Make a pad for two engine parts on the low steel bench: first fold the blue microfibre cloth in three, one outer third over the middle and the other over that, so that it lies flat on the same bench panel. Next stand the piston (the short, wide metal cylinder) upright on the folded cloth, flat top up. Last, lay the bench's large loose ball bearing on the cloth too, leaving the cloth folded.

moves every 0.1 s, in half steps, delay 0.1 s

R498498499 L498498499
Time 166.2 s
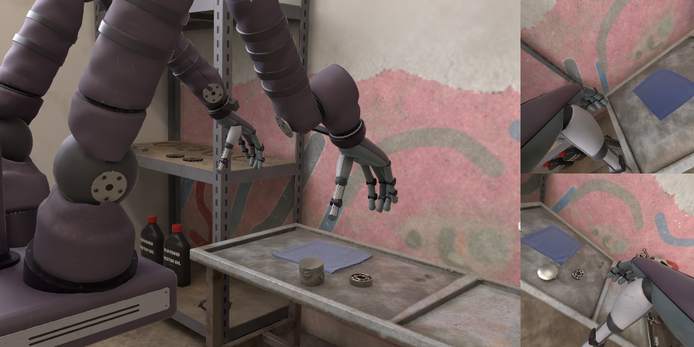C510 R547563499500600500571500570114t515476637i521609641m504609641r487610636l472611618e478454423 L488559592500600500428500430115t515525637i521391641m504391641r487390636l472389618e412455519

Rm500498500
Ri498500500m500476498r500488501l500497502
Ri496500500m501443479r501451491l498472508
Ri495500500m502435453r502430464l501433494
Ri496500500m502457447r504442438l505426459
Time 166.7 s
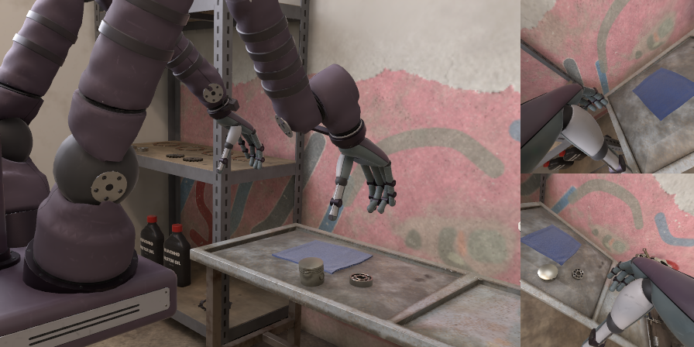C510 R547563499500600500571500570096t515476637i518609641m505563628r488573632l471591625e478454423 L488559591500600500429500430115t515525637i521391641m504391641r487390636l472389618e412455519

Rm502484465r502474453l506458441
Rl504490458
Rm500499495r501499492l502501484
R499498502t500501500i500499500r500500493l501501493
R500502510t500511502i500488500 L494496498
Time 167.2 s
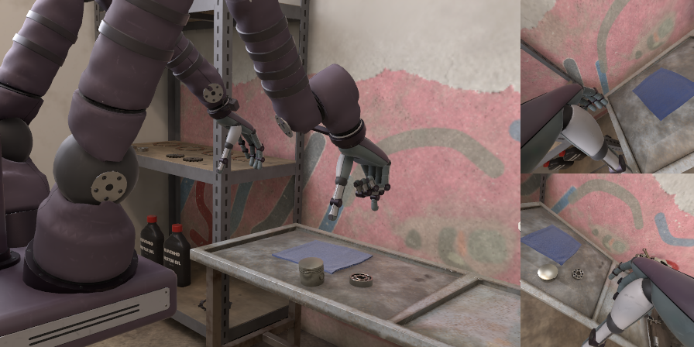C510 R547563499500600500571500570082t515475637i515609641m506535581r491531573l478531566e478454423 L488559591500600500429500430115t515525637i521391641m504391640r487390636l472389618e412455519

R502506521t500514502i500488500 L487492498
R506512535502500501500t500515502i500488500 L481486496
R509516544505500504500i500488500 L475480493
R512520554510500507500i500488500 L470478490
R513522560512498511500i500488500 L467474490
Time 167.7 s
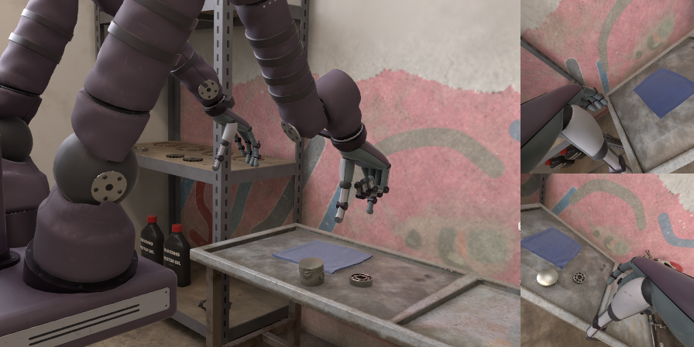C510 R548565505498600501571500570054t515494643i515590641m506535580r491532570l478532562e481455427 L485556591500600500428500430115t515525637i521391641m504391641r487390636l472389618e410454518

R516524565515498514500t500504498i500488500 L463474489
R518526569515498514500t500509499i500488500 L460472490
R519528572516498515500t500511500i500488500e542526564 L460472487
R520526573516498515500t500511500i500488500e534526574 L460470487
R519524574516498515500t500509500i500488500 L460470487
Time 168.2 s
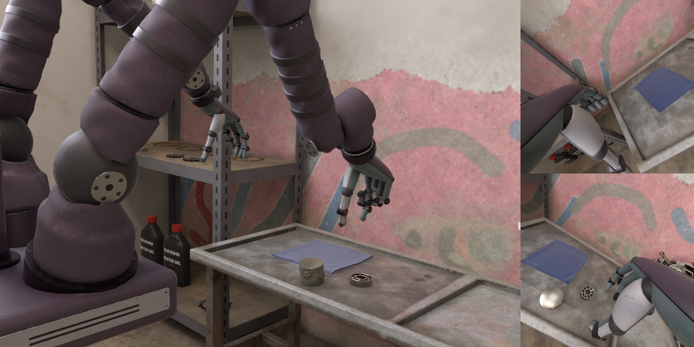C510 R551572520487599511570501571034t515503640i515570641m506535580r491532570l478532562e492461436 L477551588500600500429500430115t515525637i521391641m504391640r487390636l472389618e401450515

R520524573515500514500t500507500i500495500 L461470488
R519526574515500514500t500507500i500495500 L460470487
R519526574516500515500t500508500 L460470487
R519528574516498515500t500509500 L460470487
R519528572516498515500t500500499i500497499 L460470487
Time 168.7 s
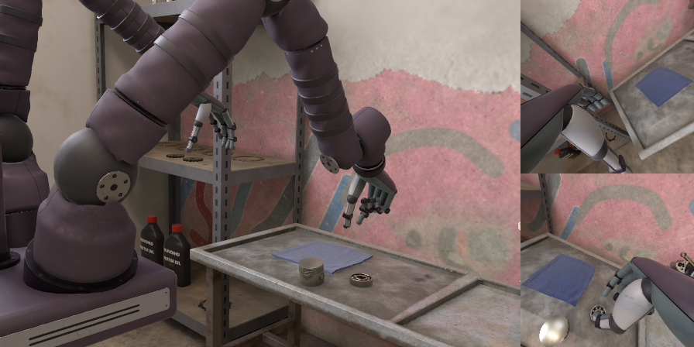C510 R555578537476595522569501572016t515517640i515560641m506535580r491532570l478532562e500468451 L469544586500600500429500430115t515525637i521391641m504391641r487390636l472389618e389448513

R519530572516498515500t500508498i501490496m500500498r500501498l500500499 L460470487
R519530572516500515500t500505500i499500500m500501500r500501500l500499500 L460472487
R519534572516500515500t500504501i500503501m500500501r500500501l500500501 L461472488
R518538569516500515500t500502500i500500501m500500501r500500501l500500501 L460472487
R517546563516498515500t500501500i500502500m500500501 L460470487
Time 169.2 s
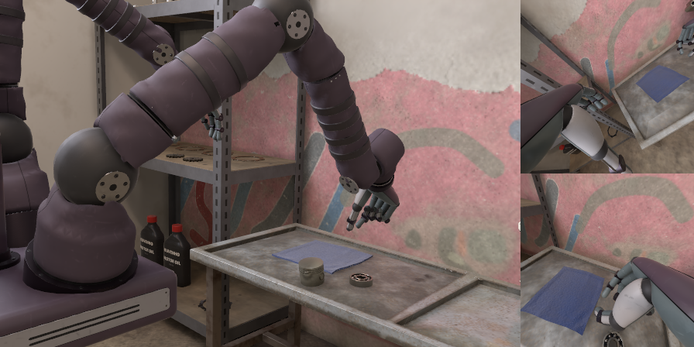C510 R558585553465588532568501573008t515523640i515559640m506535580r491532570l478532563e508480462 L460538583500600500429500430115t515525637i521391641m504391641r487390636l472389618e378446509

R515554556516498515500 L460468487
R512558547516500515500 L460470487
R509560534516500515500t500499500 L461472488e477500468
R508556523516500515500 L463474489e485502466
R506554512515500514500 L467476490e490502467
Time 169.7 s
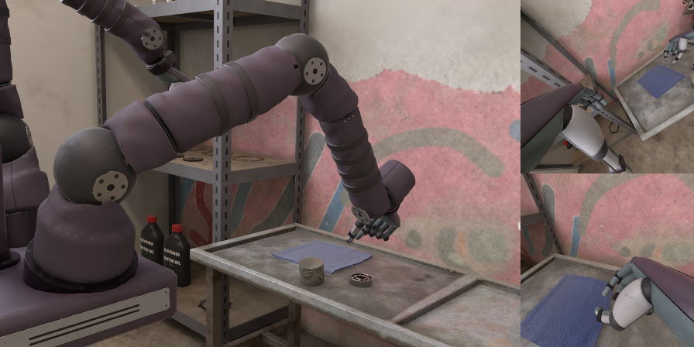C510 R560596564455580540567501574008t515524639i515560640m506535580r491532570l478532563e516496470 L453533581500600500429501430115t515525637i521391641m504391641r487390636l472389618e370446503

R504548505513500512500 L472478491e491502473
R502540501512500511500 L474480491e494502475
R501530498 L478484493e497502478
R500520500505500504500 L484486495e500502483
R498510499 L487490498e501502488
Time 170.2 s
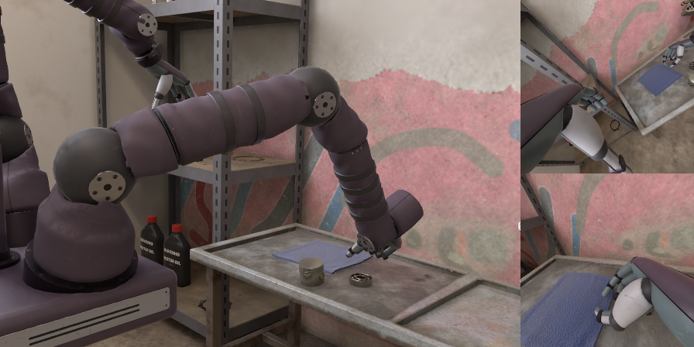C510 R561606566448571547567500574009t515524639i515560640m506535580r491532570l478532563e521509471 L447528579500600500429500430115t515525637i521391641m504391641r487390636l472389618e368447496

R498506499 Le502500494
hold
hold
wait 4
R497494500
L497498498
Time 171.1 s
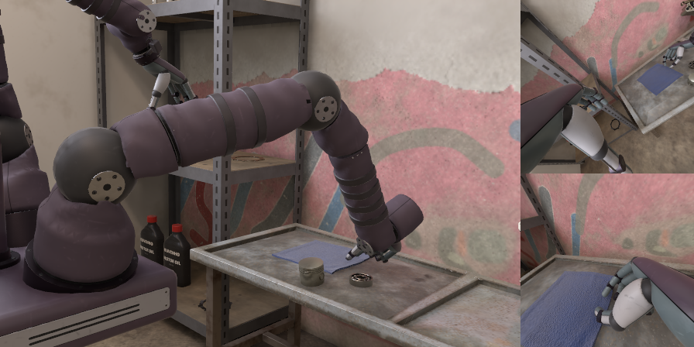C510 R561607566447571547567500574009t515524639i515560640m506535580r491532570l478532563e521511471 L446527579500600500429500430115t515525637i521391641m504391640r487390636l472389618e369447494

hold
hold
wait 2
R500502497
R501508496
R501512496
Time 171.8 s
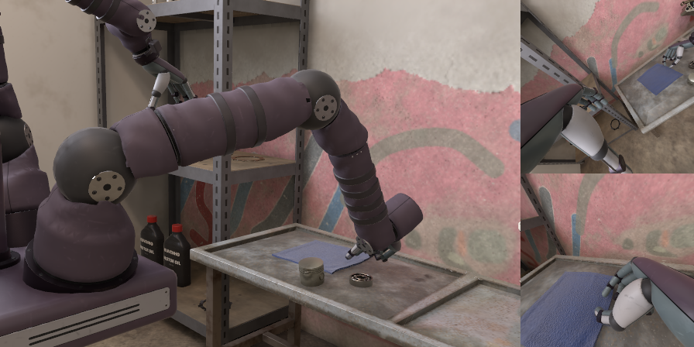C510 R561607566448571547567500574009t515524639i515560640m506535580r491532570l478532563e521510471 L445527579500600500429500430115t515525637i521391641m504391641r487390636l472389618e368447494

R500512497
R500508497
R500506500
R500506500
R500506500
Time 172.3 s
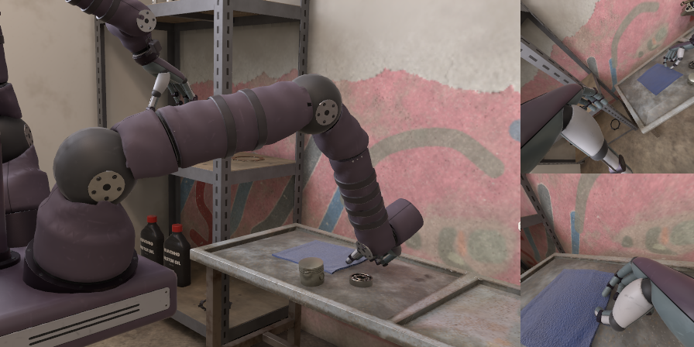C510 R561610566447571547567500574009t515524639i515560640m506535580r491532570l478532563e522512471 L445527579500600500429500430115t515525637i521391641m504391641r487390636l472389618e368447494

R498508499
R498506499t500501500i500499500
R498508499t500506499i500495498m500500498r500500499l500500498
R498508499t500510498i501491497m500500496r500500496l500500497
R498510499t500511498i501490497m500500496
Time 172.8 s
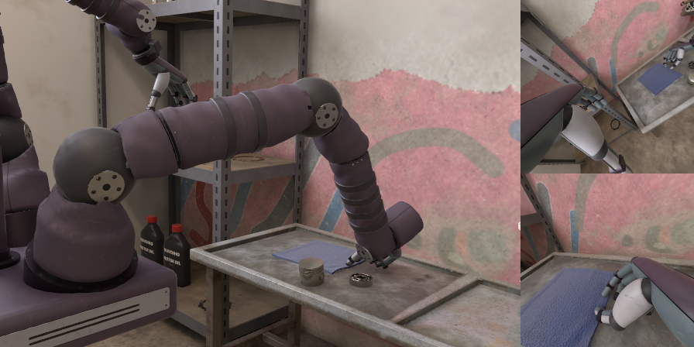C510 R561611566447571547567500574008t516524639i515560640m506535580r491532570l478532563e522513472 L445527578500600500429500430115t515525637i521391641m504391641r487390636l472389618e368447494

R498510499t499506499i500495499m500500496r500500496l500501497
R498510499t499501501i500499501m500500496r500501496l500501497
R498498499t498498501i499502502m500500496l500501497
Rt498499500i500501501m500500496r500501497l500501497
Rt498500500m500501497r500501498
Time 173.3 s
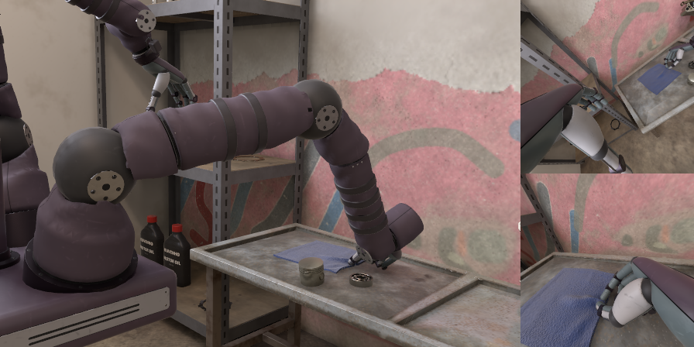C510 R561612566447570548567500574000t518533638i516551638m507535573r491533563l478533557e522514472 L445527578500600500428500430115t515525637i521391641m504391640r487390636l472389618e368447494

Ri499500500m500501499r500501499
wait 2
Rt498499500i500501501m500500501r500500501l500500501
R498504499i500502502m500500502r500499502l500500502
R498506499t499498501m500500503r500499503l500499502
Rm500500504r500499503l500499502
R497506498m500499504r500499503l500499502
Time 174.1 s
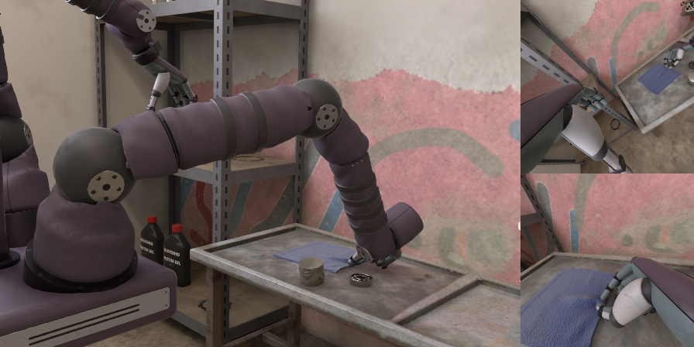C510 R561611566448571548567500574000t517532638i516552639m507536572r491534563l478533557e522514472 L445527578500600500429500430115t515525637i521391641m504391641r487390636l472389618e368447494

Rr500499503l500500502
R497506498m500500502l500500502
Rm500500502
Rr500500501l500499501
hold
Rt498501500i499500500l500500501
Rt499505499i500496499m500501498r500501498l500501498
Rt499506498i501495498m500500496r500501496l500501497
R497508498t499506499m500500496
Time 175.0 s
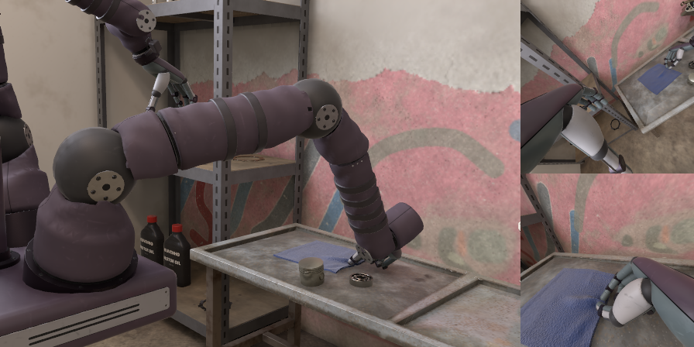C510 R561611566447570548567500574000t517533639i516551639m507535577r491533567l478532560e522514472 L445527579500600500429500430115t515525637i521391641m504391641r487390636l472389618e368447494

Rm500500496r500501497l500501497
Ri500496499m500500496r500501497l500501497
Rm500500496r500501497l500501497
Rm500500496r500501497l500501497
Ri500495498m500501497r500501497
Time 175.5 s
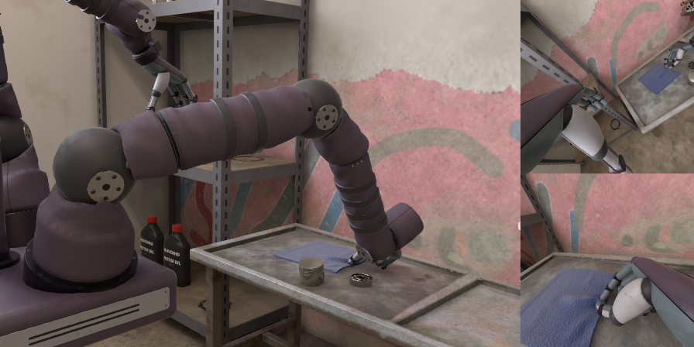C510 R561611566447570548567500574000t517533639i516551639m507535569r491535561l478534555e522514472 L445527578500600500429500430115t515525637i521391641m504391641r487390636l472389618e368447494

Rr500501497l500501498
Rm500502499r500501498
Rm500502499
R497496500498500496500
R494492501488498486500
R489486504478498473500
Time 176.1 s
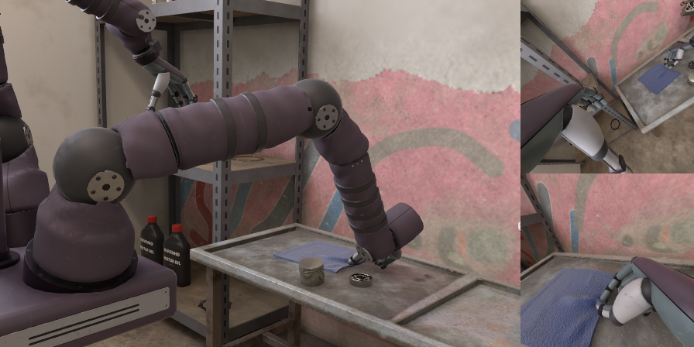C510 R561611566448571548567499574000t517533639i516550639m507538566r491536558l478535552e522514472 L445527579500600500429500430115t515525637i521391641m504391640r487390636l472389618e368447494

R487480508471498465500t499506498
R486474509471498463500
R486472512471498463500
R485472514471496463500
R481476516471496463500
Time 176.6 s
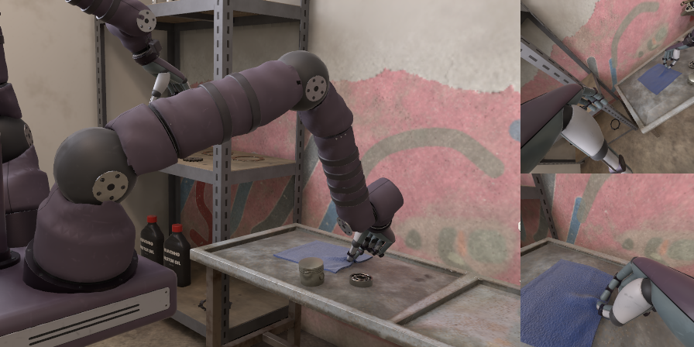C510 R560609566463586534566498575000t517534639i515551639m507538566r491536558l478535552e516501475 L445527579500600500429500430115t515525637i521391641m504391640r487390636l472389618e368447494

R478478516469498464500
R475482516468498463500
R475482516469498461500
R476484519469498461500
R477484520470498460500
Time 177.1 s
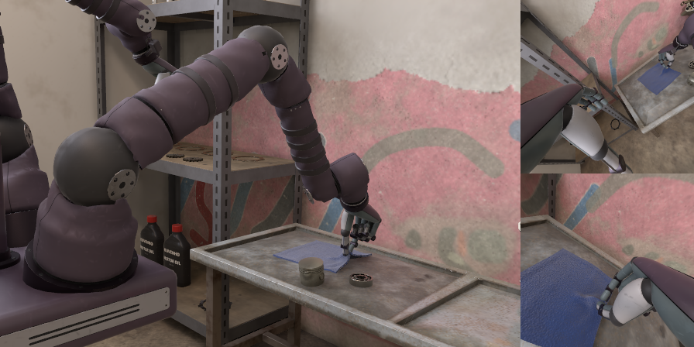C510 R557605569490599511563498577000t517534639i515551639m507538566r491536558l478535552e497491492 L445527579500600500429500430115t515525637i521391641m504391641r487390636l472389618e368447494

R479486522470498460500
R478488523470498460500
R478490523472498461500
R475492523472496461500
R475496523471496463500
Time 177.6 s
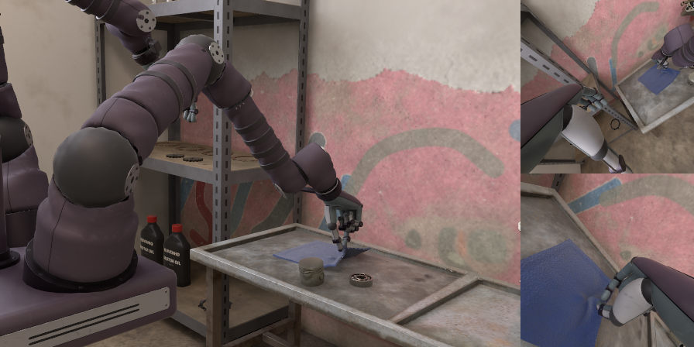C510 R553603572518598489562497579000t517534639i515551639m507538566r491536558l478535552e468496512 L445527579500600500429500430115t515525637i521391641m504391640r487390636l472389618e368447494

R475498523471498463500
R476502522472498461500
R474504521472498461500
R474506521472498461500
R476506519471498463500e450568517
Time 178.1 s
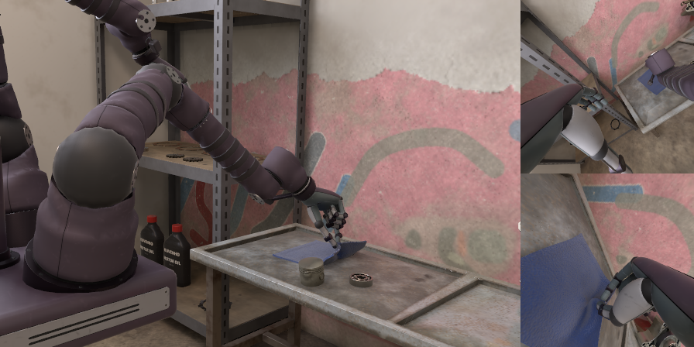C510 R550603576544584470559498581000t517534639i515551639m507538566r491536558l478535552e447510521 L445527579500600500429500430115t515525637i521391641m504391640r487390636l472389618e368447494

R477510518471498463500e460566513
R477510518471498463500
R477512518471496463500
R478512516474496465500
R482510514482498477500
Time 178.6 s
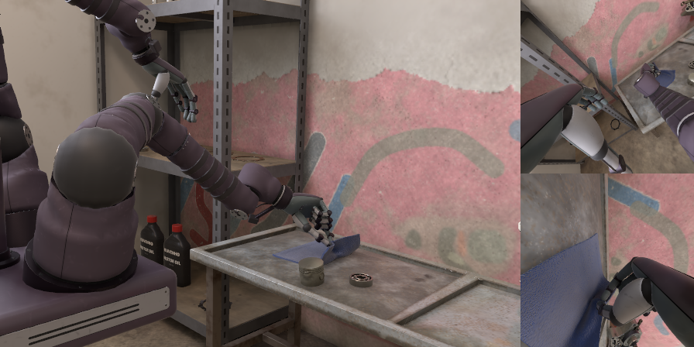C510 R546604579565561454558500582000t517534639i515551639m507538566r491536558l478535552e438524524 L445527579500600500429500430115t515525637i521391641m504391641r487390636l472389618e368447494

R485508514
R485506514
R486506512
R483506512
R486506509
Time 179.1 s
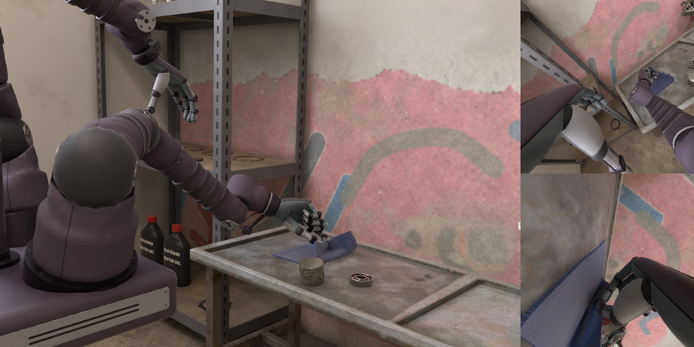C510 R542605582571550451557500582000t517534639i515551639m507538566r491536558l478535552e436531524 L445527579500600500429500430115t515525637i521391641m504391641r487390636l472389618e368447494

R491504506
hold
R500498500
hold
hold
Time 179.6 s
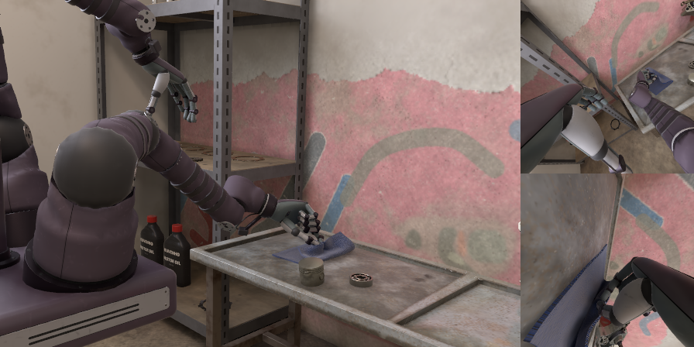C510 R540606584571550451557500582000t517534639i515551639m507538566r491536558l478535552e436532524 L445527579500600500429500430115t515525637i521391641m504391641r487390636l472389618e368447494

Rt499505499
Rt499501499i501498499m500499502r500499503l500499502
Rt499495500i500504500m500498508r500498506l500497506
Rt498490501i499508501m499499509r501495509l501496508
Rt498490501i499509501m500499506r500497509l500498507
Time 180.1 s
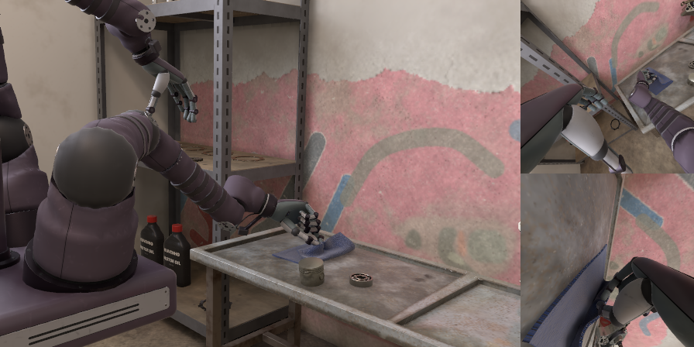C510 R540606584571550451557500582000t517534639i516551639m507537567r491535559l478534553e436532524 L445527579500600500429500430115t515525637i521391641m504391641r487390636l472389618e368447494

Rt499494501m500500503l500500505
Ri500501500m500500503
Rl500500501
Rm500500503
hold
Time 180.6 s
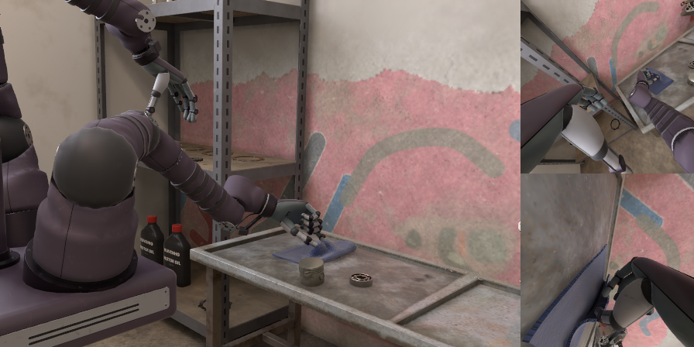C510 R540606584571550451557500582009t515523640i515560640m507536577r491532570l478532563e436532524 L445527579500600500429500430115t515525637i521391641m504391641r487390636l472389618e368447494

hold
Rm500499501
R498498499
R495498504
R490496507502502501500
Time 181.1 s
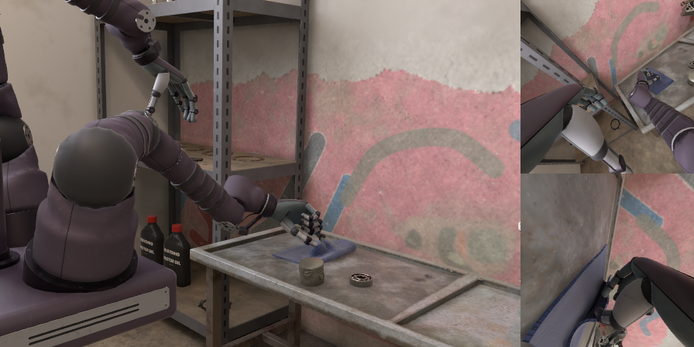C510 R540606584571550451557500582009t515523640i515560640m507535579r491532570l478532563e436532524 L445527579500600500429500430115t515525637i521391641m504391641r487390636l472389618e368447494

R484492515505504506500
R477488520507506510500
R471486528510508513500
R466488532512508514500
R463492535512508514500
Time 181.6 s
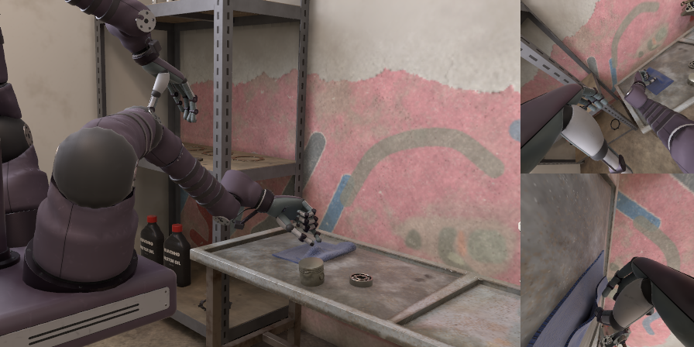C510 R537605587568554450559500581009t515523640i515560640m507535579r491532570l478532563e438529524 L445527579500600500429500430115t515525637i521391641m504391641r487390636l472389618e368447494

R462496537512508514500
R465502533512508514500
R472508527512508514500
R480508517510508513500
R486508512509508512500
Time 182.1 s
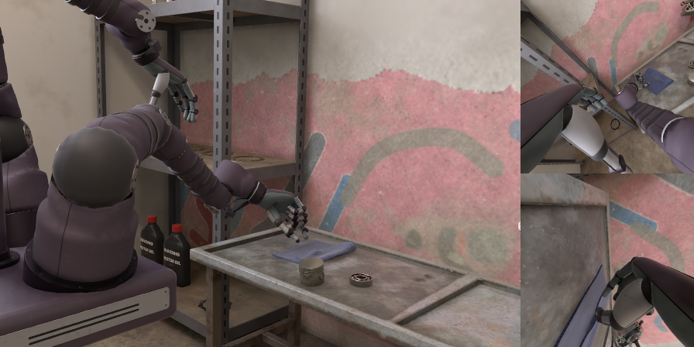C510 R528606595558566452564499577009t515523640i515560640m507535579r491532570l478532563e443528524 L445527579500600500429500430115t515525637i521391641m504391641r487390636l472389618e368447494

hold
hold
R500500500502500501500
hold
hold
hold
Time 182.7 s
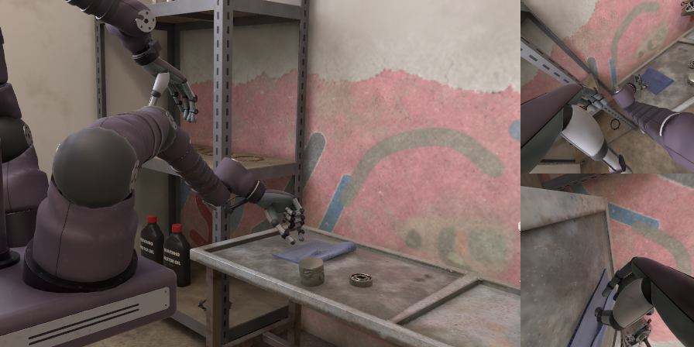C510 R526607597553571453567500574009t515523640i515560640m507535579r491532570l478532563e445529524 L445527579500600500429500430115t515525637i521391641m504391640r487390636l472389618e368447494

hold
R500498497
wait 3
R501502498
R502510497
R502512497
R501512498500502500500
R501506498
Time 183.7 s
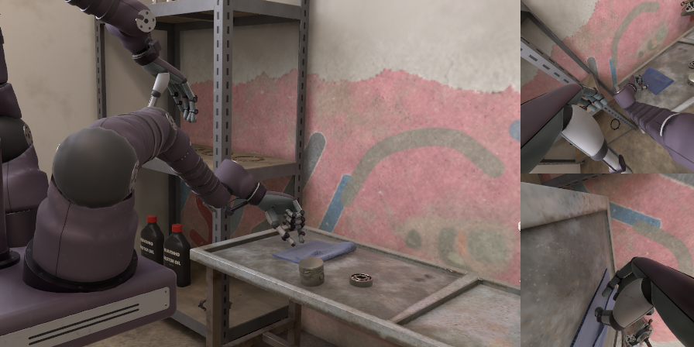C510 R527609596553571453567500574009t515523640i515560640m507535579r491532570l478532563e445530524 L445527579500600500429500430115t515525637i521391641m504391641r487390636l472389618e368447494

R500506497
R500504497
R498504499
R500504500
hold
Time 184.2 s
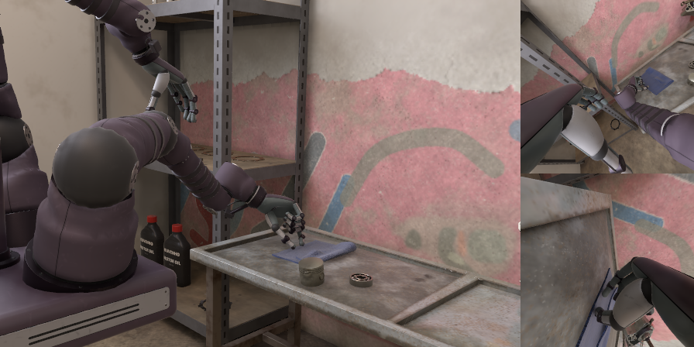C510 R527610596552571452567500574009t515523640i515560640m507535579r491532570l478532563e446532524 L445527579500600500429500430115t515525637i521391641m504391641r487390636l472389618e368447494

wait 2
R500500497t501501500
R500504497i500501501
hold
R501506498
Rt501501499
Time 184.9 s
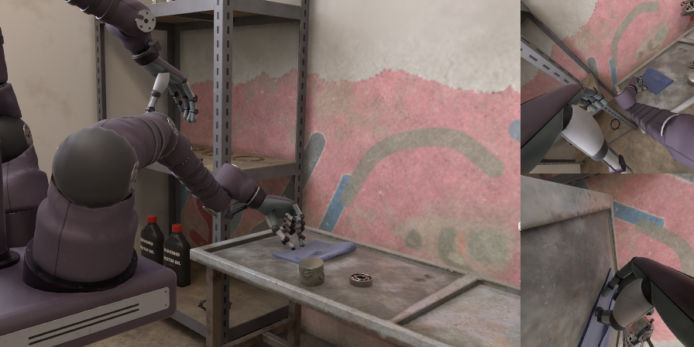C510 R527611596552571452567500574008t514524640i515560641m507535579r491532570l478532563e446532525 L445527579500600500429500430115t515525637i521391641m504391641r487390636l472389618e368447494

hold
R500504497
Rt502500500
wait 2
Rt501501500i500498499
Rt501505499i501494498m500500498r500501498l500500498
Rt501507499i501492498m500500496r500500496l500500497
R500504497m500500496r500500496l500500497
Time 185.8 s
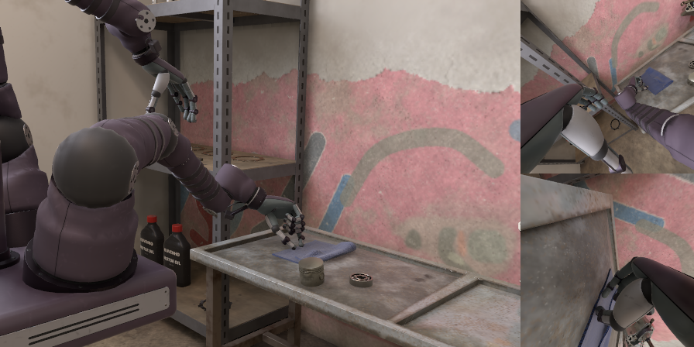C510 R527611596553571452567500574003t514527638i515556639m507535578r491533568l478532562e446533525 L445527579500600500429500430115t515525637i521391641m504391641r487390636l472389618e368447494

R500506497t501504500i500495499m500500496r500501496l500501497
Rm500500496r500501496l500501497
Rt501501500i500499500m500500496l500501497
Rt501500501i500500501m500501497r500501497l500501497
Rt501499501i500501501r500501499l500501499
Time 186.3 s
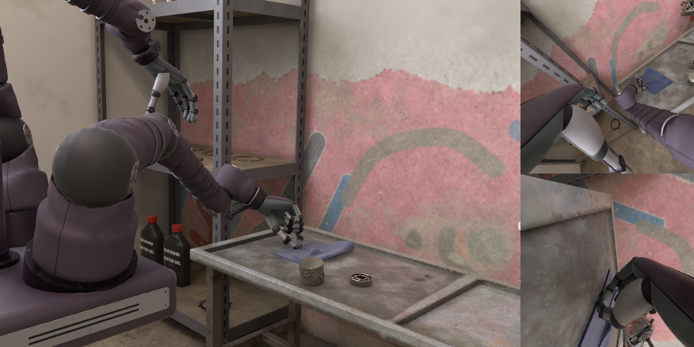C510 R527612596553571452567500574000t514531638i515551638m507535571r491533562l478533556e446533525 L445527579500600500429500430115t515525637i521391641m504391641r487390636l472389618e368447494

Ri500501501m499501502r500500501l500500501
Ri500501501m499500503r500499503l500499502
Rm500500504r500499504l500499503
Rt501498500m500500504r500499504
Rl500500502
Rt501502500i500498500
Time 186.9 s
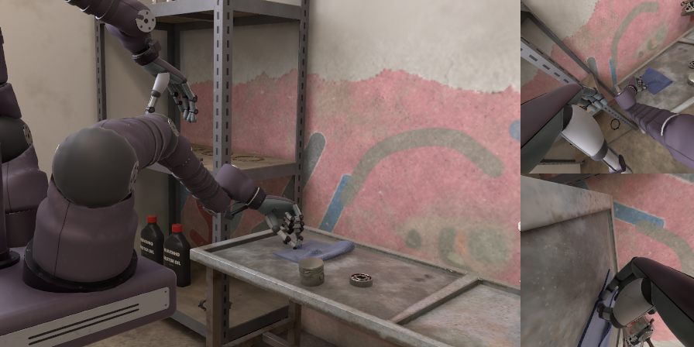C510 R527611597553571453567500574000t514530639i515551639m507535575r491533566l478532559e446533525 L445527579500600500429500430115t515525637i521391641m504391641r487390636l472389618e368447494

Rt502506499i501495499m500500498r500501497l500501498
Rm500500496
Rt502506499i501495498r500501497l500501497
Rm500500496r500501497l500501497
Rm500500496r500501497
Rr500501497l499501497
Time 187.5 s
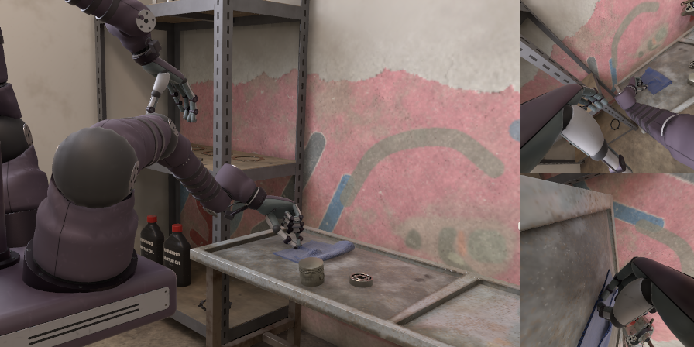C510 R527611597553571453567499574000t514532639i516550639m507535571r491534563l478534556e446533525 L445527579500600500429500430115t515525637i521391641m504391640r487390636l472389618e368447494

Rm500501497r500501497
Rl499501498
Rm500502498r500501498
Rr500501499
hold
R502494497505500506500i501495499
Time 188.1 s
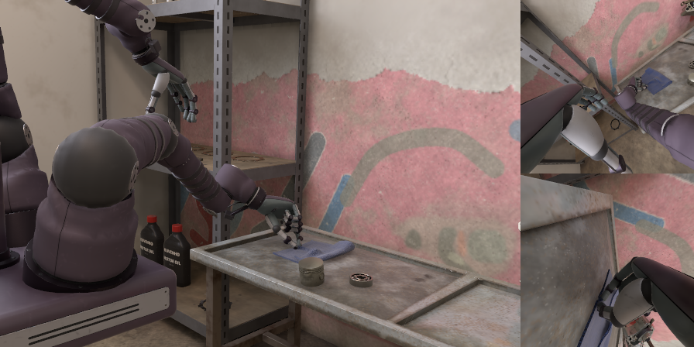C510 R527611597553571453567500574000t514533639i516550639m507537566r491536558l477535552e446533525 L445527579500600500429500430115t515525637i521391641m504391641r487390636l472389618e368447494

R506490492516500519500
R508484489525500529500
R511478486532502534500t501506499i500494498
R514472485532502534500
R514470485532502534500t501507498
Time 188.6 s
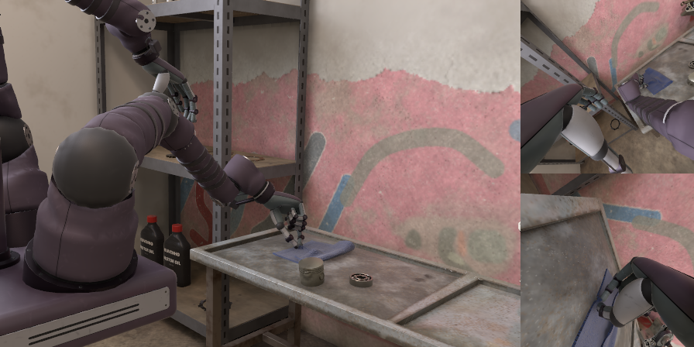C510 R528610595540584463568500574000t514532639i516549640m507537566r491536558l477535552e446522524 L445527579500600500429500430115t515525637i521391641m504391640r487390636l472389618e368447494

R516472485532500534500i501493498
R519476482535500534500
R523478480535500534500
R521480478533502535500
R521484478532502534500t502508498
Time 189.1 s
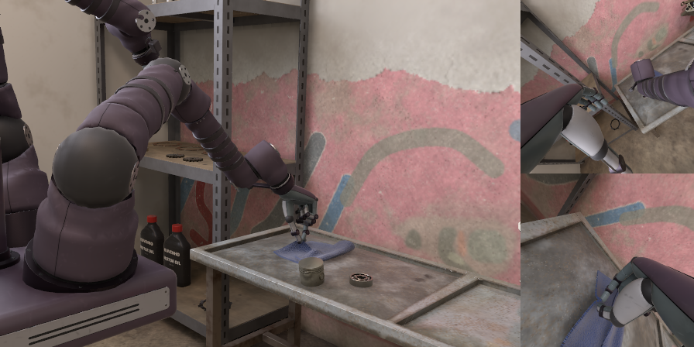C510 R530605593517598486568499573000t514532639i515549640m507537565r491536558l477535552e453505519 L445527579500600500429500430115t515525637i521391641m504391641r487390636l472389618e368447494

R524486478532502534500
R525488477532500534500
R525490477533500535500t501508498
R525492477533500535500
R525494477532500534500
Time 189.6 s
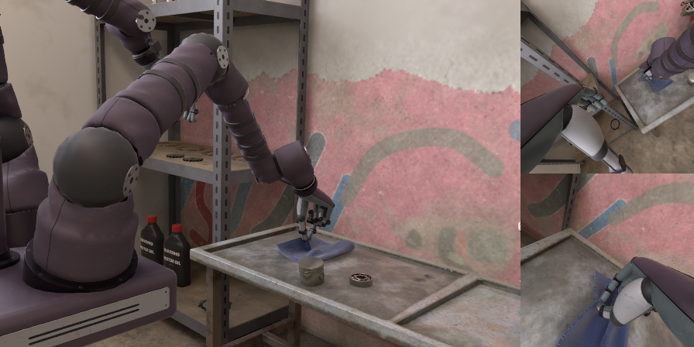C510 R533603590494600507569499573000t514532639i515549640m507537565r491536558l477535552e472494509 L445527579500600500429500430115t515525637i521391641m504391641r487390636l472389618e368447494

R525494477532500534500
R524494478533500535500i501493497
R524496478533500535500
R524498478533500535500
R524498478533500535500
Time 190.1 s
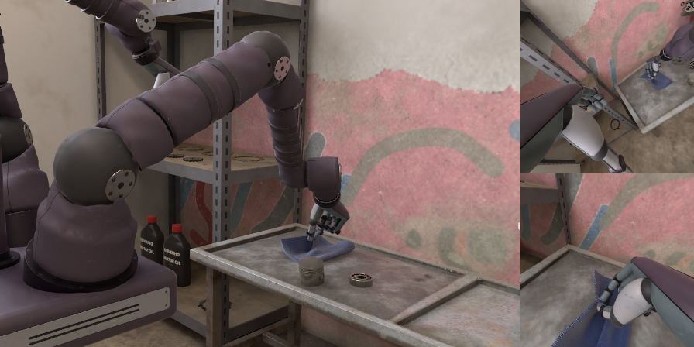C510 R537603587467589532569499572000t514532639i515549640m507537565r491536558l477535552e501494490 L445527579500600500429500430115t515525637i521391641m504391641r487390636l472389618e368447494

R525500477533500535500
R524502478533500535500
R524504478533502535500
R527502478533502535500
R530502477533502535500e539720379
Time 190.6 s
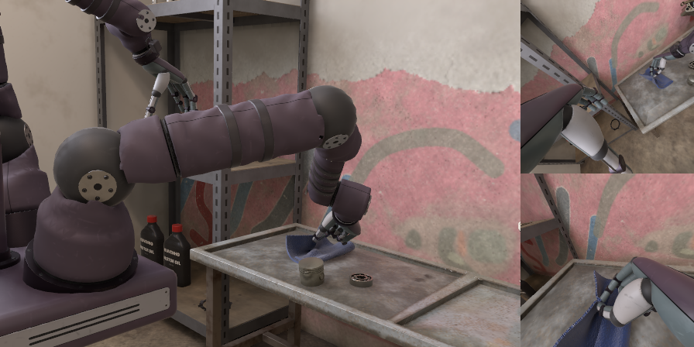C510 R541602584447568551569500572000t514532639i515549640m507537565r491536558l477535552e526517462 L445527579500600500429500430115t515525637i521391641m504391641r487390636l472389618e368447494

R531502476528502529500e512696404
R528502476518502519500e497632440
R522500481
R515502484
R514502485502500501500
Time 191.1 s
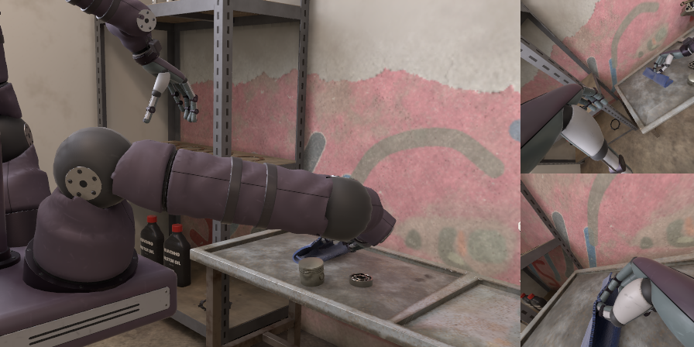C510 R546602580438551560570500571000t514533639i515549640m507537565r491536558l477535552e531549444 L445527578500600500428500430115t515525637i521391641m504391641r487390636l472389618e368447494

R515500484
R512498487
R508498493
hold
hold
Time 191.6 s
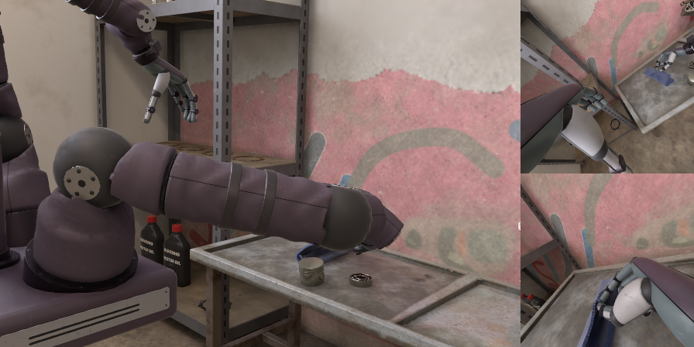C510 R549602577438550561570500571000t514533639i515549640m507537565r491536558l477535552e530552442 L445527578500600500429500430115t515525637i521391641m504391640r487390636l472389618e368447494

hold
hold
hold
R497498500
hold
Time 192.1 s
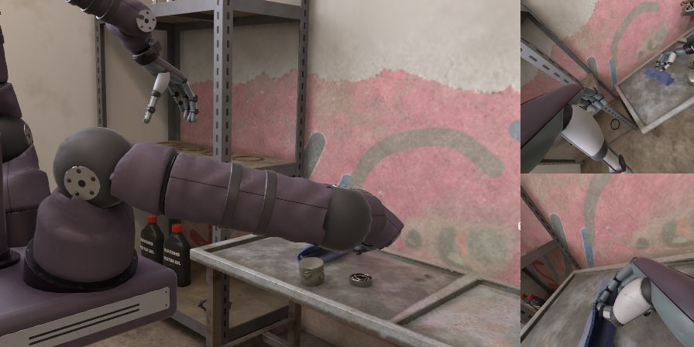C510 R549602577438550561570500571000t514533639i515549640m507537565r491536558l477535552e530552442 L445527579500600500429500430115t515525637i521391641m504391641r487390636l472389618e368447494

hold
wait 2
Rt501504499i500497498m500499502r500499502l501499501
Rt501497500i500505500m500497505r500498506l501498505
Rt501490500i500512500m500498511r501495509l501496508
Rt501489501i500512501m499499511r500497510l501497507
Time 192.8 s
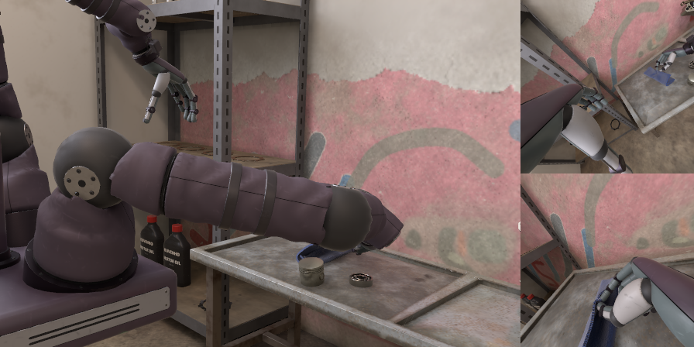C510 R549602577438550561570500571000t514532639i515550640m507536568r491535560l477534554e530552442 L445527578500600500429500430115t515525637i521391641m504391640r487390636l472389618e368447494

Rl500499505
Rt500497500m500500504l500500503
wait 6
R501496498
R505494494
R511490488498498496500
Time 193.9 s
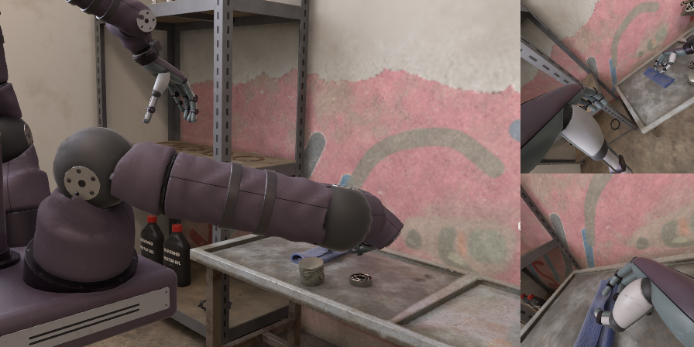C510 R549602577438550561570500571012t515521640i515562641m507535580r491532570l478531563e530552442 L445527578500600500429500430115t515525637i521391641m504391640r487390636l472389618e368447494

R518486483497494490500
R523474480493486482500
R524464478491480473500
R522446481489476469500
R513434482487474465500
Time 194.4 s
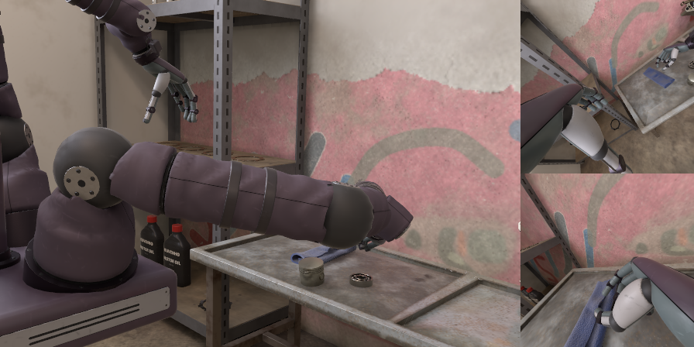C510 R553599573439557555565497576012t515521640i515562641m507535580r491532570l478531563e531550441 L445527578500600500429500430115t515525637i521391641m504391640r487390636l472389618e368447494

R495434471487472465500e508444493
R472444454485472464500e507438465
R455468436487472465500 Le502500501
R443484429487474465500
R437498427487472465500
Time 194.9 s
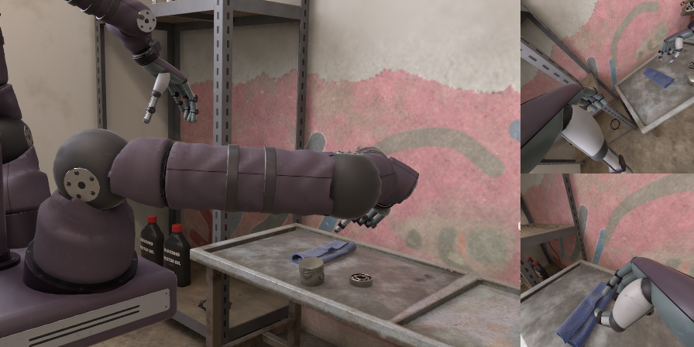C510 R551589565448577537547490588012t515521640i515562641m507535580r491532570l478531563e532538437 L445527578500600500429500430115t515525637i521391641m504391641r487390636l472389618e368448494

R434502428487472465500e493440442
R437504430487472465500e490442447
R439504434487474465500e488440456
R445504441487472465500
R449504449487472465500
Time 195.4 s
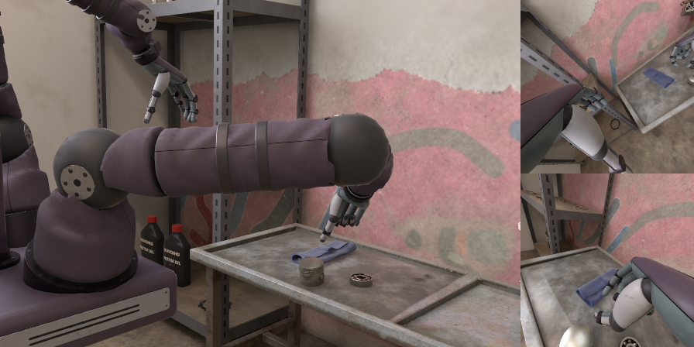C510 R540589550463591521527489595012t515521640i515562641m507535580r491532570l478531563e531523424 L445527578500600500429500430115t515525637i521391641m504391641r487390636l472389618e369447494

R457506457487472465500
R461508465487474465500
R468510476487474465500e490458510
R476512485485474466500
R486510492489480474500
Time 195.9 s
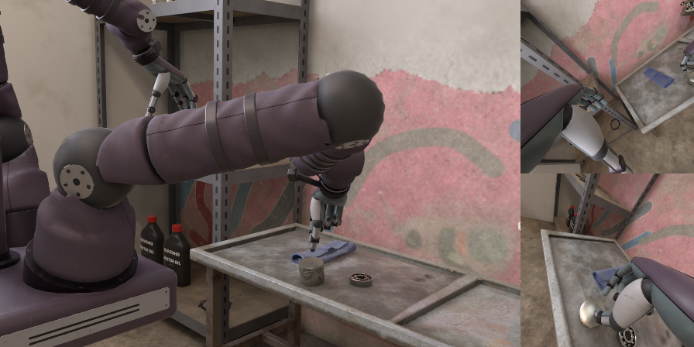C510 R532592539486599507505494600012t515521640i515562641m507535580r491532570l478531563e528511422 L445527578500600500429500430115t515525637i521391641m504391641r487390636l472389618e369447494

hold
hold
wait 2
Rt500499500i500501500
Rt500492502i500511502m499501509
Rt500476503i503527503m498513534
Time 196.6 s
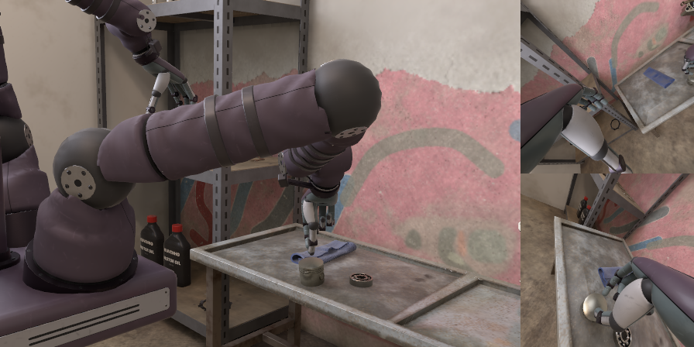C510 R530593537500600500494500600012t515521640i515563641m507535580r491532570l478531563e527508424 L445527578500600500429500430115t515525637i521391641m504391641r487390636l472389618e369447494

Rt500468501i505533502m498541553
Rt500468497i507532498m500565546
Rt500477495i506521497
Rm502530503
Rm501514500
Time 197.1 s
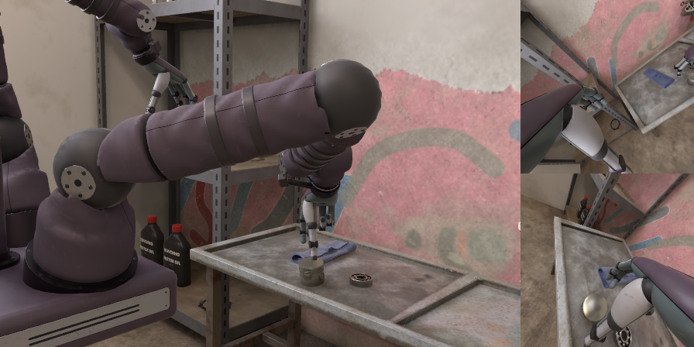C510 R530593537500600500494500600105t515481639i522606642m505595640r491532570l478531563e527508424 L445527578500600500429500430115t515525637i521391641m504391641r487390636l472389618e369447494

hold
R500500500t500506502i500496500m500494501
R498508499t500518502i500488499m500488500
R498520499m500488500
R497534498t500512500i500489500m500488500
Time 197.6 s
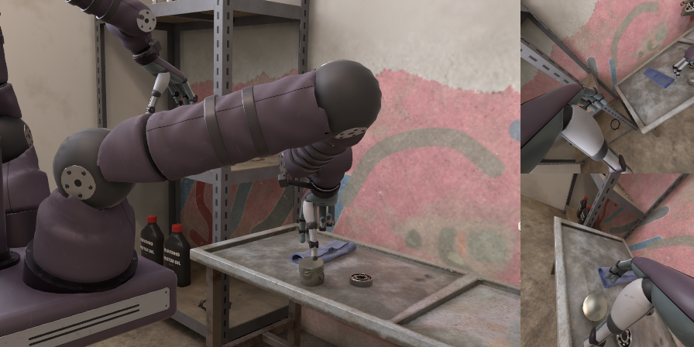C510 R530594537500600500494500600103t515484640i524604641m506600641r491532570l478531563e527508424 L445527578500600500429500430115t515525637i521391641m504391641r487390636l472389618e369447494

R497544498i500489500m500495500
R497546498t500502500i500494500m500495500
R497540498i500495500m500497500
R498530499t500505500i500499500r500500499l500500499
R498522499t500501500i500498500r501500500l500501500e506522499
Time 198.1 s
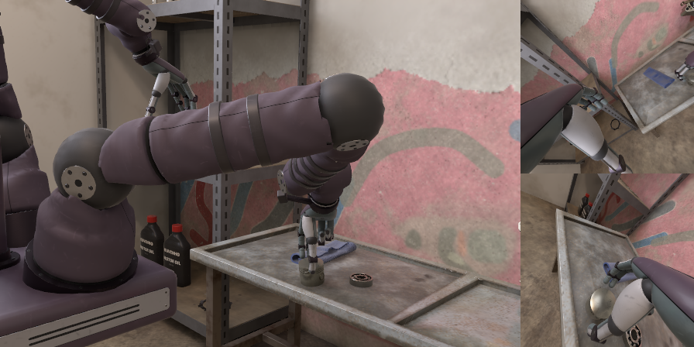C510 R530603537500600500494500600078t515496640i524589640m506589641r491532570l478531563e529513425 L445527578500600500429500430115t515525637i521391641m504391640r487390636l472389618e369447494

Rt500499500l500501500e504518501
Rl500500501
hold
Rr499500500
hold
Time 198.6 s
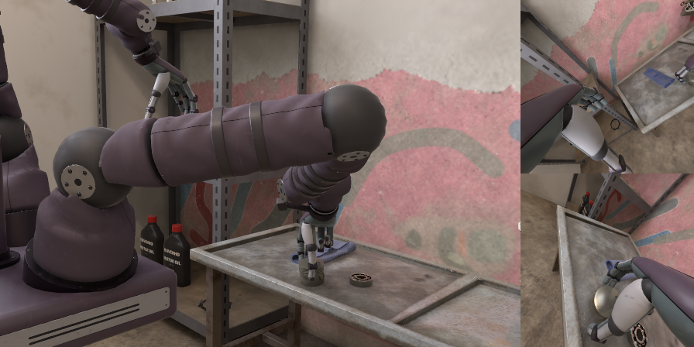C510 R530606537500600500494500600076t515496640i524588640m506588641r492532570l478532563e529516425 L445527578500600500429500430115t515525637i521391641m504391641r487390636l472389618e369447494

Rt500503500i500496500m500496500
Rt500505500i500495500m500495500
Ri500495500m500495500
Rt500504500i500495500m500495500
Rt500503500i500495500m500495500
Rt500503500i500495500m500495500
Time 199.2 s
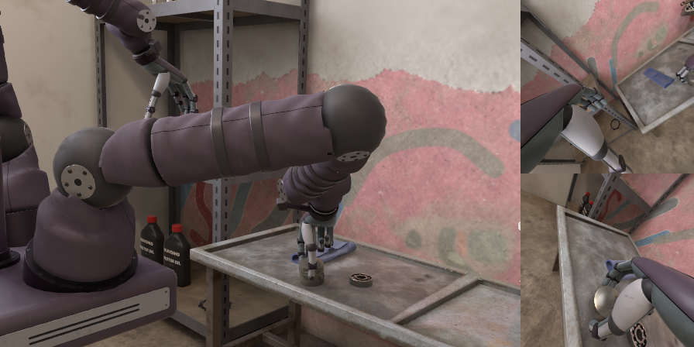C510 R530606537500600500494500600063t515502640i524580640m506581641r491532570l478532563e529516425 L445527578500600500429500430115t515525637i521391641m504391640r487390636l472389618e369447494

Rt500503500i500495500m500495500
Rt500503500i500495500m500495500
Rt500503500i500495500m500495500
Rt499504500i500495500m500495500
Rt499499500i500495500m500500499
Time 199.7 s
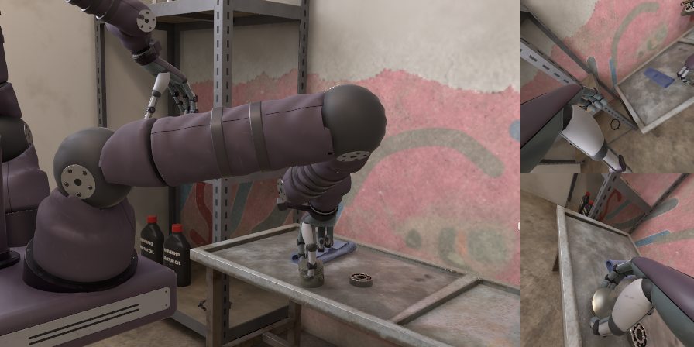C510 R530606537500600500494500600052t516506640i524572640m506574641r491532570l478532563e529516425 L445527578500600500429500430115t515525637i521391641m504391641r487390636l472389618e369447494

Ri500495500
Rt500504500i500499500m500498499l500500499
Rt501514499i499497499m500493499r500501498l500500498
Rt501522498i499493498m500490498r500500496l500500497
Rt501523497i499490497m500489497r500500496l500500497
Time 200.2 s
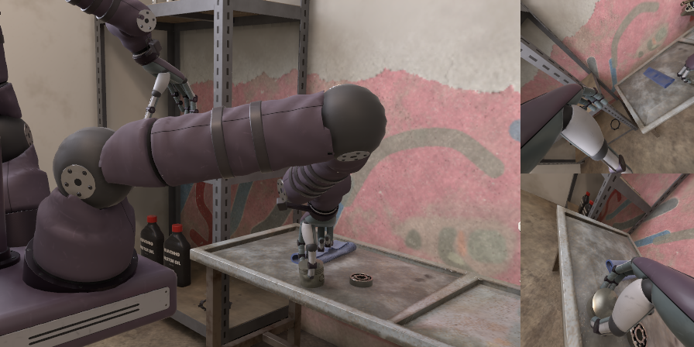C510 R530606537500600500494500600049t515508640i524570641m506573640r491532569l478532562e529516425 L445527578500600500429500430115t515525637i521391641m504391641r487390636l472389618e369447494

Rm500488496r500501496l500500497
R498500499t501522497i498489497m500487496r500501496l500501497
Rl500501497
Rr500501497l500501497
Rr500501497l500501497
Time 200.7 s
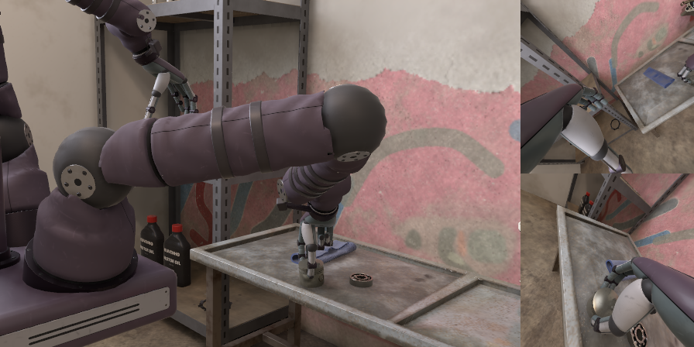C510 R530606537500600500494500600047t515509640i523569640m506573640r491533563l478533557e529516424 L445527578500600500429500430115t515525637i521391641m504391641r487390636l472389618e369447494

hold
R500498500r500501497l500501498
R500490500498500499500
R500478500r500502498l499501498
R499460504
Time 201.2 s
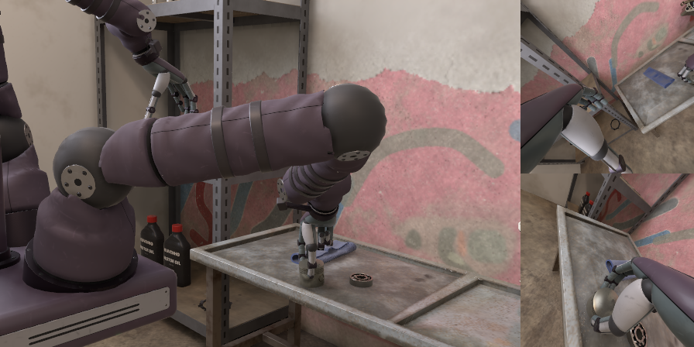C510 R530605537500600500494500600047t515509640i523569640m506573640r491535558l478534553e529516425 L445527578500600500429500430115t515525637i521391641m504391641r487390636l472389618e369447494

R500446507
R508440526
R518444549500498500500
R531460579e509516567
R538478602e512534587
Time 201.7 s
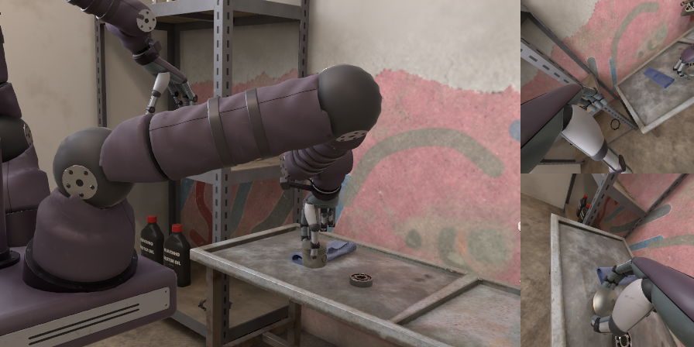C510 R532595542500600500494500600047t515509640i523569640m506573640r491536557l477535552e528509427 L445527578500600500429500430115t515525637i521391641m504391641r487390636l472389618e369447494

R543492615e512550604
R545496619e504550614
R546498618e496550618
R546498618e487548620
R544498614501498498500e479550624
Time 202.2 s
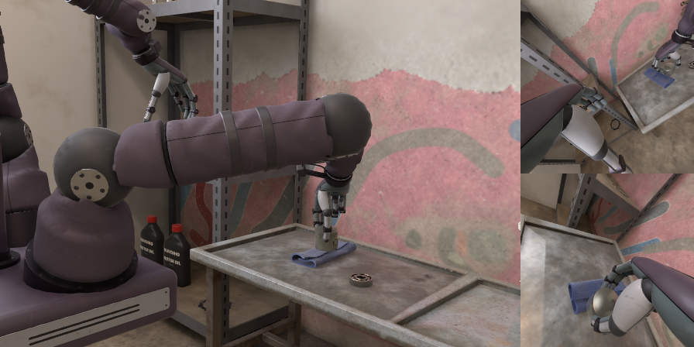C510 R542593567499600499493501600047t515509640i523569640m506573640r491536557l477535552e530519449 L445527579500600500429500430115t515525637i521391641m504391641r487390636l472389618e369447494

R542500607e470548623
R535512589e467546610
R529526572500500497500e463544595
R519538547
R511542526
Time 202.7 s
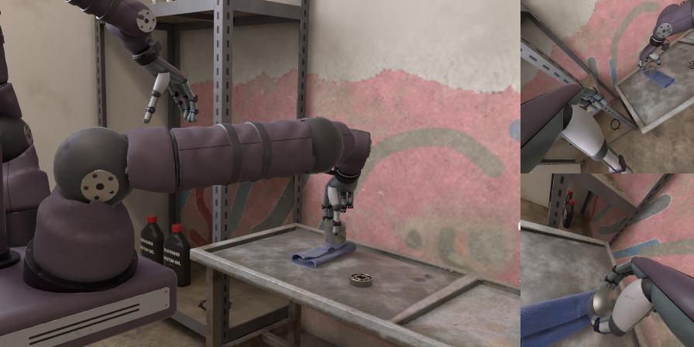C510 R550596587499600499492501600047t515509640i523569640m506573640r491536557l477535552e524529474 L445527579500600500429500430115t515525637i521391641m504391641r487390636l472389618e369447494

R506534509
R502524501
R500510500
hold
hold
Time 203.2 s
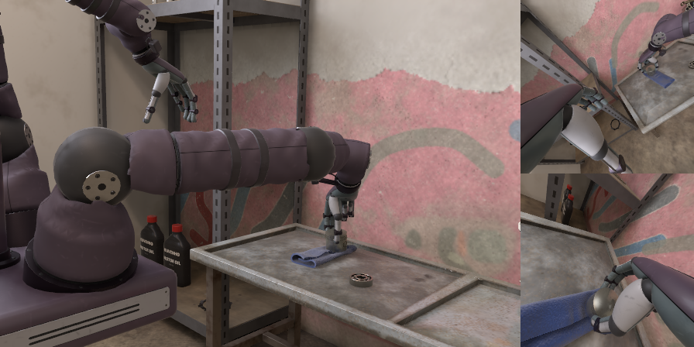C510 R551602589500600499492501600047t515509640i523569640m506573640r491536557l477535552e521534479 L445527579500600500429500430115t515525637i521391641m504391641r487390636l472389618e368447494

R498502499t500518498i499491498m499489497l500501500
Rt500508500i500496500m500495499
Rt500499500i500501500m500501500l500499500
Rt500497500i500503500m501503500l500499500
Rt500496500i500505500m500505500
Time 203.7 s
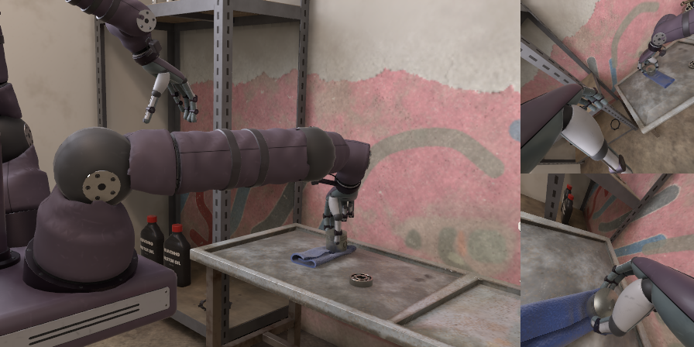C510 R551602589500600499492501600050t515507640i524570641m506574641r491536557l477535552e521534479 L445527579500600500429500430115t515525637i521391641m504391641r487390636l472389618e368447494

Rt500490500i500513500m500510500r500498504l500499504
Rt500493500i500511500m500508500r500498506l501498505
R500496500t500498500r500498506l500499507
Rm500501500r500499507l500499506
Rr500498506l500499505
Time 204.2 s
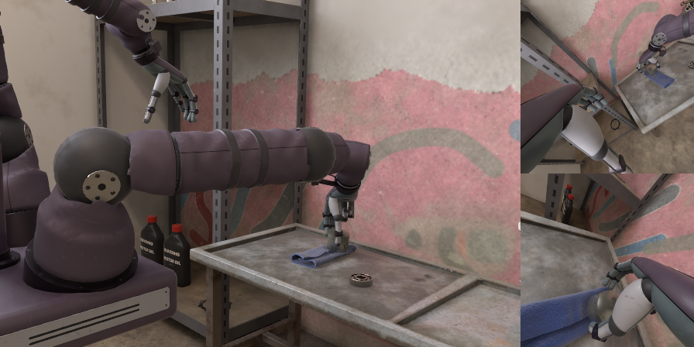C510 R551603589500600499492501600069t515500640i524583641m506584641r491534564l477533559e521534479 L445527579500600500429500430115t515525637i521391641m504391641r487390636l472389618e368447494

Rr500499505
hold
hold
R498488499
R498474499
R500452497
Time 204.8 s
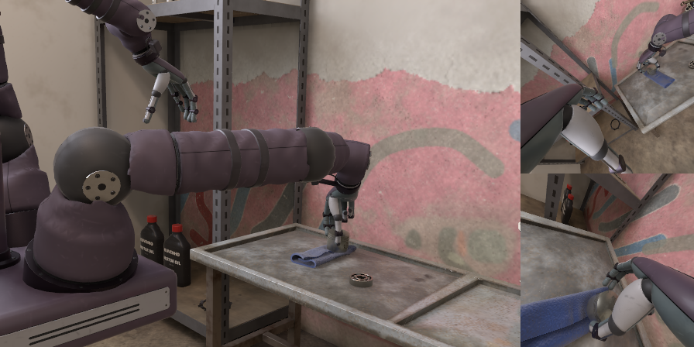C510 R551602589500600499492501600068t515500640i524583641m506584641r491533570l478532562e521534479 L445527579500600500429500430115t515525637i521391641m504391641r487390636l472389618e368447494

R499436494
R503436470e516468462
R510446437
R515468404
R517484388
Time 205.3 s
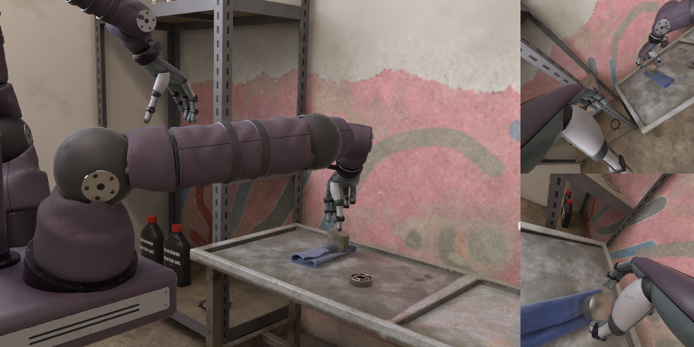C510 R551591585501600499492501600068t515500640i524583641m506584641r491533570l478532562e524527473 L445527579500600500429500430115t515525637i521391641m504391641r487390636l472389618e368447494

R516498379502500501500e534482378
R519504376
R519504376
R517504378
R515512384
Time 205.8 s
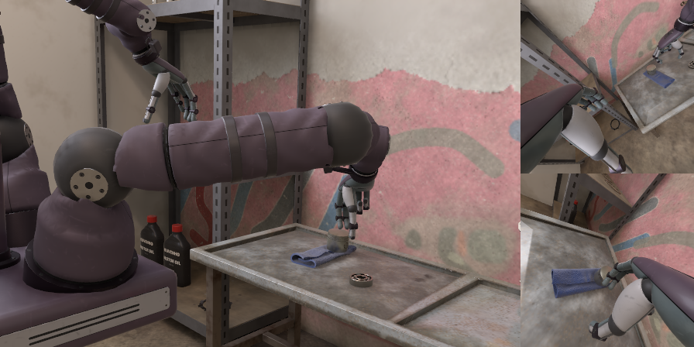C510 R556590560501600500492500600068t515500640i524583641m506584641r491533570l478532562e531522447 L445527579500600500429500430115t515525637i521391641m504391641r487390636l472389618e368447494

R515522391e502504408
R511538416e500516430
R509550442
R504548468
R502540481
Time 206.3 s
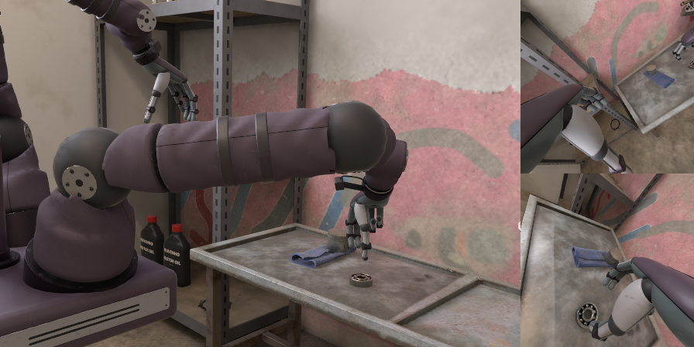C510 R558595540500600500492500600068t515500640i524583641m506584641r491533570l478532562e531522428 L445527578500600500428500430115t515525637i521391641m504391641r487390636l472389618e369447494

R500522490
R499510494500500500500
hold
hold
hold
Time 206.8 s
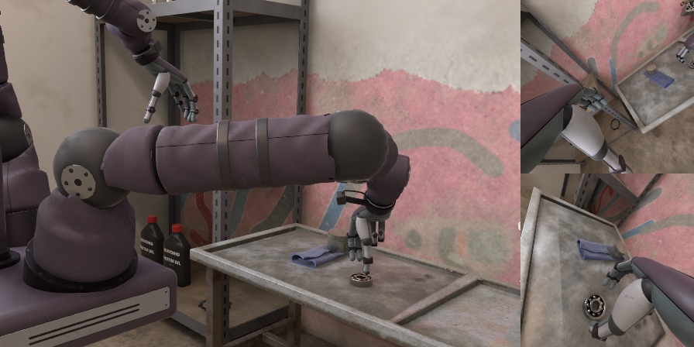C510 R559602536500600500492500600068t515500640i524583641m506584641r491533570l478532562e531524427 L445527578500600500428500430115t515525637i521391641m504391640r487390636l472389618e369447494

R500514500
R500528500
R498540499
R498540499
R498534499
R499524502e502522501
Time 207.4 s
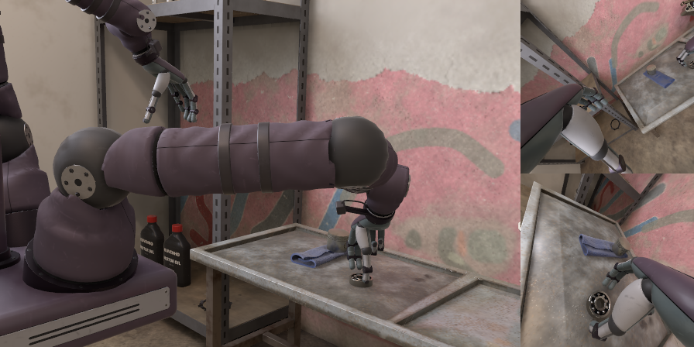C510 R559607536500600500492500600068t515500640i524583641m506584641r491533570l478532562e531526427 L445527578500600500429500430115t515525637i521391641m504391641r487390636l472389618e369447494

R497514500e502516501
hold
hold
hold
Rt500505500i500495500m500495500
hold
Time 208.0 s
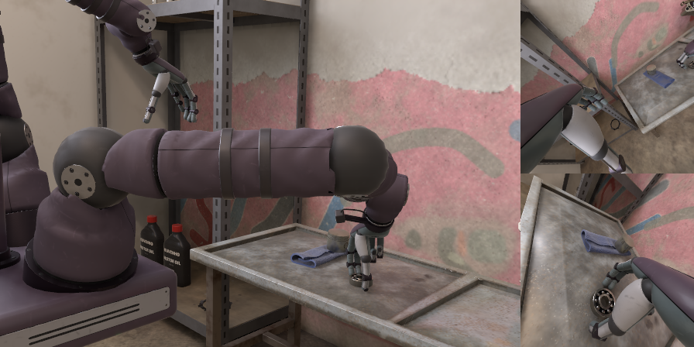C510 R559611536500600500492500600068t515500640i524583641m506584641r491533570l478532562e532529428 L445527578500600500429500430115t515525637i521391641m504391641r487390636l472389618e369447494

Ri500495500m500495500
Rt500502500i500495500m500495500
Rt500502500i500495500m500495500
Rt500503500i500495500m500495500
Rt500503500i500495500m500495500
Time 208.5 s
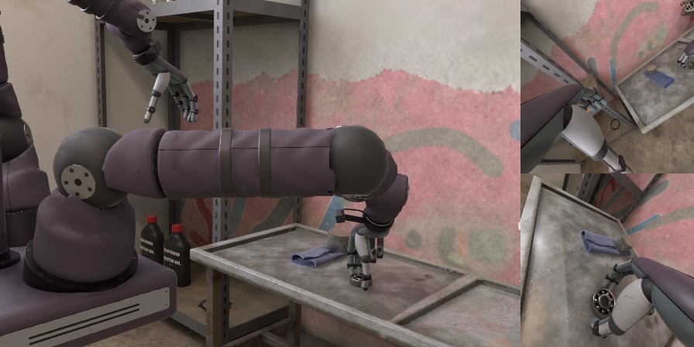C510 R559611536500600500492500600055t515505640i524575641m506575641r491533570l478532562e532529428 L445527578500600500429500430115t515525637i521391641m504391640r487390636l472389618e369447494

Rt500504500i500495500m500500499
Rt500504500i500495500m500502500
Rt500504500i500495500m500502500
Ri500498499m500497499
Rt501511498i499494498m500493498r500500497l500501498
Rt501519497i498491497m500490497r500500496l500500497
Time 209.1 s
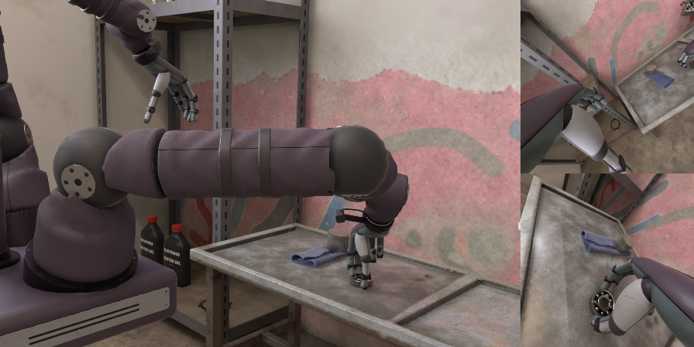C510 R559611536500600500492500600047t515509640i524569641m506574640r491533570l478532562e532529428 L445527578500600500429500430115t515525637i521391641m504391641r487390636l472389618e369447494

Rt501520497i498489497m500491498l500501497
R500498500t501521497i499488497m500490498r500501496l500501497
Rm500490498l500501497
Rr500501497l500501497
Rr500501497l500501497
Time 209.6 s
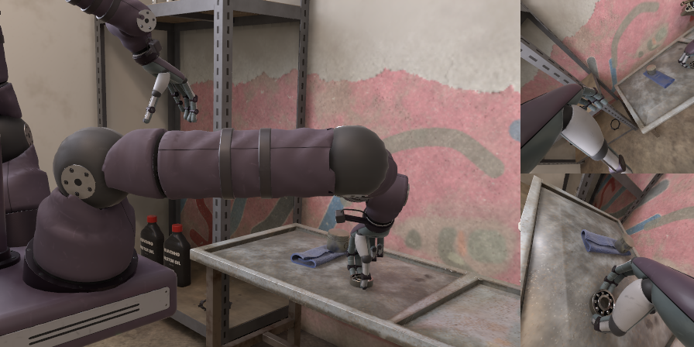C510 R559611536500600500492500600043t515511640i524568640m507570640r491534564l478533558e532529428 L445527578500600500429500430115t515525637i521391641m504391641r487390636l472389618e369447494

hold
Rr500501497l500501497
R498496499
R498488499r500501497
R499474502
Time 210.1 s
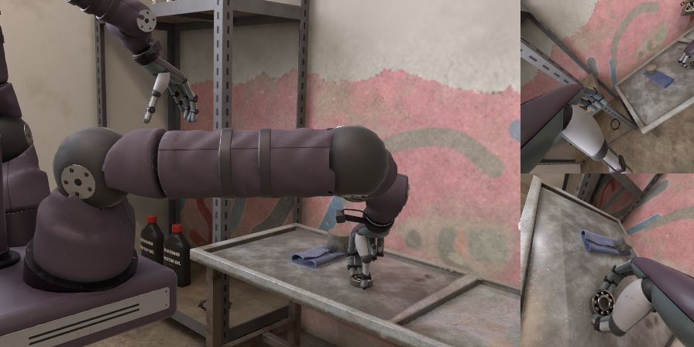C510 R559611536500600500492500600043t515511640i524568640m507570640r491535560l477535553e532529428 L445527578500600500429500430115t515525637i521391641m504391641r487390636l472389618e369447494

R498456503
R493444510
R482440527
R471446548e500478533
R454464573m499489496r500501500l499501499
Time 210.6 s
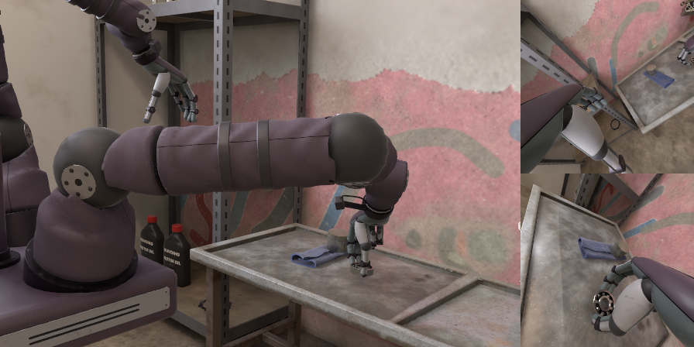C510 R559604537500600500492500600043t515511640i524567640m507571640r491536558l477535553e531524428 L445527578500600500429500430115t515525637i521391641m504391640r487390636l472389618e369447494

R444480591
R436492602
R436496605e495500589
R437498600e493510585
R442502594
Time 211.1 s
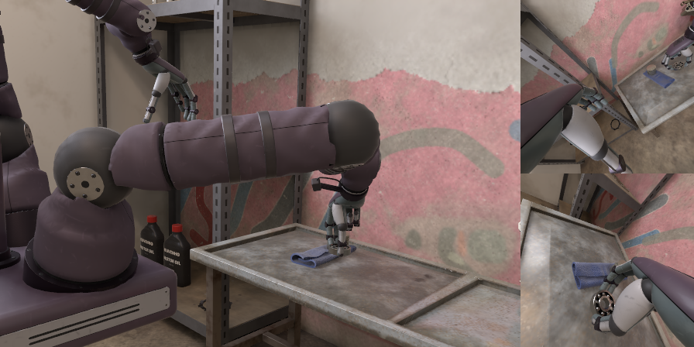C510 R548599554500600500492500600042t515511640i524567640m506570640r491537558l477536552e531521443 L445527579500600500429500430115t515525637i521391641m504391641r487390636l472389618e369447494

R452514577
R463528559
R476538535
R488540519
R495532506
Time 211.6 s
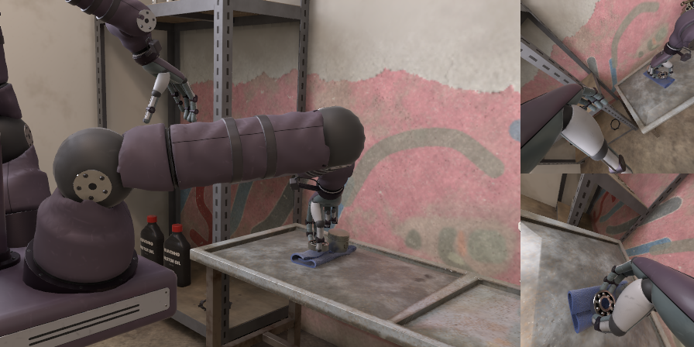C510 R538602572500600500492500600042t515511640i524567640m506570640r491537558l477536552e529525457 L445527579500600500429500430115t515525637i521391641m504391641r487390636l472389618e368447494

R499520502
hold
hold
R498500499
hold
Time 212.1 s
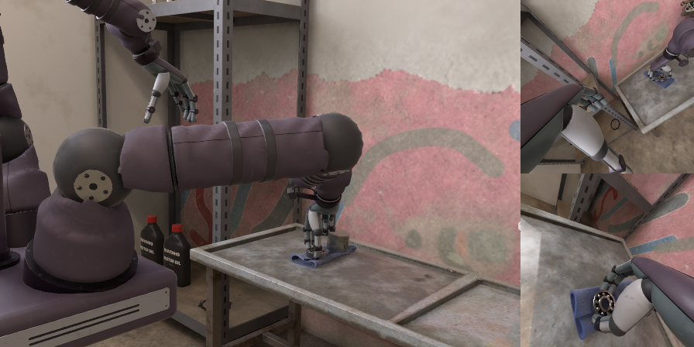C510 R537608573500600500492500600042t515511640i524567640m506570640r491537558l477536552e529527459 L445527579500600500429500430115t515525637i521391641m504391641r487390636l472389618e368447494

hold
Rt501516498i498493498m500492497
Rt500505499i499497499m500497499
Rt500499500i500501500m500501500
Rt500497500i501503500m500503500
Rt500495500i500505500m500505500
Rt500491500i500512500m500510500r500498505l501498504
Rt500495500m500507500r500498506l501496507
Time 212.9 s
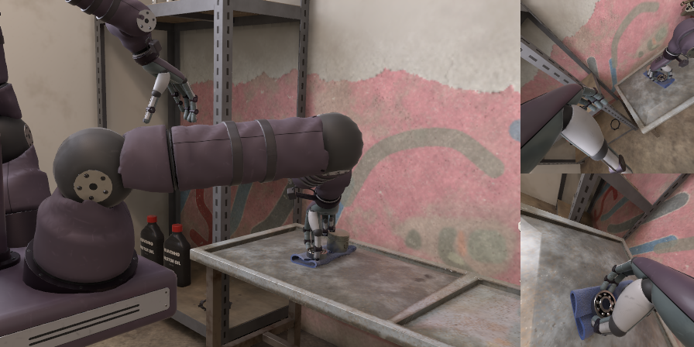C510 R537608573500600500492500600050t515507640i524571640m506574640r491537558l477536552e529527459 L445527579500600500429500430115t515525637i521391641m504391641r487390636l472389618e368447494

R500498500t500499500i500506500r500498506l501497508
Rr500498506l500499506
Rr500498506l500500504
hold
hold
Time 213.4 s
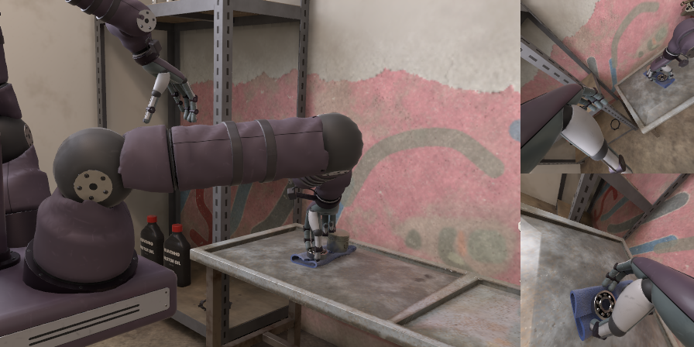C510 R537608573500600500492500600062t515503640i524580640m506580640r491533568l478532562e529527459 L445527579500600500429500430115t515525637i521391641m504391641r487390636l472389618e368447494

Rr500500501
R498488499
R498476499
R498454499e501486496
R500438497
R502420487
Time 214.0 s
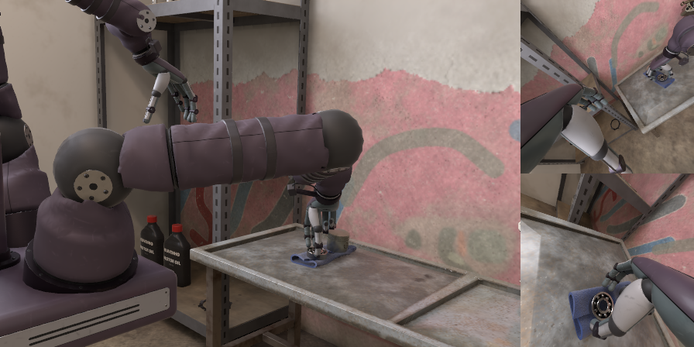C510 R537606573500600500492500600062t515503640i524580640m506580640r491532570l478532562e529525458 L445527579500600500429500430115t515525637i521391641m504391641r487390636l472389618e368447494

R508406473
R514404448e502450444
R520412427
R524422408
R526428402
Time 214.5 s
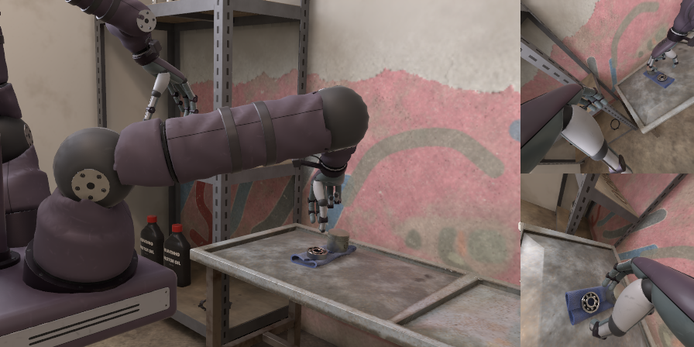C510 R538588568500600501492500600062t515503640i524580640m506580640r491532570l478532562e529515449 L445527579500600500428500430115t515525637i521391641m504391641r487390636l472389618e369447494

R526436407e495468414
R522444418e492474424
R516456432
R511464448
R507478468
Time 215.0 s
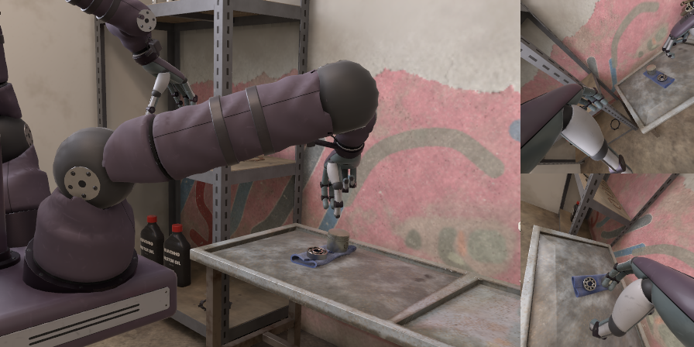C510 R544573547501600501492499600062t515503640i524580640m506580640r491532570l478532562e528507431 L445527578500600500429500430115t515525637i521391641m504391641r487390636l472389618e369447494

hold
hold
hold
hold
hold
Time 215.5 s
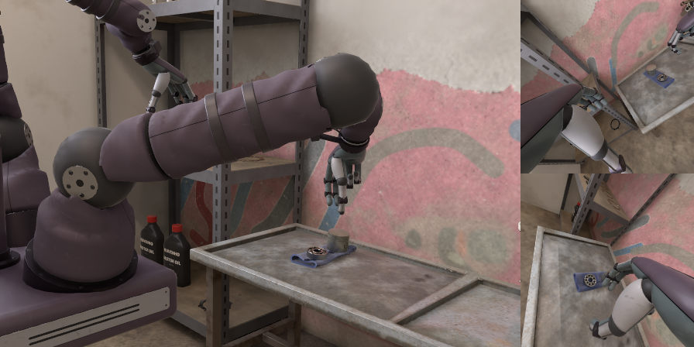C510 R545570543500600500492500600062t515503640i524580640m506580640r491532570l478532562e527506428 L445527578500600500428500430115t515525637i521391641m504391640r487390636l472389618e369447494

hold
hold
hold
hold
hold
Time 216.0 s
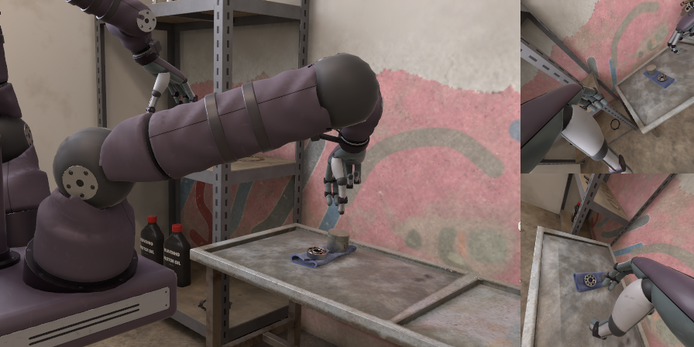C510 R545570543500600500492500600062t515503640i524580640m506580640r491532570l478532562e527506428 L445527578500600500428500430115t515525637i521391641m504391641r487390636l472389618e369447494

done
